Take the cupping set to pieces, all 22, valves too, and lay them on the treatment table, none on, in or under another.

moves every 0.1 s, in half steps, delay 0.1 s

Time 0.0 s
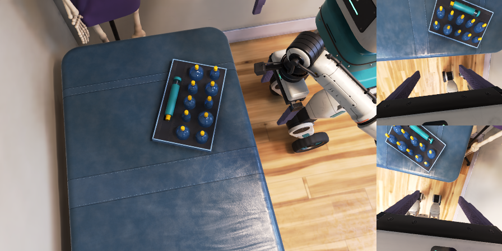C570 R551703432500600500475500597128e561669499 L564715345500600500475500597128e622672304

hold
B505500502
B518500507
B533500513
B545501517
B550501519
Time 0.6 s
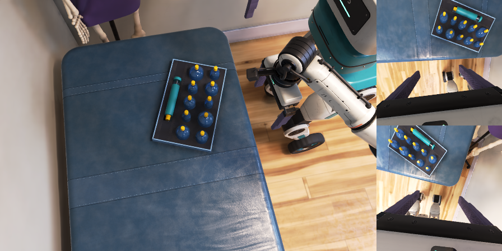C570 R541703427500600500473500596128e553669495 L557715340500600500472500596128e617672301

B547501518
B537500515
B522500509
hold
hold
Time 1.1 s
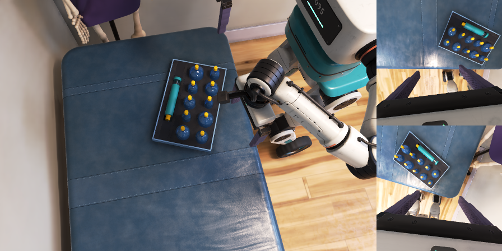C570 R522704415500600500468500595128e527669482 L542715329500600500467500594128e603672292

hold
hold
hold
hold
hold
R501510498500500500460 L495514509500506507460e507498497
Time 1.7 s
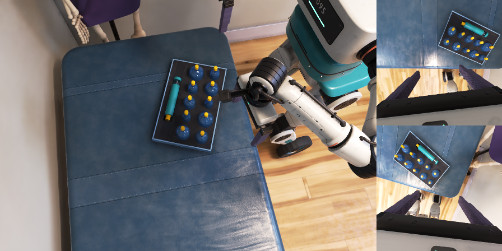C570 R523703415500600500468500595128e528669482 L543715330500600500467500595128e604672293

R500522496500500500460e502498508 L488528516501512514460e520498491
R501538494500500500460e505492515 L485538521501518522460e524512484
R503552490e505490515 L481542524501522526500e526522480
R504566489500500500460e505492515 L480544525502524529464e527532479
R504574489500500500460e499506509 L480540525502524529500e528540480
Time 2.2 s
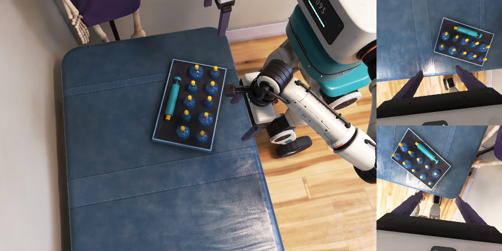C570 R523712414500600500468500595098e528668485 L540723334485599501480496598096e608674290

R503578488500500500460e493524503 L481536524503524527500
R503578488498500499474e491532499 L483536525503524527500
R504576486 L483536525502524529500
R505576484 L484536523502524529500
R508576479 L484536523503524527500
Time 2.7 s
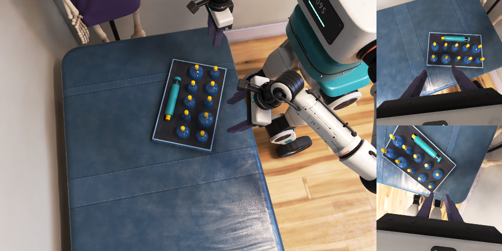C570 R524733410500600500468500595036e527674485 L534733341459591509506493600082e616684285

R508570475 L483536525504524528500
R509558468 L484536528503524530500
R510546467 L484538528502524529500
R510530471 L485538526501522526500
R506514478 L487536525501518522500
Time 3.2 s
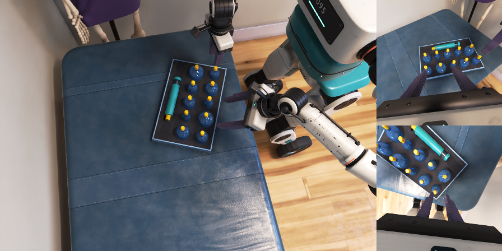C570 R527751403500600500468500595036e525683478 L530744348440577522530496595082e625693282

R503504488 L493522516501512514500
R500502496 L498510508
hold
R500500500 L500502500500500500500
hold
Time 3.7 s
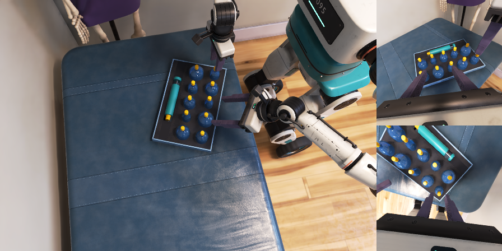C570 R528753400500600500468500595036e524684475 L528749352434570528540500592082e627697282

hold
R502516501
R502532501
R502538501502500501500
R501536498502500501490
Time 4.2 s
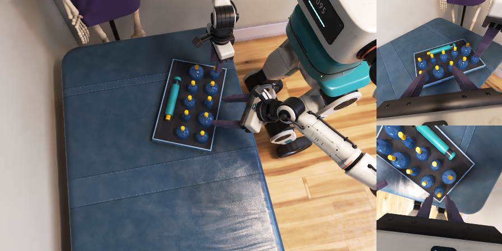C570 R528758400500600500468500595036e524685475 L528749352434570528540500592082e627697282

R501524498
R500510500
hold
hold
R500500500500500500474
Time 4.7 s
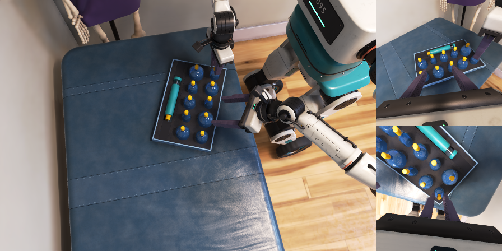C570 R528762400500600501468499595026e524688474 L528749352434570528540500592082e627697282

hold
hold
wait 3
R500488500
R500470500
R500444500
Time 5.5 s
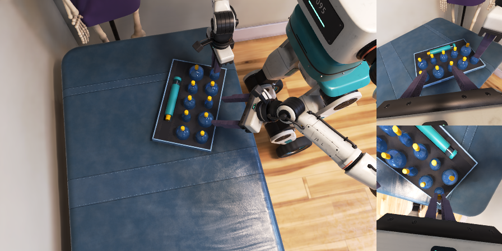C570 R528761400500600501468499595012e524688474 L528749352434570528540500592082e627697282

R498424499e503458502 L499500502
R492416490e505452491 L497500510
R482420475 L493502519500502500500
R464450455 L488506535502506501500
R447478436 L484508551502508501500
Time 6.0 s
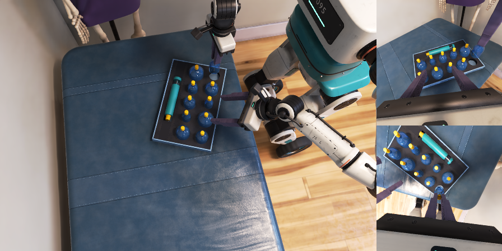C570 R526741397500600500468500595012e525677472 L527749354434570529540500592082e625698283

R441494430 L476508560500510500500e437504521
R444500434 L470508566500510500500
R455502450 L458504563500510500500
R469502465 L451504555500508500500
R481502482 L451502543
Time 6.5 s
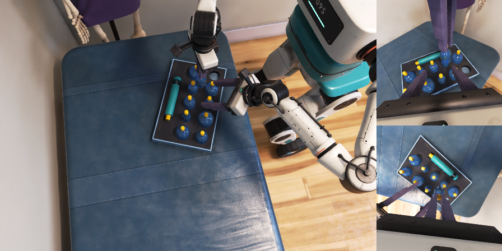C570 R512738380501600501468499595012e528677453 L519752370437570535548500588082e608700288

R492502493 L456500532
L467498520
R501500498 L479498511500500500475
L488500505
hold
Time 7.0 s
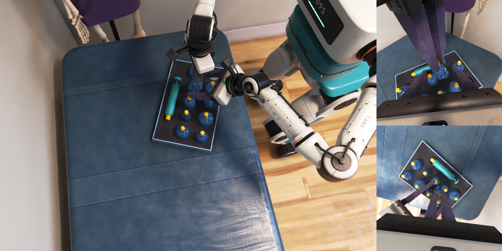C570 R510739378500600501468499595012e529677450 L509752378438570536550500587082e597701295

hold
hold
L500500500500500500468
hold
hold
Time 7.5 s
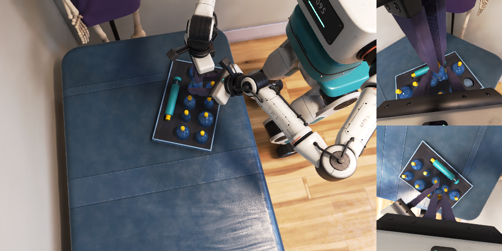C570 R510739377500600501468499595012e529677450 L508752379438570536550500587038e596701296

hold
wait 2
R500492500
R500484500
R500472500 L501502498500500500500
R501462498
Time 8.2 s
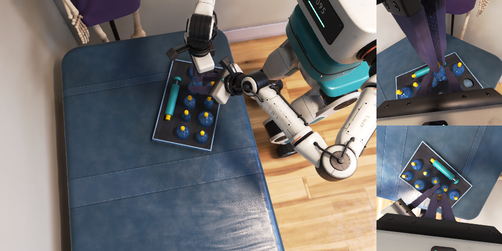C570 R510737378500600501468499595012e529677450 L508751379437569536550500587037e596701295

R500454500
R499462502500500500500 L498502499
R495472509 L495500485
R488484521 L488500465
R475502541 L476498435500492500500
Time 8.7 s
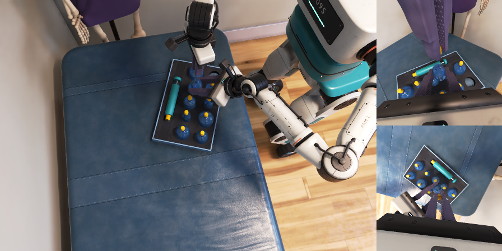C570 R509727379500600500468500595012e530672449 L507752376438570536550500587037e597701295

R464520560 L467500411500484500500e528486480
R458528571 L462500399500480500500
R457526572 L463500394500476500500
R457526572 L464500392499474502500
R457526572500502500500 L462500391499472502500
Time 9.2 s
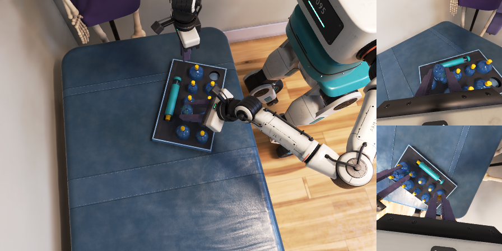C570 R499732396500600500468500595012e526675464 L498752350433570525534500594037e604699290

R457526572 L461500393500470500500
R457526572 L462500391500470500500e504494498
R458526571 L464500392500470500500e497494501
R459530569502502501500 L464498392498470499500e493496503
R462542564 L464500392497470501500e490498506
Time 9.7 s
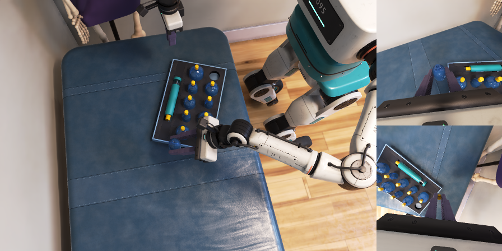C570 R487740416500600500469500595012e525680479 L488752320428570506507499600037e606699289

R466554557 L464500392499470502500
R473566545 L466502393500472500500
R481576533 L467508395500474500500
R490582517500502500500 L470530405499474502500
R496584507 L474558422497476501500
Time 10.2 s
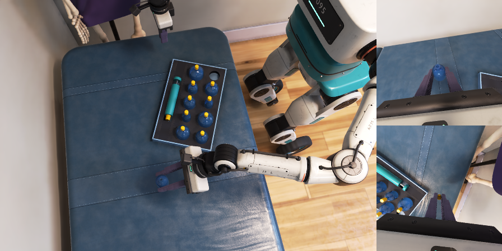C570 R479758429500600501470499595012e525687487 L478753290430570486480499598037e601699292

R499578502 L485582451497480501500
R500566500e500522496 L493592480499486502500e480536523
R500546500 L499578495
R500528500 L500554500
R500514500 L501528503
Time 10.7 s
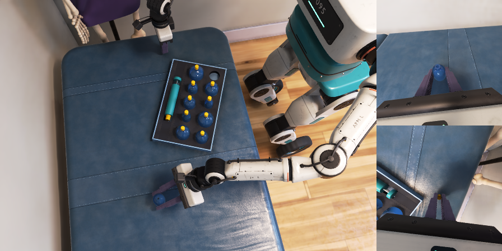C570 R479775429500600500470500595012e525695487 L475774280432569477468500595037e594708298

R500506500500500500524 L501512503501500498521
hold
hold
hold
hold
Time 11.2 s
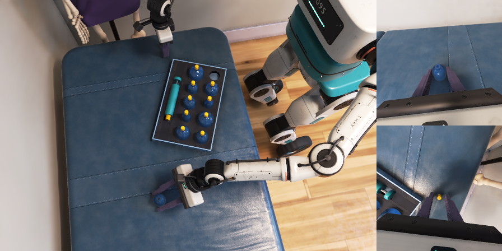C570 R479777429500600500470500595036e525696486 L475777281432570477468500595056e594710300

hold
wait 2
R500494500 L500486500
R500486500 L500466500
R500472500 L499438502499504502500
R502460501 L503420507500508500500
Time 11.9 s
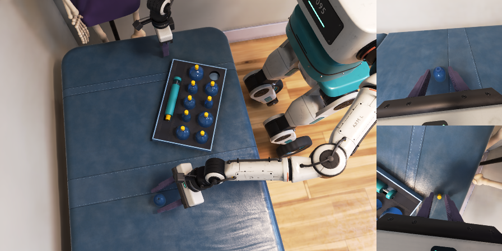C570 R479775429500600500470500595036e525696487 L475771281432570477468500595058e594708299

R503448499 L512410519500512500500e528456472
R502440497 L521416538500518500524e532454470
R510438492 L534438560500522500500e541472471
R518440485 L547464577501524498500e547488472
R526448476500498500500 L554484586501524498500e548492475
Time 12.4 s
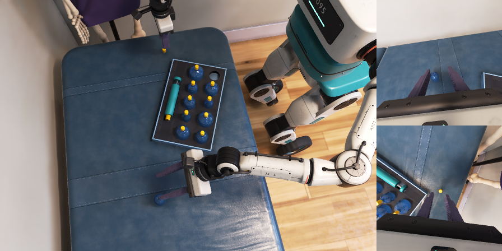C570 R480761428500600500470500595036e526689488 L480751289429569486481500598058e603698291

R535460469 L555496588500526500500e543494479
R541472462 L556502589500528500500
R546484458 L555502591501528498500
R548494459 L555504591501526498500
R549500457500498500500 L557504592501526498500
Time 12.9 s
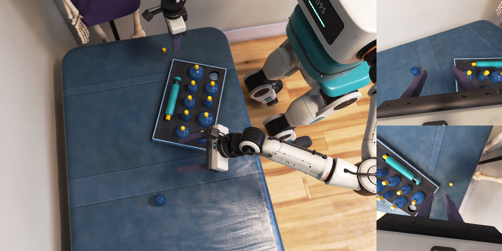C570 R491750418499600500469499595036e525684486 L497749316428569505508501600082e614697285

R547504456 L558502590503528499500
R547504456 L558502590503526499500
R546506458 L558502590501526498500e515496495
R544508461 L557502588500524500500e508496498
R537508469499498497500 L556500587500522500500e507498497
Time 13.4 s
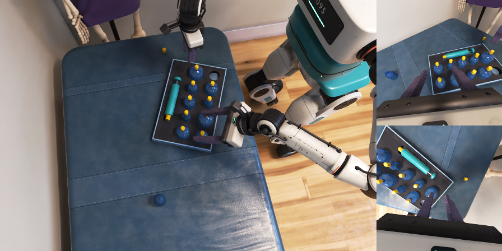C570 R505752406499600500468499595036e525684479 L513749341432569523532500595082e621697284

R528506477 L553502583501520498500
R516506484 L543500565501516498500
R511504490 L531500546500510500500
R506502494 L517500526500506500500
L506500513
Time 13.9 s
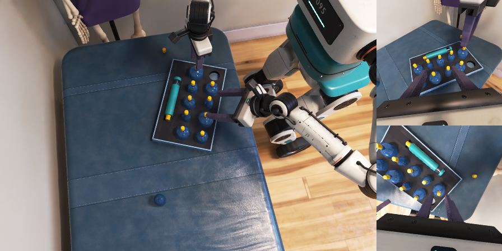C570 R511753401500600500468500595036e524685475 L525749359435569532545501589082e621698284

hold
R500500500
hold
hold
R500516500
R502532501
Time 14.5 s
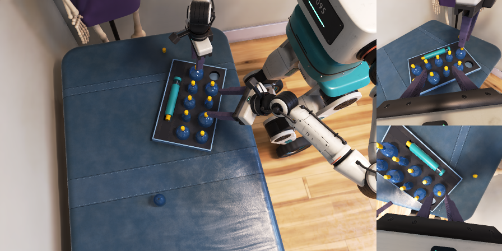C570 R511753401500600500468500595036e524685475 L525749360436569533546500589082e620698284

R502538501
R500536500499500502490
R500524500
R500510500500500500500
hold
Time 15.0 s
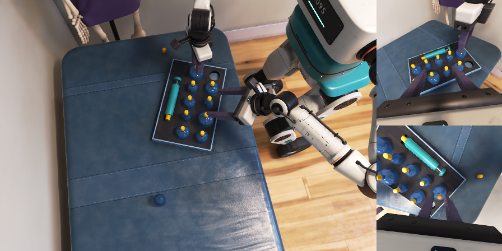C570 R511762401500600500468500595026e524689475 L525749360436569533546500589082e620698284

R500500500
R500500500500500500474
hold
hold
R500500500
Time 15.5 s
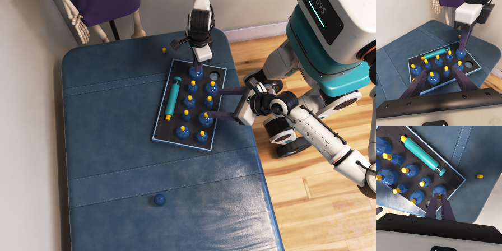C570 R511762401500600500468500595012e524689475 L525749360436569533546500589082e620698284

hold
hold
hold
hold
hold
R500488500
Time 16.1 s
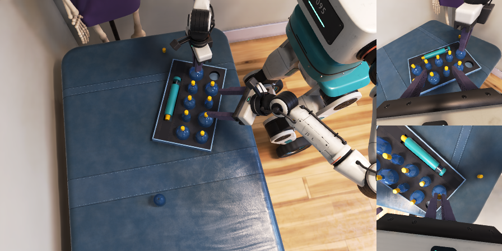C570 R511762401500600500468500595012e524689475 L525749360436569533546500589082e620698284

R500472500 L499500502
R500446500 L498502508
R501426498 L494504518500502500500
R497418489e504454486 L488504535500504500500
R495422476 L484506551500506500500
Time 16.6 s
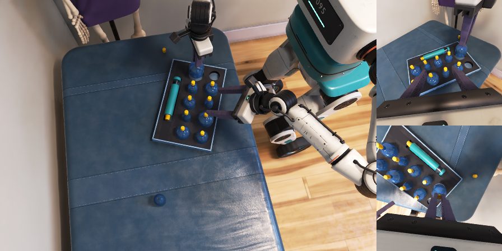C570 R511751401500600500468500595012e524684475 L524750362436569533546500589082e618698284

R489446452 L478508561500506500500
R484474433 L470508566500508500500
R486492441 L459506562500508500500e435508536
R491498460 L451504555502506501500e438502538
R494502478 L452500546
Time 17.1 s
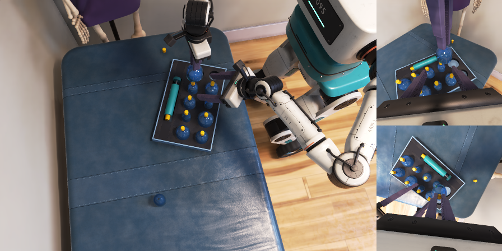C570 R508738388501600501468500595012e526677460 L516752378439570537552500585082e602702292

R497502489 L457500533500500500500
L467498520
L479498511500500500493
L490498506
L496500502
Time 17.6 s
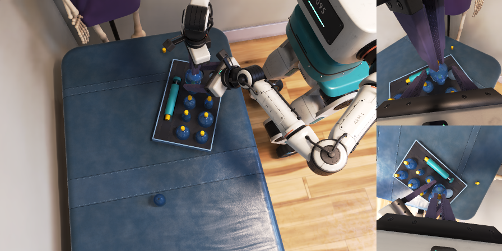C570 R507739385500600500468500595012e527678457 L506752386439570538553500585082e591702300

L499500502
hold
L500500500500500500467
hold
hold
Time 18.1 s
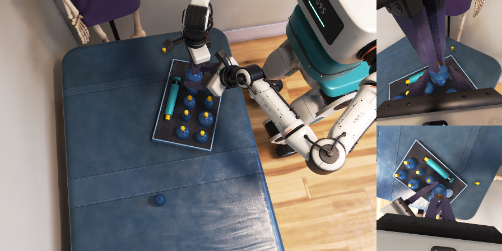C570 R507739385500600500468500595012e527678457 L505752386439570538553500585055e591702300

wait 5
L502500501
hold
hold
R500492500
R500484500
R498472499
R499460497
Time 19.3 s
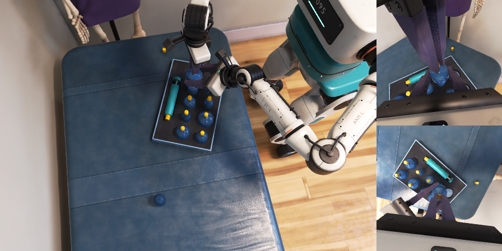C570 R507738385500600500468500595012e527677457 L505751387439569538553500585055e591702300

R499454497
R501462503 L499500497
R496472511 L493500484
R491486523 L485498466500498500500
R482506545 L474498438500492500500
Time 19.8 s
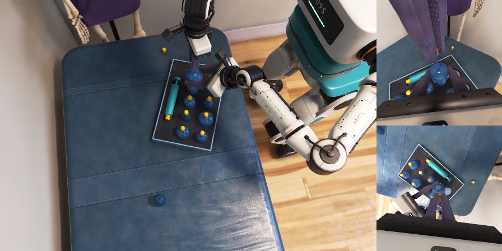C570 R507727386500600500468500595012e528672457 L505752385439570538553500585055e591702299

R475522566 L463500413500486500500
R469532575 L460500402500480500500e527490479
R468532577501502498500 L458500398499476502500e522490483
R468530577 L457500396499474502500
R468530577 L457502396500472500500
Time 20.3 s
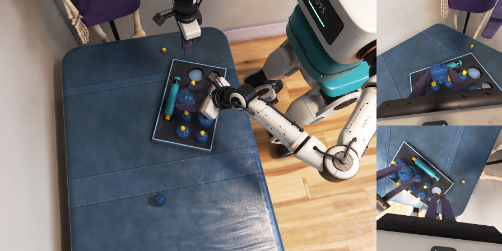C570 R500733403500600500468500595012e525676473 L496752362434569529540500592055e598700294

R468532577 L459500397500472500500
R469536575502502501500 L459500397500472500500
R473544570 L460500395500470500500
R475556562 L460500395499470502500e493494503
R480568549 L459502397497472501500
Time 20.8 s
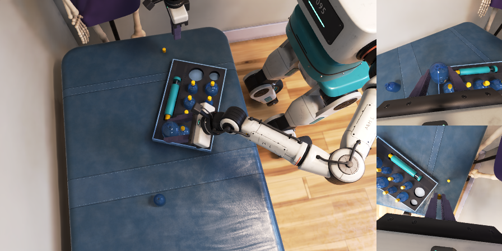C570 R491743424500600500469500595012e526682490 L484752333429570511514499599055e600700293

R485576533 L460508399498474499500
R492584518500502500500 L466534412500474500500
R496586507e501528505 L473560428499476502500
R499578502 L484582456499482502500
R500566500 L495590481499488502500e487534518
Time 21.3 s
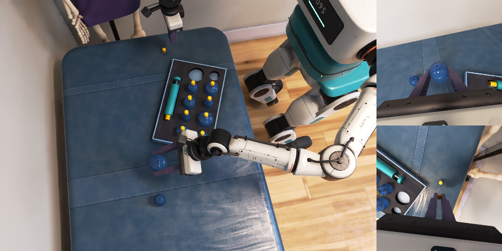C570 R488765432500600500470500595012e527691495 L474759307429570492489500599055e595703296

R500548500 L499574497e491530515
R500530500 L501552503500498500500e493522512
R500516500 L502530501e496514507
R500506500500500500524 L499512502500500500521
hold
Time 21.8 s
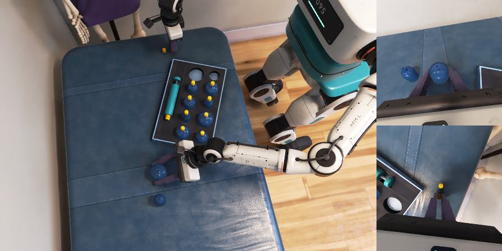C570 R488777432500600500470500595012e527696494 L474776304429569488483500599055e593710300

R500500500
L502502501
hold
hold
hold
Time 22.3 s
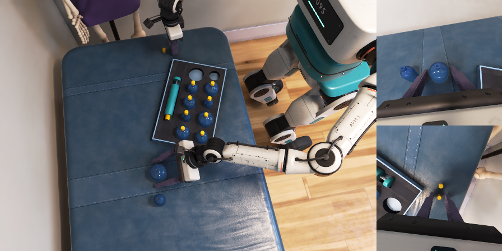C570 R488777432500600500470500595036e527696494 L474777304429569488483500599076e593710300

hold
R500486500 L500484500
R500470500 L500464500500502500500
R501444498 L500436500500504500500
R503424495 L504414505500508500500
R512416484 L518408520500514500500
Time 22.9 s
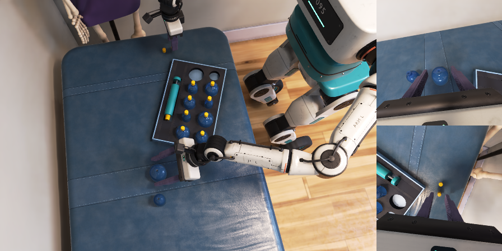C570 R488767432500600500470500595036e527693495 L474766305429569490485500599076e594707298

R524420472500498500500 L536416533501518498506
R538438452 L555440549501520498500e545466467
R548460438 L570466562500522500500e555476465
R555482428 L579488568500524500500
R557494424 L580498569501524498500
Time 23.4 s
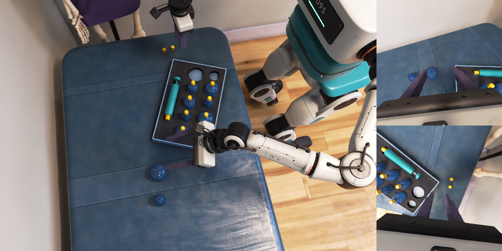C570 R497751420499600500469500595036e526685491 L488749317428569503504500600082e605698290

R557500424 L581502571501524498500
R557502424500498500500 L580502573500524500500
R557502424 L581502571503524499500
R557504424498498499500 L581502571503524499500e543490486
R556506426 L581502571500522500500e536494491
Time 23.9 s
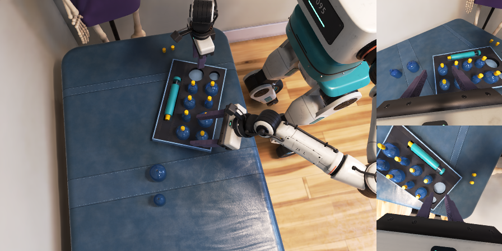C570 R513751399499600501468499595036e524684474 L510749337430569519526500597082e619698284

R551508433 L579500568501520498500e536500491
R540510449 L563502554501514498500e525498494
R527508467 L543502537501510498500
R513506482 L523500523
R505504491 L510502511
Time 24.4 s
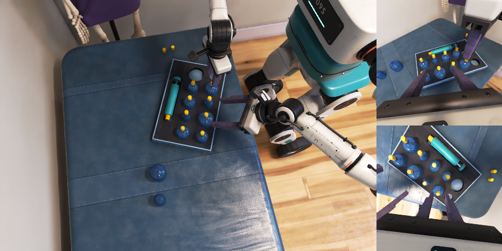C570 R525753384500600500468500595036e525685460 L527749351434569528539500592082e627697282

L502502504500502500500
hold
hold
hold
R500516500
R500532500
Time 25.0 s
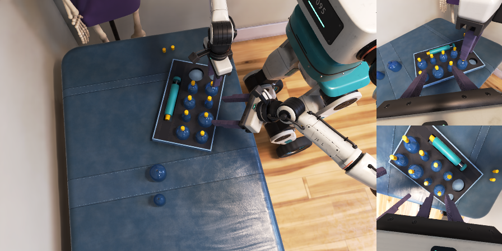C570 R525753384500600500468500595036e525685459 L528749352434569529540500592082e628697282

R502538501
R500534500500500500490
R500524500
R500512500
hold
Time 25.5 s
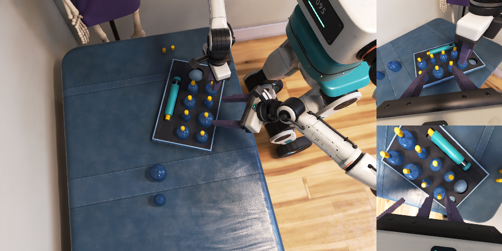C570 R525762384500600500468500595035e525690459 L528749352434569529540500592082e627697282

hold
R500500500500500500474
hold
hold
hold
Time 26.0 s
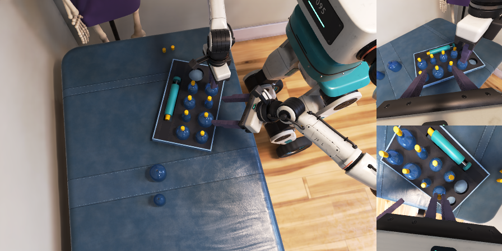C570 R525762384500600500468500595012e525690459 L528749352434569529540500592082e627697282

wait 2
R500486500
R500470500
R500446500 L498500508
R498428499 L493502519500502500500
R489418496e506450494 L488504535500506500500
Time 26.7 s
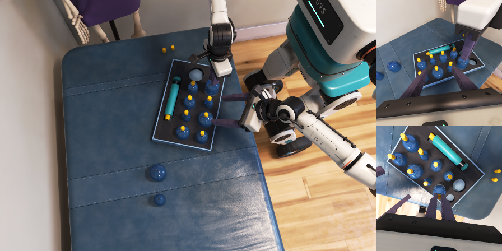C570 R525756384500600500468500595012e525687459 L528749353434569529540500592082e627697282

R477422491e507454484 L484508551500508500500
R456446481 L478510561500508500500
R436474474 L470508566500510500500
R444492476 L458506563500510500500
R461498484 L451504555500508500500
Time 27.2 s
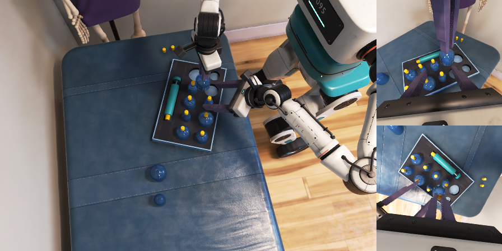C570 R514739379501600500468500595012e527678454 L521751369437570534548500588082e612700287

R479502492 L451500543
R490502497 L455498529
R497500498 L465498519
L479500511502500501487
L490500506
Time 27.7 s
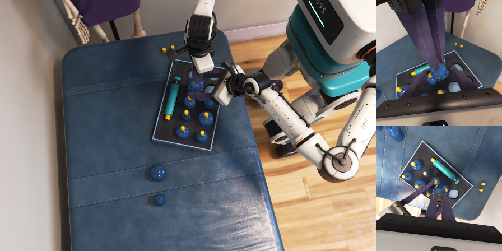C570 R510739377500600500468500595012e528678450 L509752378438570536550500587082e598702295

L496500502
hold
hold
L500500500500500500467
hold
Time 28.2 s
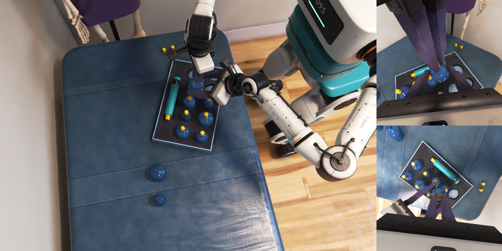C570 R510739377500600500468500595012e528678450 L508752379438569536550500587058e597702295

hold
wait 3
R500492500
R500484500
R501472498
R501462498
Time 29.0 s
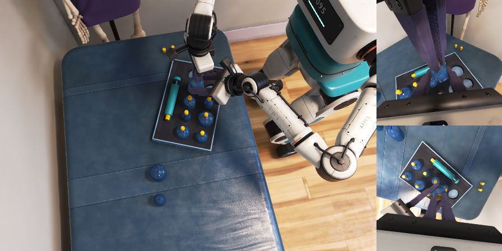C570 R510738378500600500468500595012e528678450 L508751379437569537550500587049e597702295

R501454498
R501462503 L499502497
R497472510 L498500485
R494484522 L495500465
R489504547 L491500437500494500500e528484480
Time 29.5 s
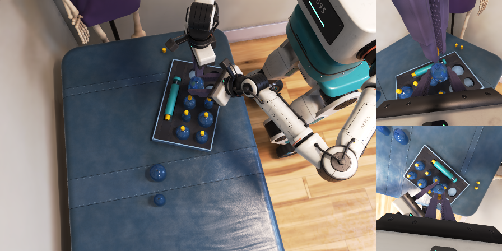C570 R510727378500600500468500595012e530673450 L508752377438569536550500587049e597702295

R485520568 L485500412500486500500
R483526580 L483498399500480500500
R482526582 L483500395498478499500
R483526580 L483500392498476499500
R483526580 L483500392500474500500
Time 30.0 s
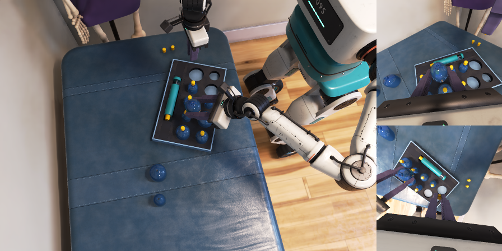C570 R505732396500600499468500595012e525676468 L504752353434570527538500593049e608699288

R483526580 L483500392500472500500e531494486
R481526579502502501500 L483500392499472502500e525490489
R481528579 L483500392499472502500
R484532579 L484500390500472500500
R483542571 L485500391498472499500
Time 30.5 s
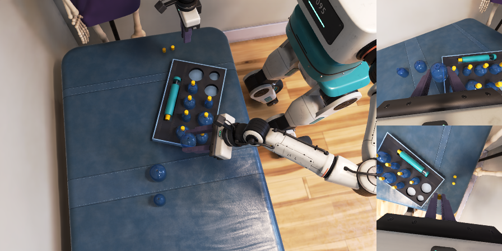C570 R500739419499600500469500595012e526681489 L500752323428569510513500599049e616698285

R486554564501502498500 L484502393498472499500
R489568549e513522540 L484504393500472500500
R492576533 L485510396500474500500
R495580516 L489536410499476502500e491508504
R498584508 L491564429499478502500
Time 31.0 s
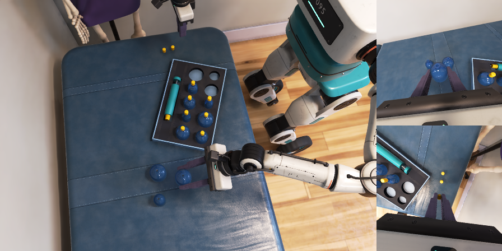C570 R497754434500600500470500595012e530688501 L496753296429570493489499599049e617699285

R499578502 L495584457497484501500
R500564500 L500590484498488499500
R500544500 L501572498
R500528500 L501548503
R500514500 L501526503
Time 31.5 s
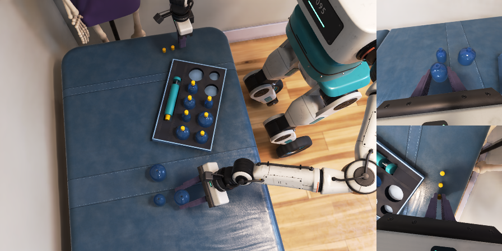C570 R496774435500600501470500595012e530695501 L494772282431570481473500596049e613707287

R500506500500500500524 L502510501500500500521
L500502500
hold
hold
hold
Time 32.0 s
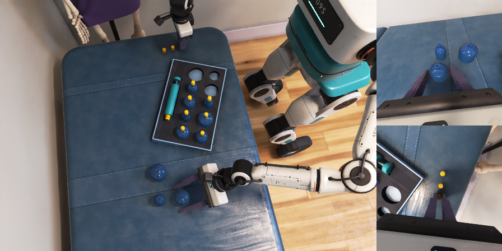C570 R496777435500600500470500595025e530696501 L494777283431570481473500596070e613709288

hold
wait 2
R500492500 L501486498
R500480500 L500466500
R500460500 L499438502500504500500
R501442498 L500418507500508500500e514460488
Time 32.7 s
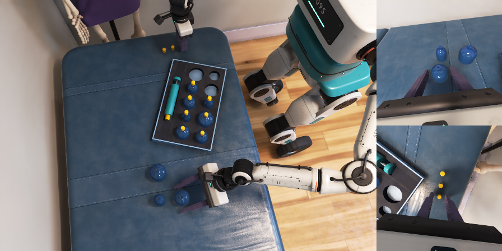C570 R496775435500600500470500595036e530695501 L494773282431569480473500596070e613707287

R501432494 L508410521502514501500e518454485
R504428486 L516418540500520500512
R507434469 L525440564500522500500
R510442452 L534460583501524498500
R513460438500498500500 L538482592501526498500
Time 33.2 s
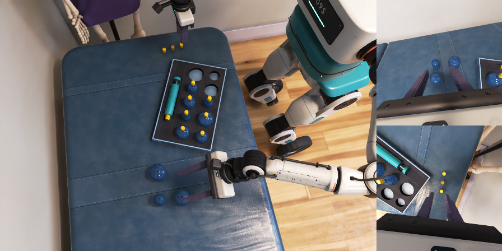C570 R497757431500600500470500595036e529688499 L498752292428569491487500599070e620697284

R514478429 L538494597500526500500
R514492425 L540502598500528500500
R515498423 L541502596502528501500
R517500424 L542500597503526499500
R517502424 L542500597501526498500e503494499
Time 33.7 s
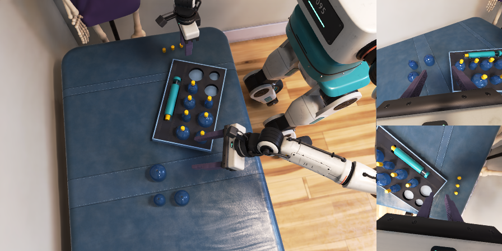C570 R501751412500600501469500595036e525686483 L509749318428569509513500599082e626697282

R515504423499498502500 L541502596500526500500e497494501
R514506425 L541500596500526500500
R514508434 L542500594501524498500
R510510443e506498447 L540500589501520498500
R508508458 L532500572500516500500
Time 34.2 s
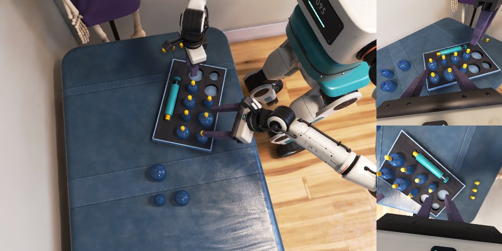C570 R506752391500600501468499595036e525686464 L520749345433570526536500593082e625697282

R506504474 L521500550502510501500
R503504488 L511500528503506499500
R499502495 L505500512
L501500503500502500500
hold
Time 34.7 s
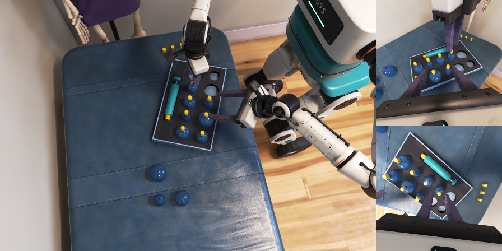C570 R507753385499600500468499595036e526686457 L526749357435569532544500590082e623698283

L500500500
hold
R500502500
R502516501
R502530501
R500538500
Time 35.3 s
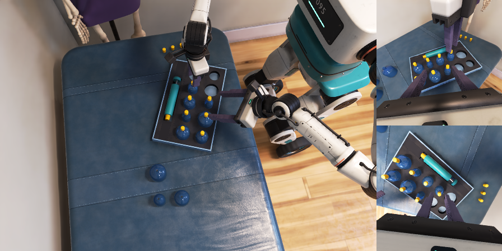C570 R507756385499600500468500595036e525687458 L526749357435569532544500590082e623698283

R498536499498500499490
R500524500
R500510500500500500500
hold
hold
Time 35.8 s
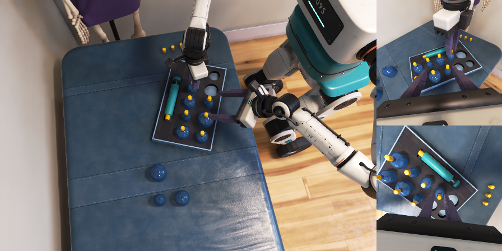C570 R507762385500600500468500595026e525691458 L526749357435569532544500590082e623698283

R500500500500500500474
hold
hold
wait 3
R500488500 L495502516
R500472500 L487506537500504500500
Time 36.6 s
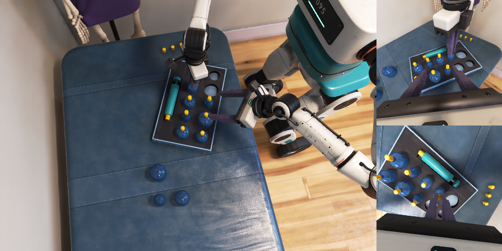C570 R507762385500600500468500595012e525691458 L526749357435569532544500590082e623698283

R499450502 L477508563500508500500
R499432502 L467510583500510500500e417512534
R500424500 L449508586500510500500e405508546
R502426497 L436506573500508500500
R501444494 L441504553
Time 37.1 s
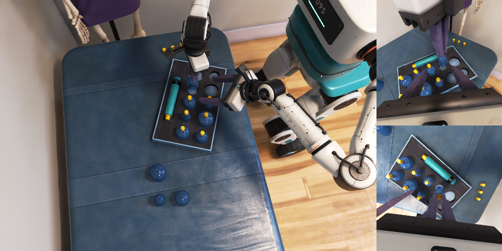C570 R507747385500600500468500595012e526683458 L517751375438569537550500586082e604701291

R503466490 L452498534499500502475
R503484490 L471498518
L487498506
L496500502
R500500500
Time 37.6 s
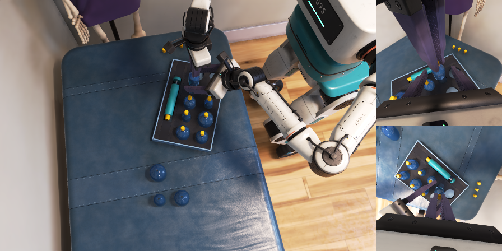C570 R508739383500600500468500595012e527679455 L506752384438570537552500586067e592702299

hold
L498500499500500500467
hold
L500498500
hold
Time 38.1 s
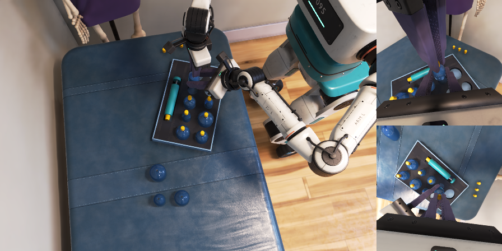C570 R508739383500600500468500595012e527679455 L506752384438570537552500586038e592702299

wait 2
R500494500
R500484500
R501472498
R501462498
R501456498
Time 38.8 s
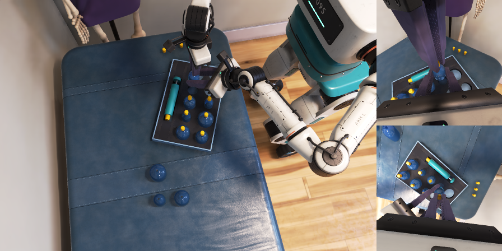C570 R508737383500600500468500595012e527678455 L506750384438569538552500585037e592702298

R499460502 L500504500
R498472511 L499500486
R499486525 L494500466
R499506553 L488500442500494500500
R496522577 L484500418500488500500
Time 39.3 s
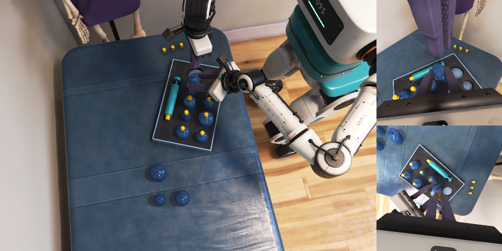C570 R508727385500600500468500595012e527674457 L506752381438569537552500586037e594702297

R496530586 L482500405500482500500e541488471
R497530587 L481500398500478500500
R497530587 L480500397500476500500
R496530586 L481500398500476500500
R496530586501502498500 L481500395500474500500
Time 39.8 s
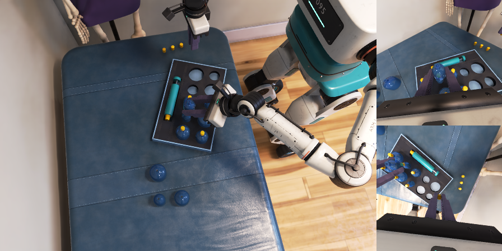C570 R507733406499600499468501595012e525679481 L501752357433569528538500592037e605700290

R497532587e517516577 L481500395500474500500
R496540581e522512573 L481500398498474499500
R497550572e521520563 L481502398498474499500e514492492
R498564559 L481506398500474500500
R498576546 L484516402499476502500
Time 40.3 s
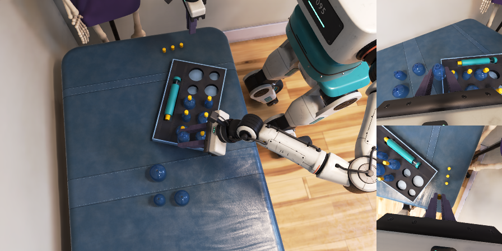C570 R505745431500600499469501595012e530684502 L496752326429570509512500599037e611699287

R498584527502502501500 L488544418499478502500
R499588513 L489568440500480500500
R500582504 L493582468500484500500
R499572502500500500500 L499582490499490502500
R500552500 L501566498e492524509
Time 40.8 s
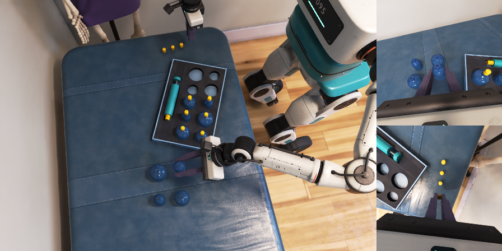C570 R505768438500600500469500595012e533694508 L492766306428570495493499600037e611705288

R500534500 L500544500e491512507
R500518500 L502522501e495510504
R501508498500500500524 L502510501501500498521
hold
R500500500
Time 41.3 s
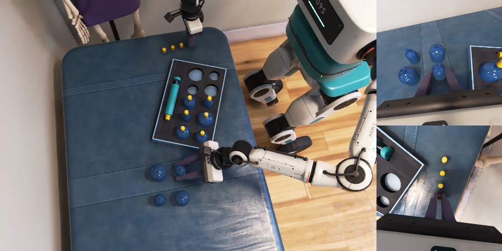C570 R505777438500600500469500595012e532697507 L493777306428569494491500600037e610709289

hold
hold
hold
hold
hold
R500484500 L500490500
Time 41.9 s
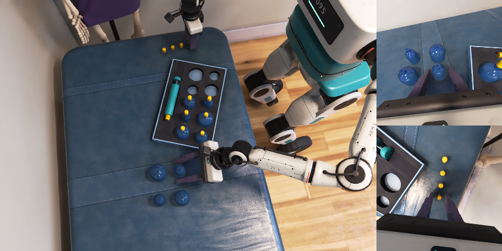C570 R505777438500600500469500595036e532697507 L492777306428570494491499600058e610709289

R498464499 L500474500
R499436497 L500452500
R502416492 L502434501500502500500
R507410472500500500500e490460482 L508422507500508500500e504482493
R515420448e481462461 L517422515500514500524e521460484
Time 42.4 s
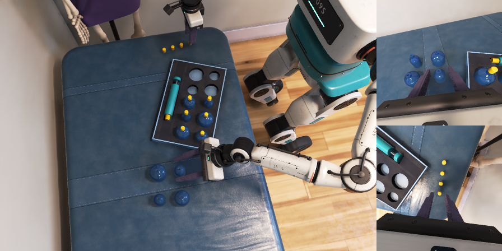C570 R505764437500600500469500595036e532692507 L492767306428569494492500600058e611705288

R517446424e476474442 L532432528500516500500
R522472408 L545444541500516500500
R523490402500498500500 L558468551500518500500
R523496399 L564484557500518500500
R524500398 L565496559501518498500e541488490
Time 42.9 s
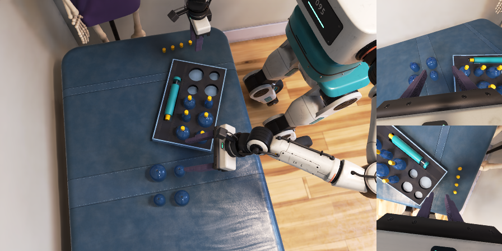C570 R510751416500600500469500595036e526686489 L503750315428569504506500600082e621698284

R524502398 L565500559501518498500
R523502399 L567500559500518500500
R524502400500498500500 L567504559500516500500
R524504400 L562502556501516498500
R522510404 L558500548501514498500
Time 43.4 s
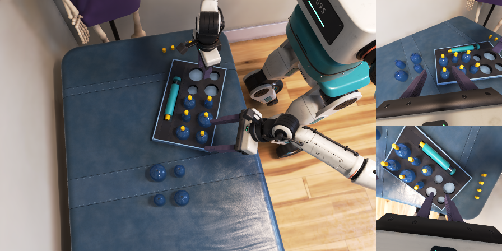C570 R517751388500600501468499595036e525685462 L521749332430569516522501597082e632696281

R517512424497500501500 L543500537
R513510447 L527500525500506500500
R506506471 L514500515
R501502487
hold
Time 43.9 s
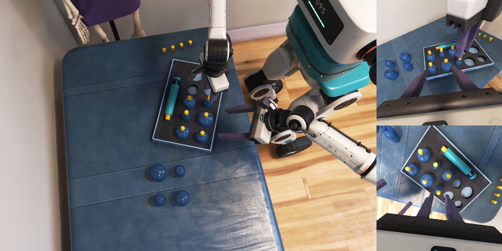C570 R522753369501600501468500595036e530687444 L532749341431569521530500595082e637696281

L500500500
hold
hold
R500518500
R500534500
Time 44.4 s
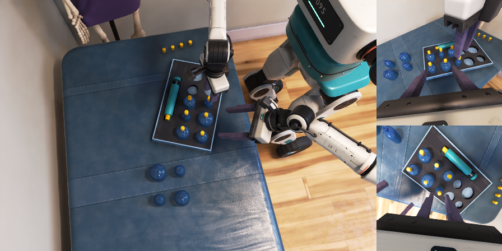C570 R522753369500600500468500595036e530687444 L532749341431570522530500595082e637696281

R498538499
R500534500500500500490
R500524500
R499512502
hold
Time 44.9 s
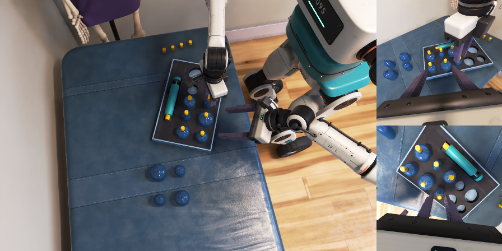C570 R522762369500600500468500595026e530691443 L532749341431570521530500595082e637696281

R500500500
R500500500500500500474
hold
hold
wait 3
R500486500
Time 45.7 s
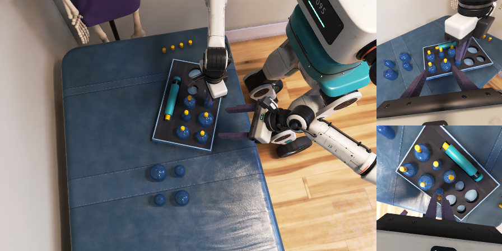C570 R522762369500600500468500595012e530692444 L532749341431570521530500595082e637696281

R500468500 L499500502
R500442500 L498502508
R498424499 L496504519500504500500
R489416496 L490504536500508500500
R477422491 L484506551500510500500
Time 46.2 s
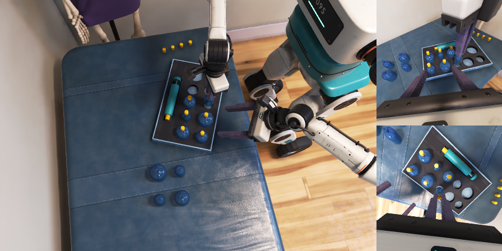C570 R521750369500600500468500595012e530685444 L531750343432569522531500595082e636697281

R467450490 L477508563500512500500e438506510
R467480490 L469508568502514501500
R477496491 L456506562502514501500
R489500496 L448504553500512500500
L449500539
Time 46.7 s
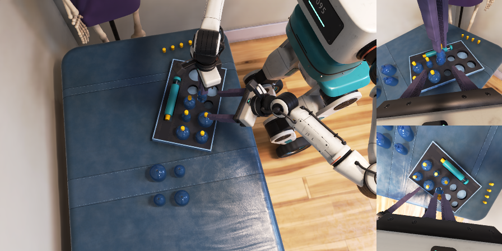C570 R515739367501600500468500595012e533680439 L525752358434569530541500591082e619700284

L455500529500502500500
L466500517
L478498510500500500469
L490498506
L496500502
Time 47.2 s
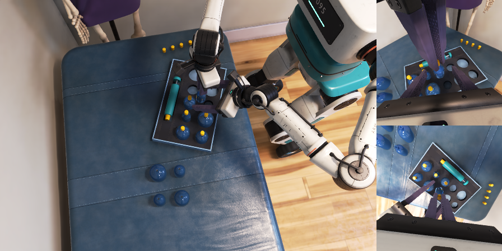C570 R514739366500600500468500595012e533680438 L512752367436570533545500589082e606701290

hold
L500500500
L500500500500500500461
hold
hold
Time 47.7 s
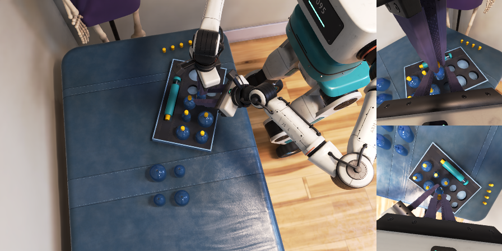C570 R514739366500600500468500595012e533680439 L512752367436570533545500589041e605701290

hold
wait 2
R500492500
R500482500
R501470498
R501460498
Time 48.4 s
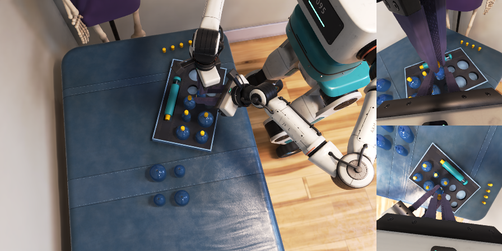C570 R514737366500600500468500595012e533679438 L511751368435569533545500589032e605701290

R501456498
R498464503 L499500497
R501472514 L500500484
R502486529 L502500466
R504506556 L500500437500492500500e537486480
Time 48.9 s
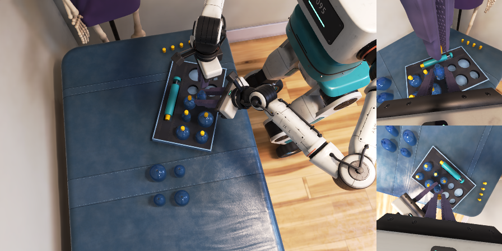C570 R514727368500600500468500595012e534674439 L512752365436570533545500589032e606701289

R506522580 L499500411500486500500
R508528593 L501500401500482500500
R508528593 L501500393500476500500
R509530591 L501500393500474500500
R508530593 L501500393500474500500
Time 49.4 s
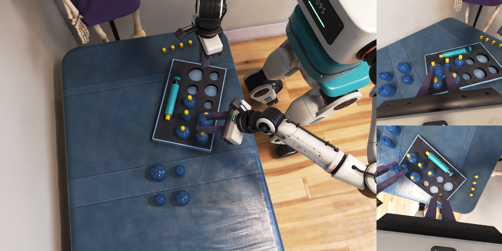C570 R515733391499600499468500595012e526677462 L512752339431569522530500595032e620698284

R509530594 L502500392500472500500
R508530593 L502500392500472500500e535488493
R507536590e512514589 L502500392498472499500
R508546584 L502500392498472499500
R507558571 L501504393500472500500
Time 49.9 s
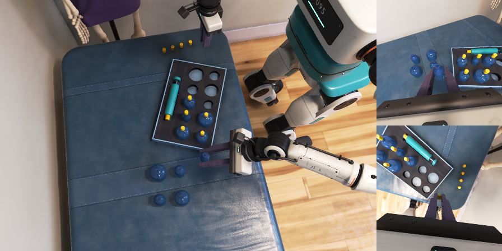C570 R517742416500600500468500595012e526682488 L513752309428570503504500600032e631697281

R506574557 L501514396500474500500
R503586534 L502540410498476499500
R500592519 L502566429497478501500
R500588507 L500584461499482502500
R501580503 L501586487500488500500e483526506
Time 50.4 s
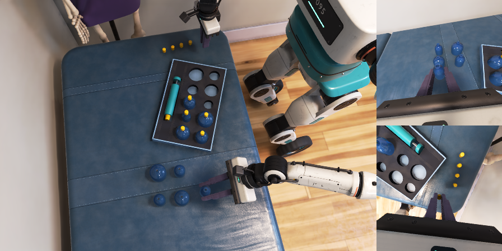C570 R518765427501600500468500595012e529692501 L513763285430570487481500598032e633699281

R500560500 L501568498e485520505
R498538499 L500546500e491514504
R500520500 L501526503
R500508500499500502524 L502510501500500500521
R500502500
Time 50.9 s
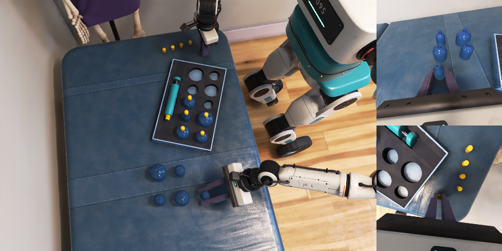C570 R518777427500600500468500595012e530699501 L513777284430570484478500597032e630704283

L500502500
hold
hold
hold
hold
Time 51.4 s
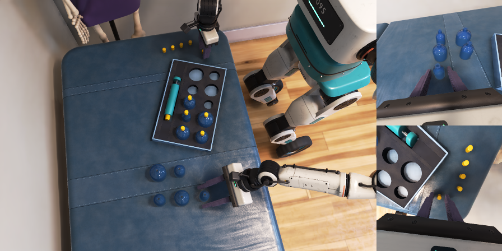C570 R518777427500600500468500595036e530699501 L513777284430570484478500597053e630704283

hold
R500484500 L500484500
R500464500 L500464500
R499436497 L501436503500504500500
R498416492 L502414508500510500500
R493412473 L504408528500516500500
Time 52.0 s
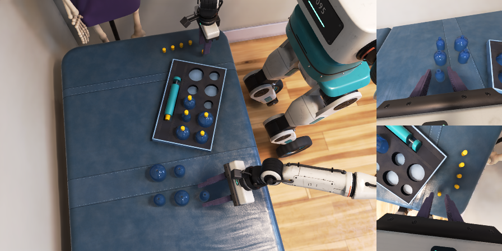C570 R518769427499600500468500595036e530695501 L513769284430570485479500598053e632701282

R488422449 L507416551500522500529
R482446424 L511442576500526500500
R477472410 L513466596500526500500
R475488401e485486403 L515486604500526500500e497494501
R473496400 L517496608502528501500e496494500
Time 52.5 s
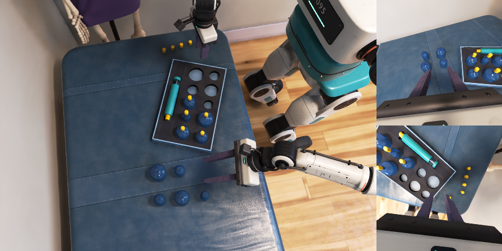C570 R514751408500600500468500595036e525688485 L516749304428569501502501600065e636696281

R472502398 L518500611503530499500
R472504398 L519502609501528498500
R473506400 L517502608500526500500
R475510406 L518500604502524501500
R478512424 L514500583502518501500
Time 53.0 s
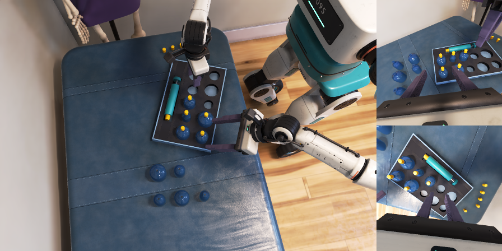C570 R508751383501600501468500595036e526687455 L521749331430569518525500597082e632696281

R483512446 L510500557500510500500
R490510471 L506500534500506500500
R494506487 L502500515
hold
hold
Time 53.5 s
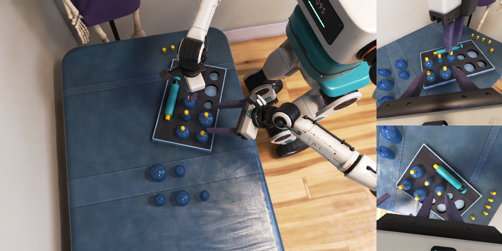C570 R504753370500600500468500595036e531688440 L523749346432569525535500594082e627698282

L500498500
hold
L500500500
hold
R500508500
R500524500
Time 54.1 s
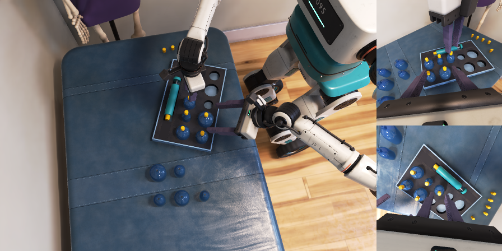C570 R504753370500600500468500595036e531688440 L523749346432569525535500594082e627698282

R500536500
R500538500
R500530500500500500490
R500516500
R500506500
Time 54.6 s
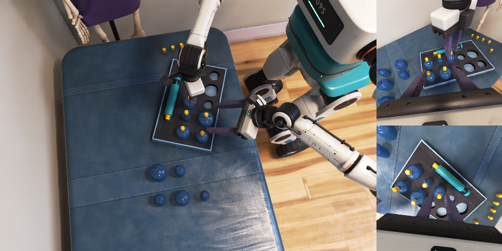C570 R504761370500600500468500595036e531692440 L523749346432569525535500594082e627698282

R500502500
hold
R500500500501500498474
hold
hold
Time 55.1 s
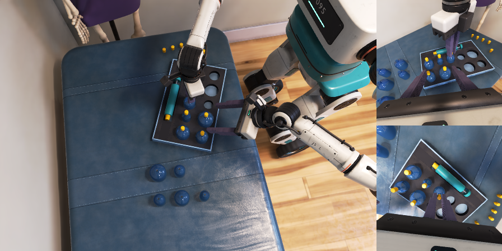C570 R504762370500600500468500595013e531693440 L523749346432569525535500594082e627698282

hold
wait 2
R500482500 L495502516500502500500e485494502
R500460500 L487504537500504500500
R500430500 L477508563500506500500
R500410500 L465512582501510498500
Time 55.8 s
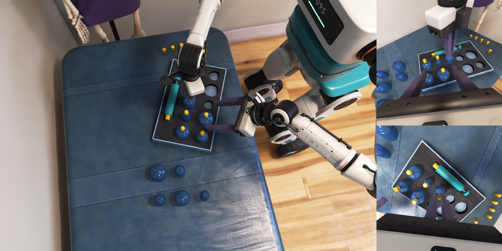C570 R504758370500600500468500595012e531690440 L522750350433569526536500593082e624697283

R500416500 L447510582500510500500
R502438501 L432506571500508500500
R502464501 L436502548
R502486501 L449498528500500500481
R502496501 L470498515
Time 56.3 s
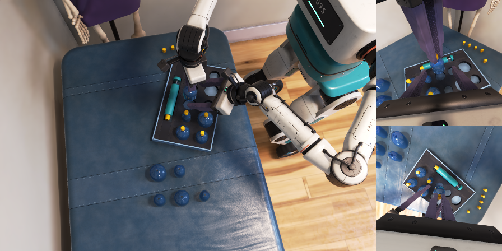C570 R504740370500600500468500595012e532681439 L508752368435570531543499590082e601701292

L487500506
hold
hold
hold
L500500500500500500467
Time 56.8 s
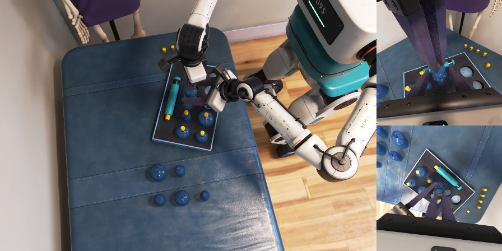C570 R504739370500600500468500595012e532680439 L503752371435569531542499591063e597702295

hold
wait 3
R501500498
hold
hold
R500492500
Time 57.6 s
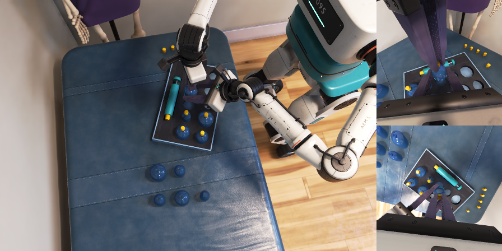C570 R504739370500600501468499595012e532680439 L503752371435569531542499591044e597702295

R500484500
R501472498
R501462498
R501454498
R501460503 L499502497
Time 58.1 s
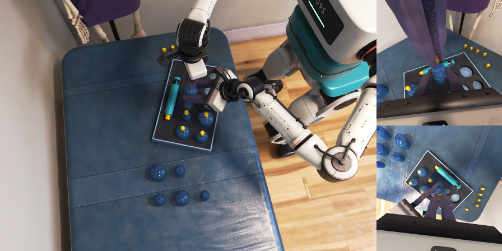C570 R504732370500600500468500595012e533678438 L503752371435569531543499591044e597702295

R506474517 L502500485e510490492
R514488536500500500500 L504500470
R523508563 L508500444500496500500
R532524587 L510500420500490500500
R537530599 L513500408500484500500
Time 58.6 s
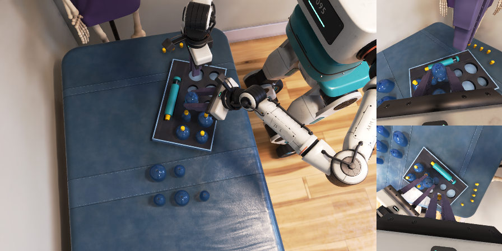C570 R508729380499600500467500595012e529675449 L504752361434569529540499592044e602700292

R539532600 L513500403500482500500
R539532600 L513500400500480500500e554486476
R539532600 L511500399498478499500
R537532599 L513500400498476499500
R536534596 L513502400500476500500
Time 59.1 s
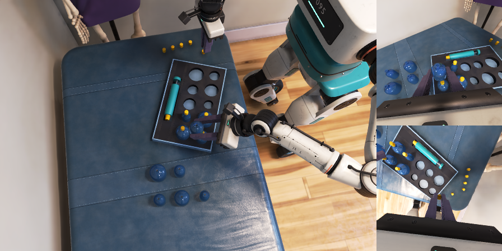C570 R519737408499600499467500595012e525681480 L508752334430570516522500597044e617698285

R535546590 L513508400500478500500
R532564579e524526584 L514520406500480500500
R523582560 L510548424498480499500
R514596539 L507572446498482499500
R506602517 L502584473499488502500
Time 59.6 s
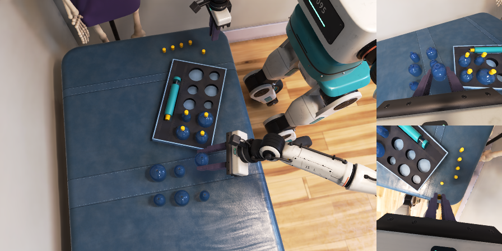C570 R527755429500600500468500595012e530689503 L511760310429570502502500600044e628699282

R501598505 L502580492499492502500
R502578501 L503560499
R500552500 L500538500
R498528499 L499520502
R500512500499500502524 L500510500500500500521
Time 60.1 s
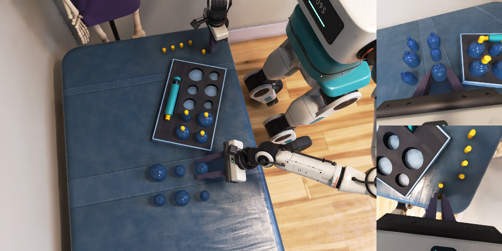C570 R527775430500600500468500595012e532700505 L511776308428569498498500600044e627706284

R500504500
hold
hold
hold
hold
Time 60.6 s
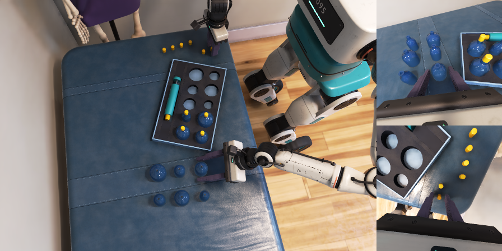C570 R527777430500600500468500595036e532701505 L511777308428569498498500600065e627707284

hold
hold
R500484500 L500494500
R500466500 L500486500
R498440499500496500500 L500474500
R497420493499492502500 L500462500e503478495
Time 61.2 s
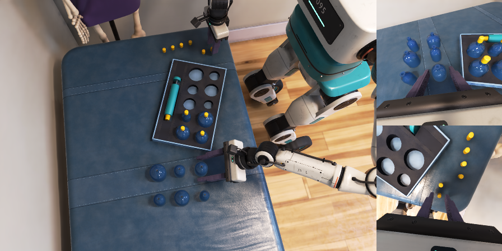C570 R527772430500600500467500594036e532699505 L511775308428569498498500600065e627706284

R491414476495488504500e492456490 L500448500500502500500
R484420456494484506500 L501440503501506498517
R474442434496480507500 L507440509501508498500
R468466416495478509500 L509440517500512500500
R467486406492478509500 L514446527500514500500
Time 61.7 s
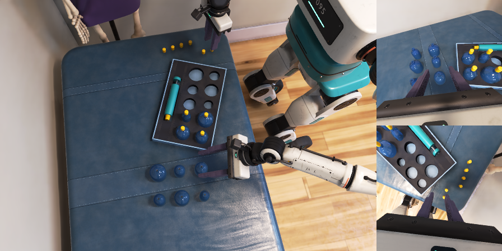C570 R523752418495600495453502588036e529689499 L512760309428570502502500600065e629700282

R466496405492478509500 L522454537500512500500
R464500404492476509500 L529468545500512500500
R463500401491476511500 L533478550500514500500
R465500402491476511500 L536488554500514500500e518486497
R465502402491476511500 L537496555500514500500e514492499
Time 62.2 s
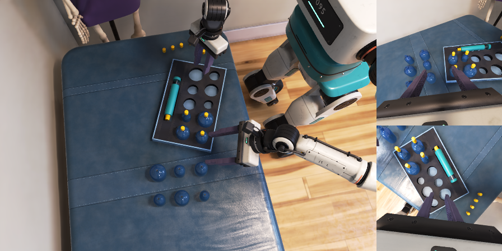C570 R513750391489598487434503575036e524689477 L520750321429570511515500599082e635696281

R464502404491478511500 L536500554502514501500e517498499
R464504404491478511500 L533502550503512499500
R466508405492480509500 L527498541501508498500
R467512411493482508500 L519500530500506500500
R474514431496488507500 L512500519500504500500
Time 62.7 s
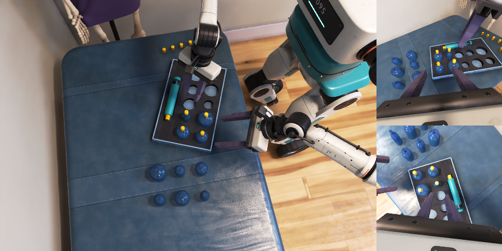C570 R504751365485596477420501560036e526690456 L529749334430570518525500597082e638695281

R481512454496492507500 L509500512
R488508474 L505500508
R494504490
hold
R498500499
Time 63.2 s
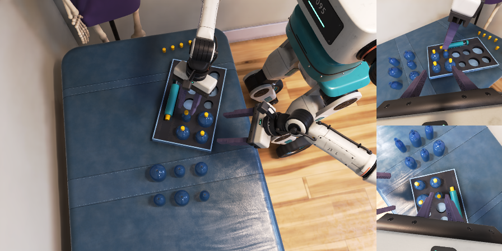C570 R501753355483595475417500555036e529692446 L530749337431570519526500597082e638695281

hold
hold
R500516500
R500532500
R500540500
R500536500500498500490
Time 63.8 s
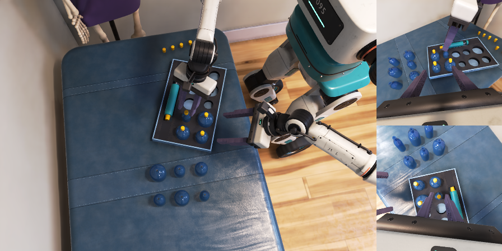C570 R500757355483595474417500556036e529693446 L530749337431570519526500596082e638695281

R500524500
R500510500
R500502500
hold
R500500500500500500474
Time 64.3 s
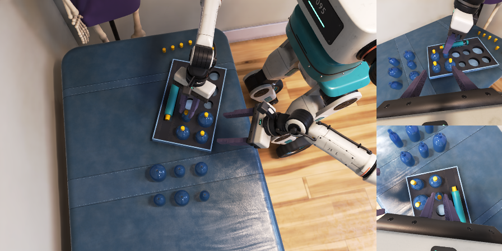C570 R501762355483595474416500555026e529696446 L530749337431570519526500596082e638695281

hold
hold
hold
hold
hold
R499484502 L497500510500502500500
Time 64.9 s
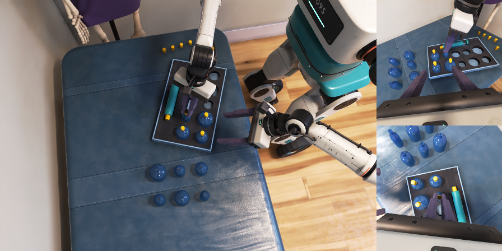C570 R501762355483595474416500555012e529696446 L530749337431570519526500596082e638695281

R499464502 L495502520500506500500
R500434500500498500500 L489506538500510500500
R503414502500494500500 L484508554500514500500
R523414512500486500500 L477508563500520500500
R544428524500480500500 L469506568500522500500
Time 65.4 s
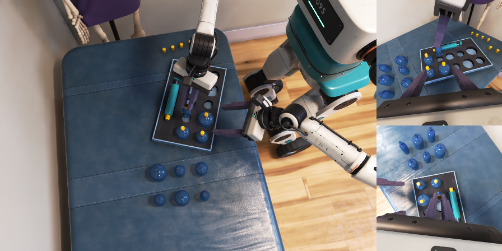C570 R501746356484595473414500552012e528689446 L527751346433570525535500594082e632697281

R550458530500484500500 L459506564500520500500
R545488527501490498500 L450504556500516500500e427502522
R529500517501494498500 L449500542e437498521
R514502508 L455498529502502501500
L468500518
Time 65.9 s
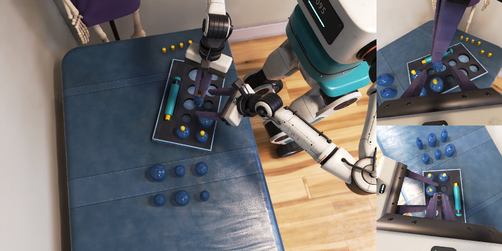C570 R512739362486595472409500542012e526685455 L516752361437570534548500588082e613698286

L479500511499500502469
L490500506
L496500502500500500500
hold
hold
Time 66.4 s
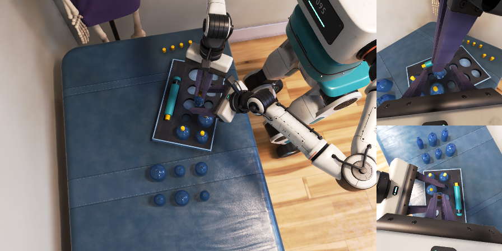C570 R512739362487595472409500542012e526685455 L511752364437570535548500588067e607699289

L500500500500500500462
hold
hold
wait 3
R500492500
R500482500
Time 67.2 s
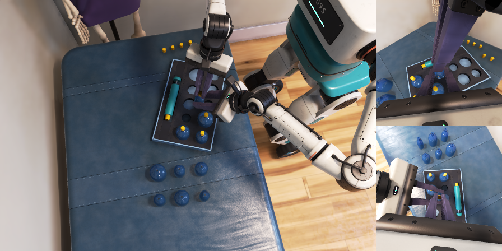C570 R512739362487595472409500542012e526685455 L511752364437570535548500588032e607699289

R501470498
R501460498
R501452498
R500462504 L498502499
R500476516 L504500489
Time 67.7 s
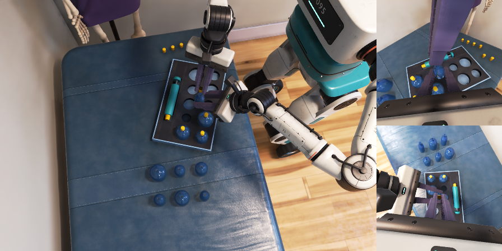C570 R512730362487595472409500542012e527681455 L511752364437570535548500588032e607699289

R499490537500502500500 L511500474
R498508566500506500500 L517500452500496500500
R497524591501510498500 L525500431500490500500
R496532600501512498500 L529500420500484500500
R497532603501512498500 L530500413500480500500
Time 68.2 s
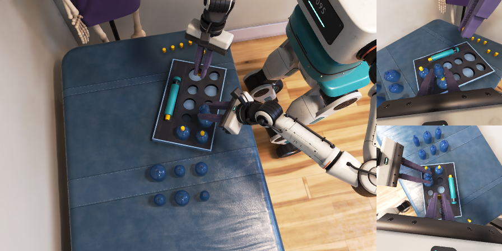C570 R511731379485595472412500547012e525681469 L515752351435569531543500590032e616698285

R497532603503512499500 L531500412500478500500
R497534603504514498500 L531500412500478500500
R497536603502514497500 L533500410500478500500e568484491
R495538602501514498500 L533502410500476500500
R496550593502514501500 L529514415498476499500
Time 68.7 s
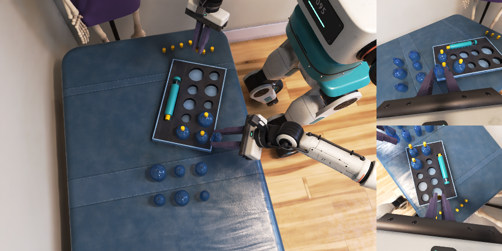C570 R510740407482595474418500558012e528687496 L524752326430569517523500597032e636696281

R497566580503514499500 L528532421498478499500
R497582556501514498500 L520556440500480500500
R497596536500512500500 L512576461500482500500
R499600518500510500500 L506580482500488500500
R500594504500508500500 L502572497500494500500
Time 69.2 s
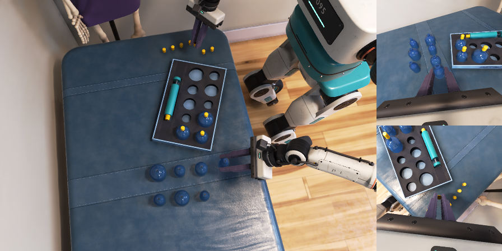C570 R509762424479595477426500568012e536696513 L530766310428569503505500600032e646697281

R500574500 L500554500
R500550500 L500534500
R500526500e499504497 L502516501
R500512500500500500524 L500506500500500500521
hold
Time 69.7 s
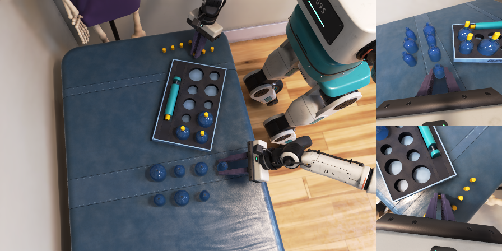C570 R509777424478595478428500570012e536703513 L530777310428569502503500600032e643702281

hold
L500502500
hold
hold
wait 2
R500490500 L500482500
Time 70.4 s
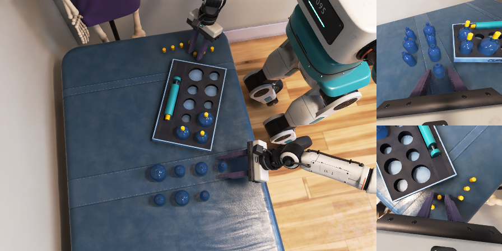C570 R509777424479595478428500569036e536703513 L530777310428569502503500600053e643702282

R500476500 L501462498499500497500
R498456499499500502500 L501434498501496491500
R499440497496496502500 L500414504503492483500
R501436491490490506500 L497414517504490474500e463470496
R501438482484486511540 L494426534505488468483
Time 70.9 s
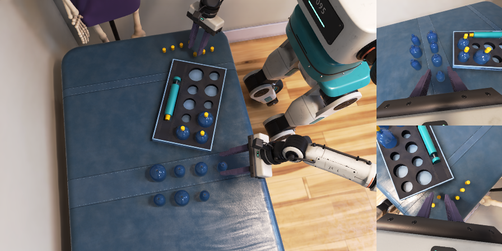C570 R509766423477594475426501568036e537699514 L530761310434576500499498600053e644697281

R500446472481484512540 L488446551506486466500
R502454466481482512540 L484466563504486465500
R504462458481482512540 L480484569504486465500
R504470454481482512533 L480496572504486465500
R506480447480482514500e502506501 L479502574504486465500e387480549
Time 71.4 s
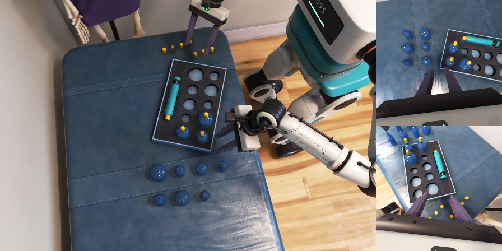C570 R510753414473585455416502555080e540697519 L526750326462593498485496599036e617692284

R508486444478484513500 L478502576503486467500
R509490442479484511500 L478506580503486467500
R506494443482484510500 L480510581505486468500
R504496454488488509500 L480510569505488475500
R505498468491492507500 L484510554503492483500
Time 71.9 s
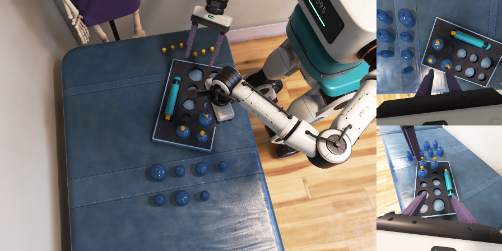C570 R512750400472573438409501542081e539700517 L521751345491600499472499596036e587689302

R503500483493496503500 L491508532501496491500
R501500494 L496504514
L498502503500500500500
hold
hold
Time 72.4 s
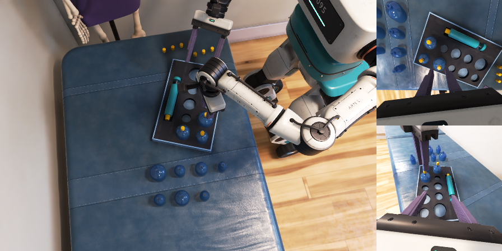C570 R512749396473569433408500538081e538702515 L519753353500600500468500595036e580690310

L500514500
L500530500
L500538500
L500536500502500501490e502508497
Re498496499 L498524499e501504498
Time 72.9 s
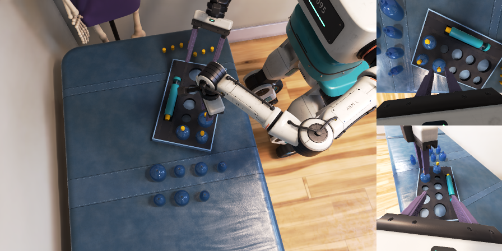C570 R512749396473569433408500538081e538702515 L519760354500600500468500595036e580693310

L498508499500500500500
hold
R500502500
L500500500500500500474
hold
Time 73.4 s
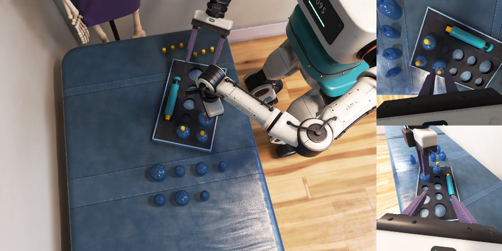C570 R512749396473569433408500538081e538701515 L518762353500600500468500595015e580693310

hold
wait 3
R504502489 L500484500
R508502475500498500500 L500464500
R516506454500496500500 L500438500
R521508433500496500500 L500416504
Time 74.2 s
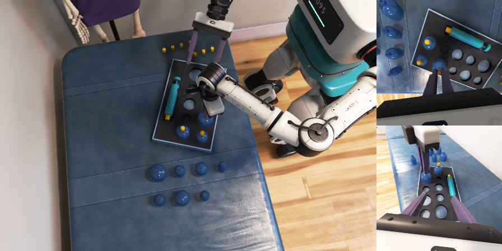C570 R513750393473569433407500538081e536702513 L518758353500600500468500595012e580691310

R518508422500494500500 L494412522
R508506416 L485426540
R495506418500496500500 L483458548
R486502426 L483486544e478486538
R483500446 L490498529e490490520
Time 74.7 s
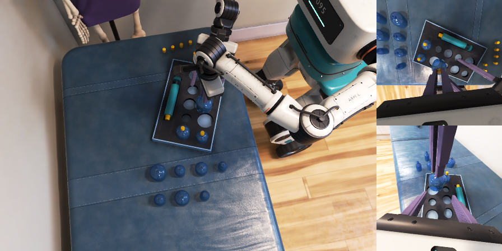C570 R516752372476570432406500533081e528706492 L516739361500600500468500595012e575683317

R488498465499500502493 L496500511
R492498482 L498500503
R495500492
hold
hold
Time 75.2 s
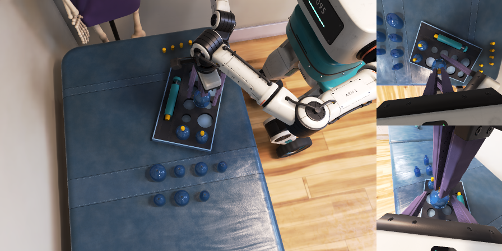C570 R513752362476569432406500533074e526706483 L514738365500600500468500595012e574681320

R500500500500500500467
hold
hold
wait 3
L500492500
L500482500
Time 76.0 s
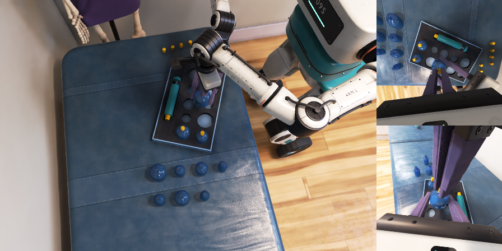C570 R513752362476569432406500533056e526706483 L514739365500600500468500595012e574681320

L499470502
L499462502
R501510503 L499456502
R497500501 L503462499
R487498506 L506472494
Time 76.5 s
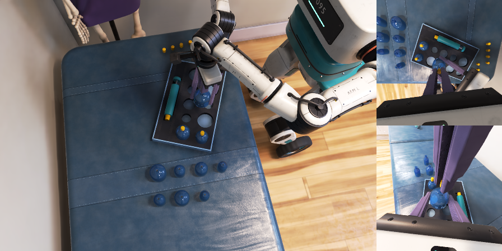C570 R513752362476569432406500533056e526706484 L514731365500600500468500595012e574678321

R470498512500502500500 L512486484
R443500522500506500500 L523504465
R420500534500512500500 L536520451
R408500538500518500500 L543528444
R404500541500522500500 L544530442e544514442
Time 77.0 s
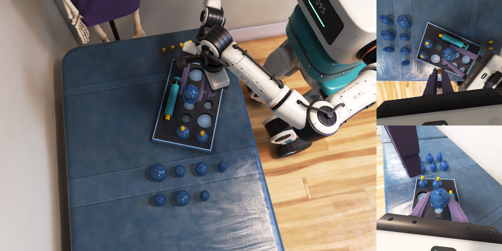C570 R501752367473569433407500537056e527705487 L519729358499600500468500595012e578678314

R403498542500522500500 L545528440
R403498542499524502500 L545528440501498498500
R403500542501526503500 L544530442
R403502542502526501500 L544532442
R403500542500526500500 L540536445
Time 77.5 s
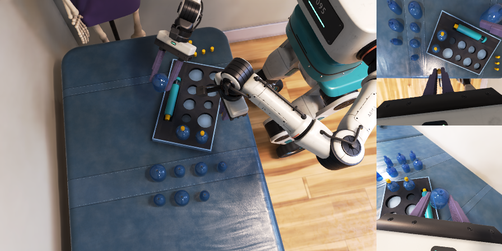C570 R474752379459569441418500557056e527704490 L532737342499600501467499594012e592683298

R404498541500526500500 L538544448
R404498541499526502500 L533554457498498499500
R403500542501526503500 L526564464e539522477
R405504543502526501500 L517570475e526522488
R408512541500524500500 L511574486e520526491
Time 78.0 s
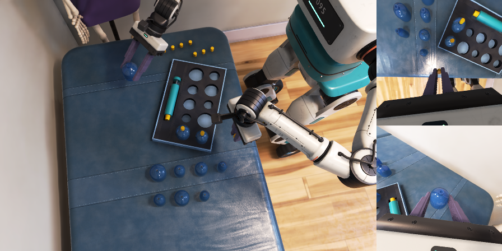C570 R450752389447569451432500574056e526703484 L541749329500600500466500594012e605690289

R424540534499522502500 L506578494e509528496
R442568526501520503500 L501574498
R467584516501516503500 L500564500500498500500
R488586505499510502500 L500552500
R498568499 L500534500
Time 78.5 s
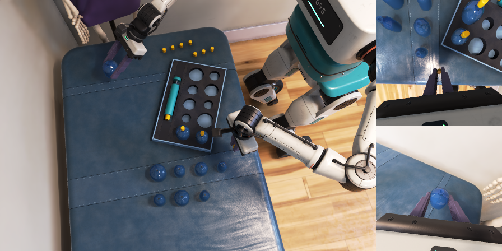C570 R429763398438570463449500586056e526708473 L543769327500600500466500594012e607697288

R501546498 L500520500
R502524501 L500510500
R503510499501500498521 L500506500500500500524
hold
hold
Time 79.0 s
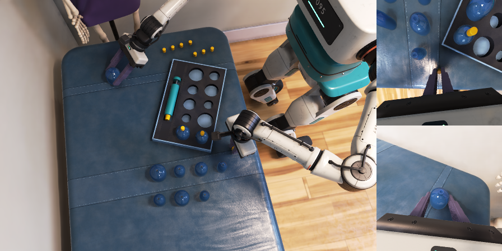C570 R428777399437569465451500587056e527713469 L543777326500600500465500594012e607700289

hold
hold
hold
hold
hold
R500484500 L500492500
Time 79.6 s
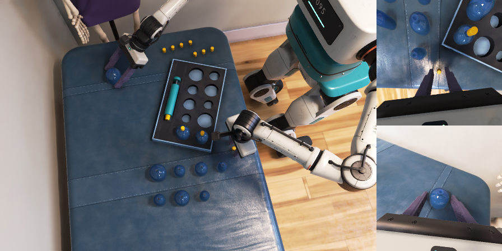C570 R428777399437570465451500587077e527713469 L543777326500600500465500594036e607700289

R500462500 L500484500
R503432499500496500500 L500470500
R509408496500490500500 L500456500
R533406496500484500500 L497442501
R560418494500480500505 L497434501500502500500
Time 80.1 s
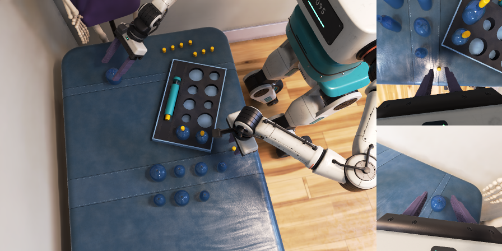C570 R430760398439569462447500585077e526707474 L543769326500600500465500594036e608697288

R584446492500478500500 L491432504
R602472489500476500500 L482438508e482470508
R610492486499474497500 L465450512
R612500487499474497500 L453462516
R614504489501474498500 L444480520500502500500
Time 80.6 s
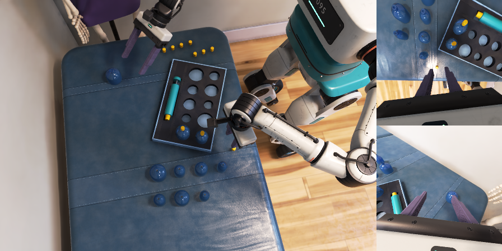C570 R456749396448569450430500571082e528701493 L537752329500600500466500594036e603690290

R615504487501472498500 L436496522
R615504487499474497500 L436506522
R614504489499474497500 L438510522
R616504490501476498500 L449510519499502502500
R611504489501478498500 L461508514
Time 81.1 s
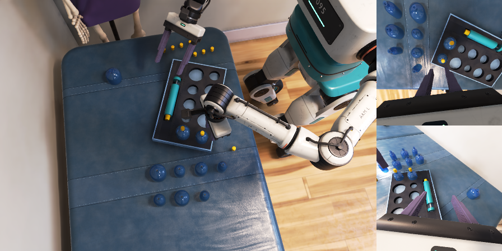C570 R487749393462569439415499552082e533702506 L520752334501600501467500595036e589690301

R591502491499482497500 L473506507
R567502493498488499500 L482504503
R540502496 L491502504
R518502497501496498500
hold
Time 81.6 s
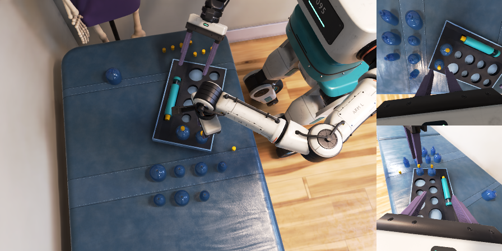C570 R506749392469569435410500543082e535703510 L515753336500600500468500595036e583690306

L498500499
hold
hold
L500516500
L500532500
L500538500e500512500
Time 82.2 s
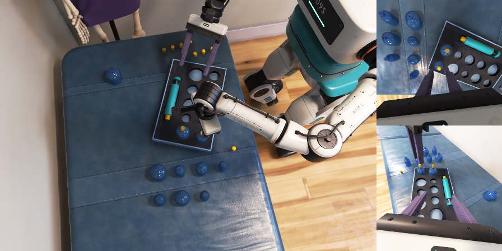C570 R507749391470570435409500542082e535703510 L514754336500600500468500595036e583691306

L500536500500500500490e500508500
L502524501
L500510500
L500502500
hold
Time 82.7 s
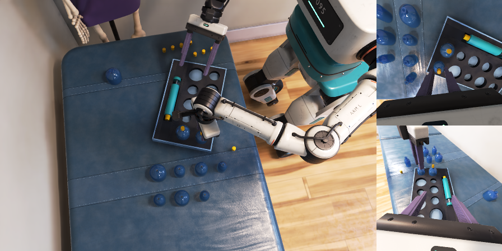C570 R507749391470570435409500542082e535703510 L515762336500600500468500595026e583694306

hold
L501500498500500500474
hold
hold
hold
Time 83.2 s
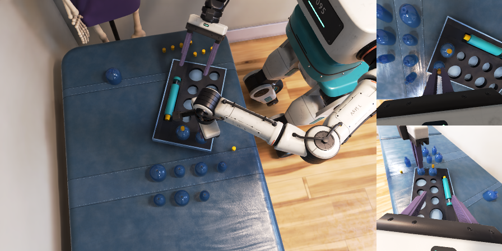C570 R507749391470570435409500542082e535703510 L515762336500600500468500595012e584694306

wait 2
L500482500
L500462500
R504500493 L499434502
R507502481 L500414504
R512506465 L492412525
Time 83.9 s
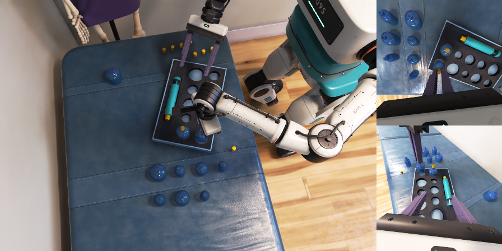C570 R507749390470570435409500542082e535703510 L515751336499600500468500595012e584690306

R515508451500498500500 L484428554
R516508437500496500500 L477460577e461472554
R514508429 L476488591e460484560
R504506426500498500500 L479500578500500500500
R492502428 L485502556
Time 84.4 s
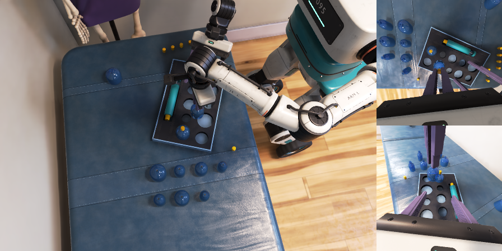C570 R511752374472570434408500540082e529706496 L510738355500600500468500595012e575682317

R484500437499498502500 L491500532
R481500449 L495500513
R485498466 L497500505
R490498478500500500481
R495498488
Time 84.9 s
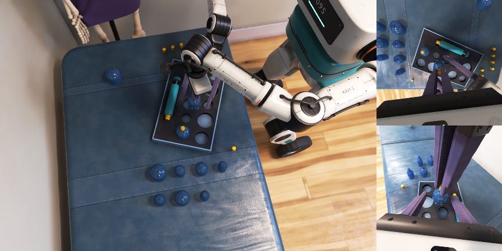C570 R507752360472570434408500539082e526707480 L508738361500600500468500595012e572682323

R499500495
hold
hold
R500500500500500500467
hold
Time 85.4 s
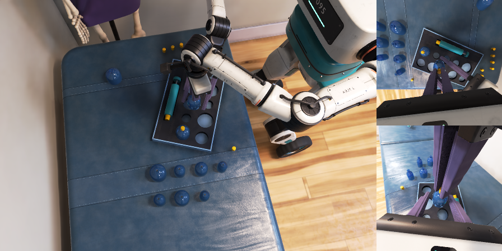C570 R507752359472570434408500539052e526707478 L508738361500600500468500595012e572682323

L500500500
hold
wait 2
L499492502
L499482502
R502502501500500500500 L499472502
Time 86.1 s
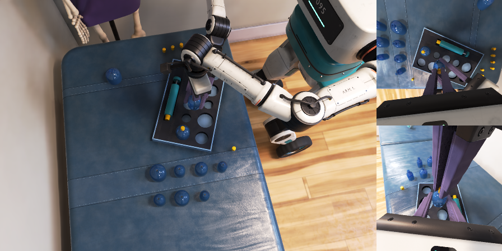C570 R507751358472569433408500539044e526707478 L508738361500600500468500595012e572682323

R501508503 L499462502
L499454502
R497502501 L501460498
R485500505 L509474493
R467498508500502500500 L519488488
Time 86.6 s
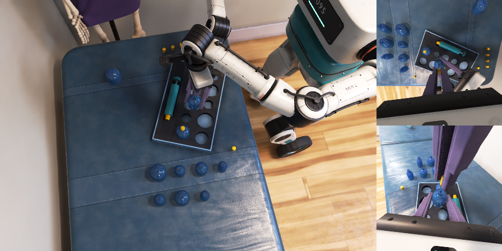C570 R506752359472570434408500539044e526707479 L508728361500600500468500595012e572677325

R441498516500506500500 L538510476e526504453
R417500525500512500500 L555530463e537512434
R404500529500518500500 L563540456
R400498531499522502500 L563540456
R400500531499524502500 L562540458
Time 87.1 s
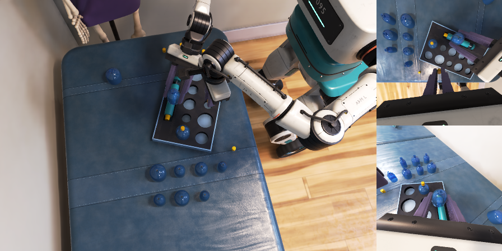C570 R486752365466570437412500548044e526705481 L521734352499600500468500595012e580680311

R399500533500526500500 L561546460
R400500531500526500500 L555556463
R400500531501526503500 L547564468
R400504531501526503500 L535572477
R404512532500524500500 L524578484
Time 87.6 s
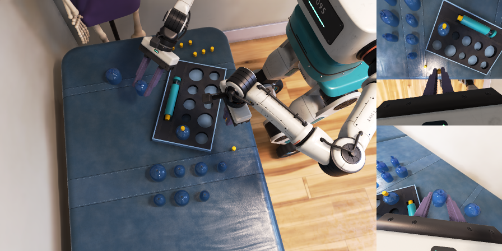C570 R458752374451570447426500568044e525704477 L536749342500600500468500595012e594688296

R419540526500524500500 L512584491e515532490
R439568520499522502500 L505584496e507526497
R468584511499516502500 L503576499e505530499
R491586504501510503500 L500562500e501530503
R500568500 L500544500e502518501
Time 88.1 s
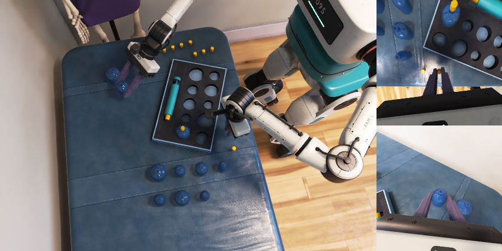C570 R441768379443570457440501580044e526709467 L539771340500600500468500595012e598697294

R500546500 L500528500
R500522500 L500514500
R503510499501500498521 L500508500500500500524
hold
R500500500
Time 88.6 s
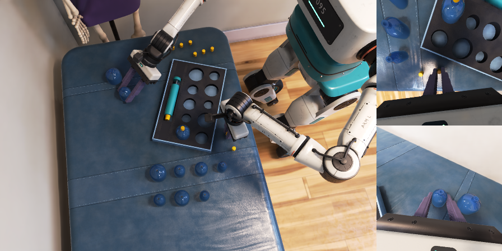C570 R441777379442570458441500581045e528714463 L539777340500600500468500595012e598700294

hold
hold
hold
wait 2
R500484500 L500490500
R500464500 L500480500
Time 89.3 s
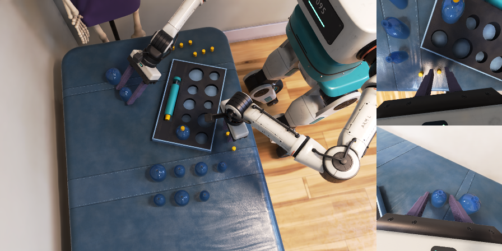C570 R441777379442570458441500581065e528714463 L539777340500600500468500595036e597700294

R502436501500498500500 L500464500
R506418501498494499500 L500448500
R523410509498490499500 L496434500500506504500
R543416518500486500517 L488430500499512509500
R567438528500484500500 L471432502497516512500
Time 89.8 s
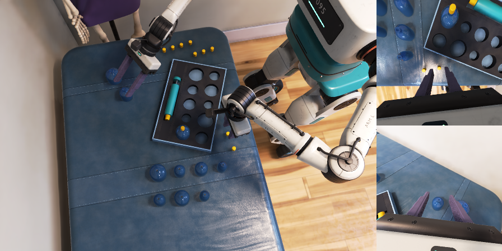C570 R443758380444569455438500578065e526706471 L538765340498600500470499595036e598696293

R584466536500484500500 L457440502499520513500
R592488541501482498500 L441456502499520513500
R596500543501482498500 L429472502498520515500e476486516
R597504541501482498500 L423490501498520515500e474494517
R598504542499482497500 L421498500497520517500e474500520
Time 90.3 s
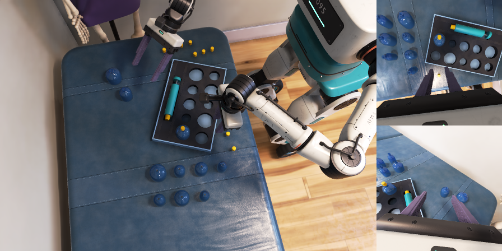C570 R466749390451569447426499568082e528702495 L525751341486599500488498599036e595690296

R598504542499482497500 L422504502497520517500e473504521
R597504541501482498500 L422506502498518515500
R596504543501482498500 L432510501499516513500
R592502541499484497500 L443510501500512512500
R574502532499490497500 L462508501500508507500
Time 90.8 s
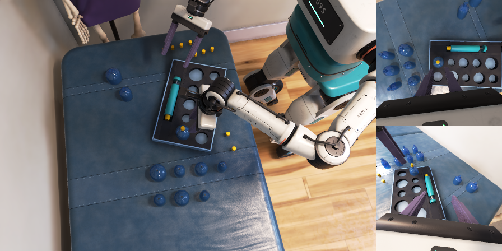C570 R490749401459569441417499556082e538701516 L505751341474597502505499600036e587692302

R552504522501492498500 L477506500500504504500
R531502511 L487504499
R513502505 L493502500
hold
R502502501
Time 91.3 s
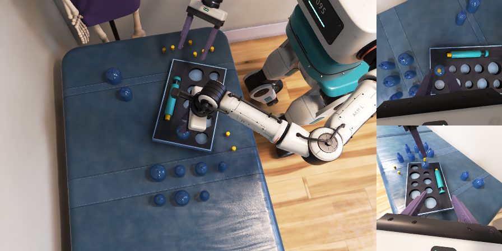C570 R505749408464569438413500550082e544700524 L497753341470595503510500599036e585693305

hold
R500500500
L500504500
L500516500
L500530500
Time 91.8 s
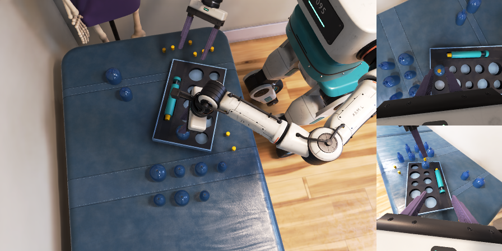C570 R505749408464570438413500550082e544700524 L497754341469595503510500599036e585693305

L502538501
L500536500499502502490
L500524500
L500512500500500500500
hold
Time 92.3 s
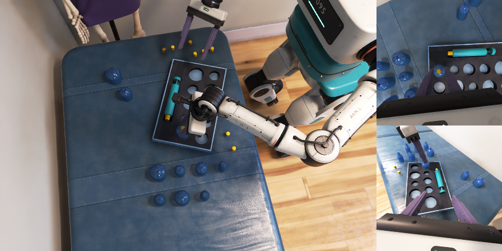C570 R505749408464570438413500550082e544700524 L497762341469595503511500599036e585697304

L500500500
L500498500500500500474
hold
L500500500
hold
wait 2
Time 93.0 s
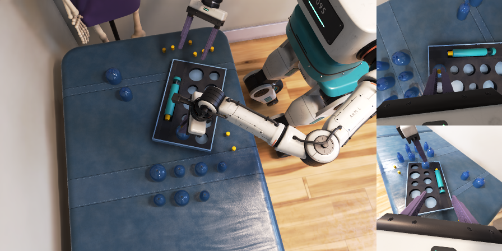C570 R505749408464570438413500550082e544700524 L497762341469595503511500599012e585698305

R502502492500498500500 L500484500
R507502481500496500500 L500462500e498476499
R514504464500492500500 L500434500500502500500e498464499
R519506448500490500500 L502414504500508500500e498460499
R520508435499486502500 L508414526500516500500
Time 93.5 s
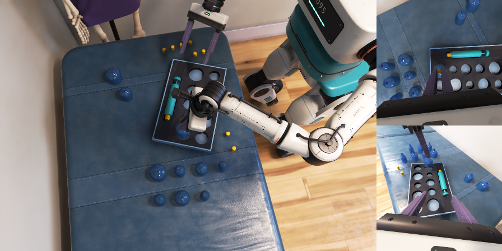C570 R507750402467570436411500546082e542701521 L497751341469595504512500599012e585693304

R517510429500484500500 L516428551501520498500
R507506425500484500500 L520458579500524500500
R497502426500488500500 L527486595500524500500
R489502436500494500500 L529500601500524500500e481492524
R484500449e479500453 L528500598501524498500
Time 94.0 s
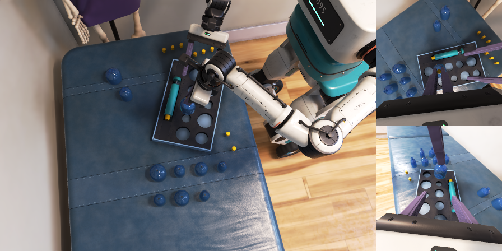C570 R509752382476570433406500534082e532705504 L503738360470595510532500595012e582687307

R486498464 L523500579501518498500
R492498479497500501487 L516500556502510501500
R495500488 L509502531502506501500
R497498493500500500500 L503498514
L501498505
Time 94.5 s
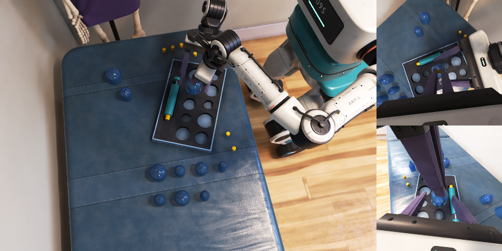C570 R507752374476569432406500533082e529705496 L507739376472595514544500590012e578685313

hold
hold
R500500500500500500467
hold
R502500501
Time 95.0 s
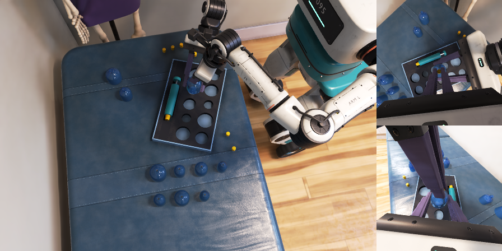C570 R507752374476569432406500533051e529705495 L507738377472595514544500590012e577685313

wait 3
L498494499
L498484499
L498472499
L500460500
L499454502
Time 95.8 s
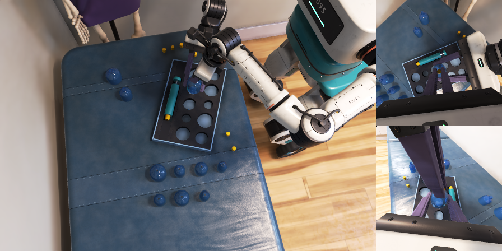C570 R507750374476569432406500533051e529704495 L508737377473595514544500590012e577684314

R497500501 L503462499
R484500507 L510474494
R469500517 L521488489
R445498530500508500500 L540510475500498500500
R422498542500516500500 L560530466499494497500
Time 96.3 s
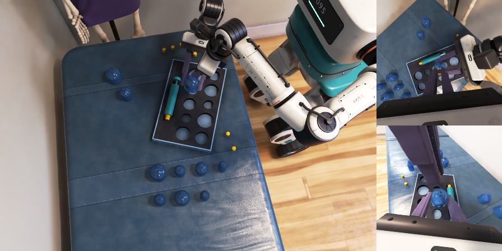C570 R504752376476569432406500533051e529704497 L510727376471595514544500590012e579680313

R411500547500522500500 L570538460499494497500
R407500552499526502500 L570540460501494498500
R404500552499530502500 L568540459501494498500
R404500552502532501500 L567542461499494497500
R405500555502532501500 L563552465499494497500
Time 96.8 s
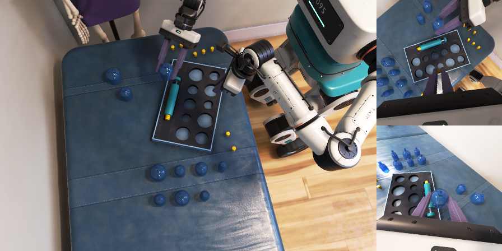C570 R479752389462569438415501553051e531703501 L528737365471595512539500592012e592686298

R406500553500532500500 L555562470499494497500e548524466
R406504553500530500500e499502495 L542572476500494500500e543526474
R409512551499530502500e495500485 L529578482500494500500e529532482
R425538544499528502500 L518584490501494498500e518536492
R442564535502526501500 L508586495500494500500
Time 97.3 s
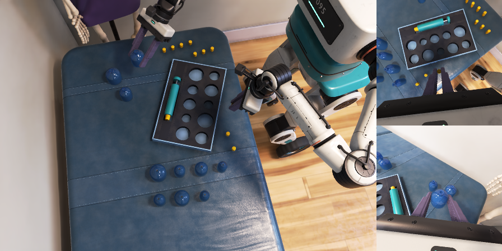C570 R455752403448569451432501573051e530703499 L541753358470595511534500594012e605694290

R466584522502520501500 L502580497
R489588507500512500500 L500568500500498500500
R500572500 L502548501
R502548501 L500530500
R503524499 L500516500
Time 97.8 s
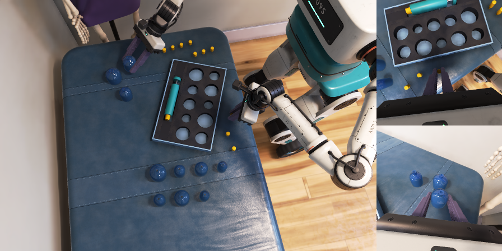C570 R444773409439570461447500584051e530712494 L542775357471595509530500595012e606703290

R501510498500500500521 L500506500500500500524
R500504500
hold
hold
hold
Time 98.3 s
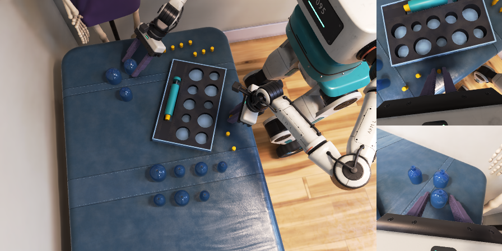C570 R444777409439569461446500584072e530713493 L542777357470595509530500595032e606705290

hold
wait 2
R500484500 L500488500
R500466500500502500500 L500472500
R500448500498508496500 L500448500
R503440499493514491500 L500426500
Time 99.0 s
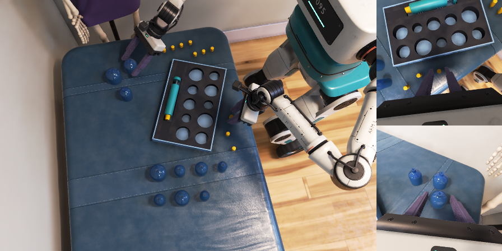C570 R444773409439569462447501585072e530712494 L542774357471595509530500595036e606703290

R503446499491520488500 L501414498e499452495
R505458499490526485472 L503410499500500500540
R508462495489530484500 L513416501500500500540
R511468493488530481500 L525426501500500500540
R513470489487530483500 L531448500498500499540
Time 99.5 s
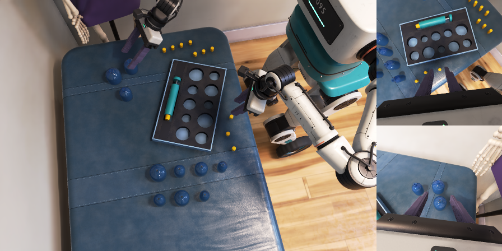C570 R446759409440574468467513593070e528706492 L544751357470595510530500595036e606692289

R516476489489530484500 L530474501499500497540
R518480485489528484500 L518490501501500498540
R519482483490528482500 L507496500500500500540
R522488483488530481500 L503500499500500500537
R523490481487530483500
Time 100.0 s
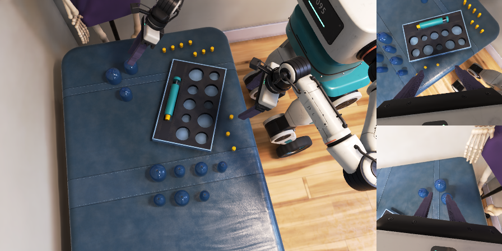C570 R450753405445580476498528596044e526703486 L550743357470595509530500596113e609689287

R525494482489530484500
R526496480489530484500
R524498479489528484500
R523500481490528482500
R525502482488530481500
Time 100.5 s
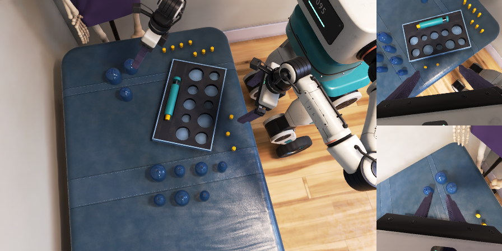C570 R457751400453586481530536588044e525703478 L550743357470595509530500596128e609689287

R526502480487530483500
R524504479489528484500
R524502479489528484500
R526502480487530483500
R526502480487528483500
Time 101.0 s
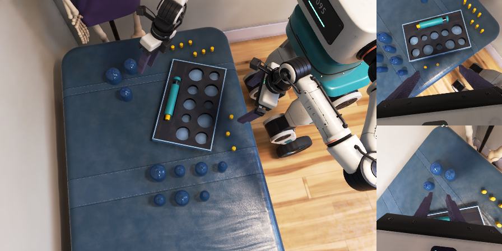C570 R463751395462591483557538573044e525703471 L550743357470595509530500596128e609689287

R523502481489528484500
R525500478489530484500
R525502478490530482500
R525502478487528483500
R525504478487528483500
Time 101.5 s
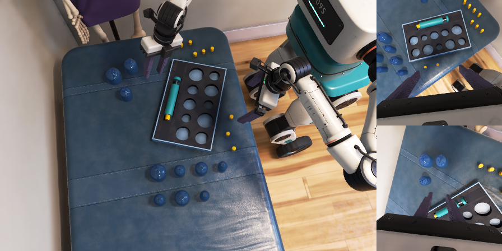C570 R471752389473594481583533545044e525703465 L550743357470595509530500596128e609689287

R526506476489530484500
R526506476489530484500
R528510477487528483500
R528512477487528483500
R526514476489528484500
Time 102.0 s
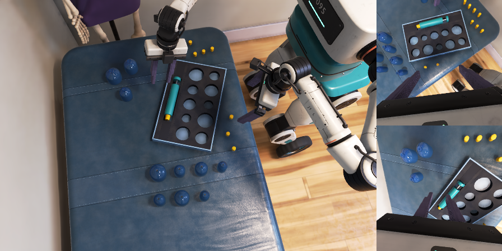C570 R478754382483596476596522516044e526706462 L550743357470595509530500595128e609689287

R526518476489530484500
R524520475487530483500e508528491
R524520475487526483500
R522522478490524485500
R515516486493516491500
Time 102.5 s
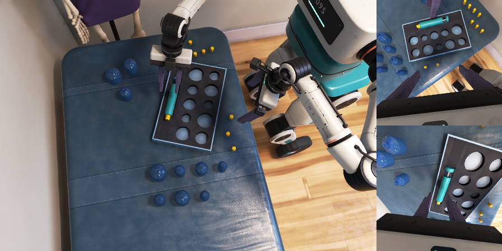C570 R485758376490595470599507489044e528712460 L550743357470595509530500595128e609689287

R509508493496508495500
hold
hold
hold
R500512500
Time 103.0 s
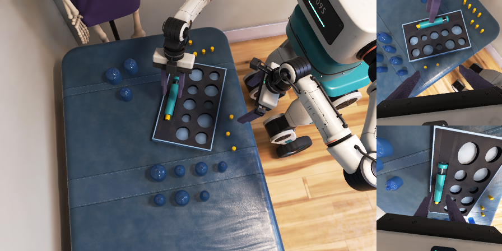C570 R488761373493594466598500479044e529715460 L550743357470595509530500596128e609689287

R500526500
R500542500
R500550500
R501542498
R500528500
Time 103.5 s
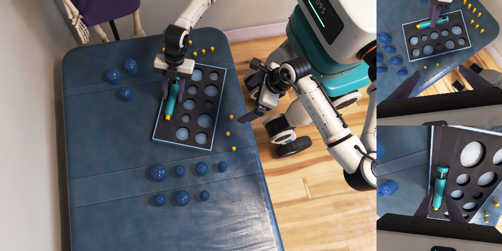C570 R488771373493594466598500479044e530718460 L550743357470595509530500596128e609689287

R502514501
R500506500
hold
hold
R500502500500500500472
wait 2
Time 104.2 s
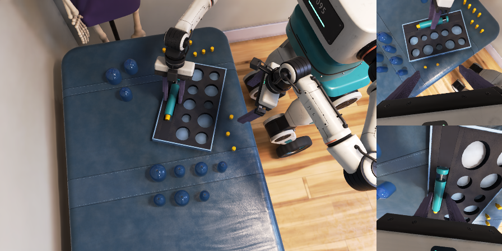C570 R488773373493594466598500479044e531720460 L550743357470595509530500595128e609689287

hold
hold
hold
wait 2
R500486500
R500468500
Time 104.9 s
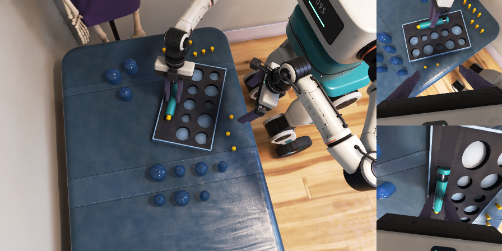C570 R488773373493594466598500479029e531720460 L550743357470595509530500595128e609689287

R498436499
R495414504
R477412519
R456426535
R436458548
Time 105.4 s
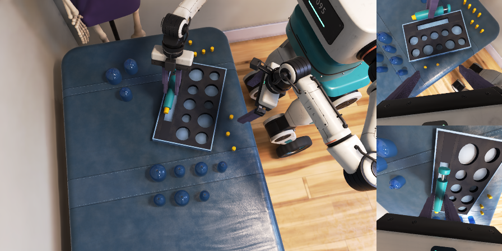C570 R486756375492594466598500479029e528711461 L550743357470595509530500595128e609689287

R428496555
R435538547
R452570534
R475588518
R492590505
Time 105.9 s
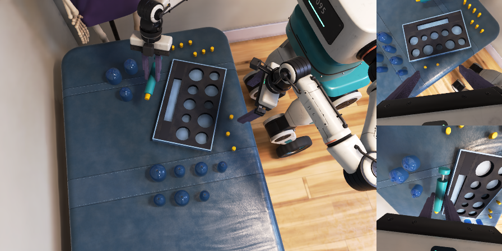C570 R469759387494594466598499479029e527708462 L550743357470595509530500596128e609689287

R500572500
R500546500
R500524500
R502512501500500500519
hold
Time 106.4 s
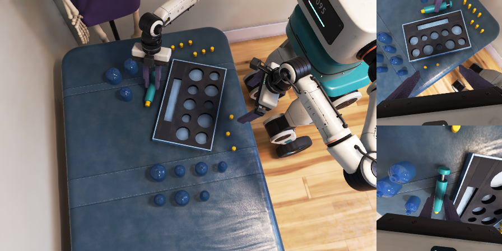C570 R468775388493594466598500479029e529715462 L550743357470595509530500596128e609689287

hold
hold
hold
hold
hold
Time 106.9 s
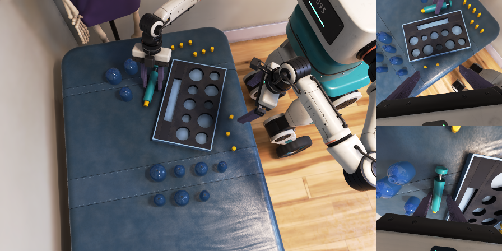C570 R468776388493594466598500479048e529715462 L550743357470595509530500595128e609689287

hold
R500488500e501502498
R500472500
R501450498
R500428500
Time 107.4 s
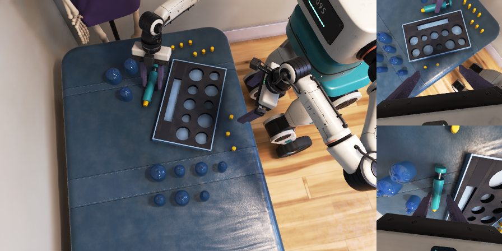C570 R468773388493594466598500479048e529715462 L550743357470595509530500595128e609689287

R500414500
R502410501500500500540
R512418507500500500540
R524428514500500500540
R528452516501500498540
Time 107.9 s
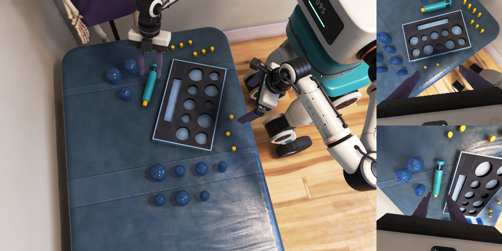C570 R469750389492594466598500479058e526705464 L550743357470595509530500595128e609689287

R524474514501500498540
R515490509500500500540
R507498504
R502500501
hold
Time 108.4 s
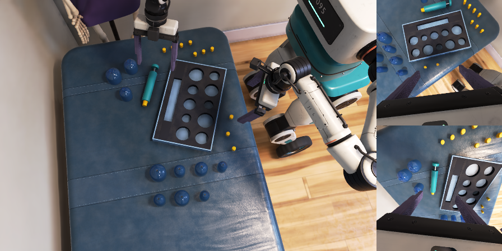C570 R475743392492594466598501479117e525704470 L550743357470595509530500595128e609689287

hold
hold
hold
hold
hold
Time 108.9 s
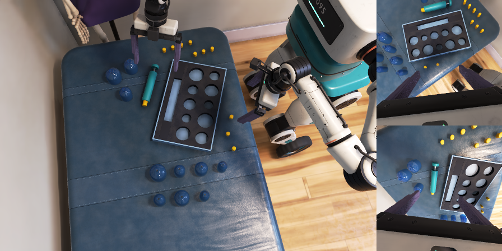C570 R475743392492594466598500479128e525704469 L550743357470595509530500596128e609689287

hold
hold
hold
hold
hold
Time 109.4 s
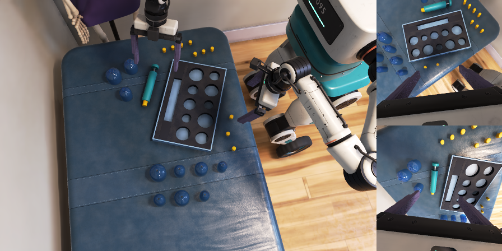C570 R475743392492594466598500479128e525704469 L550743357470595509530500596128e609689287

done
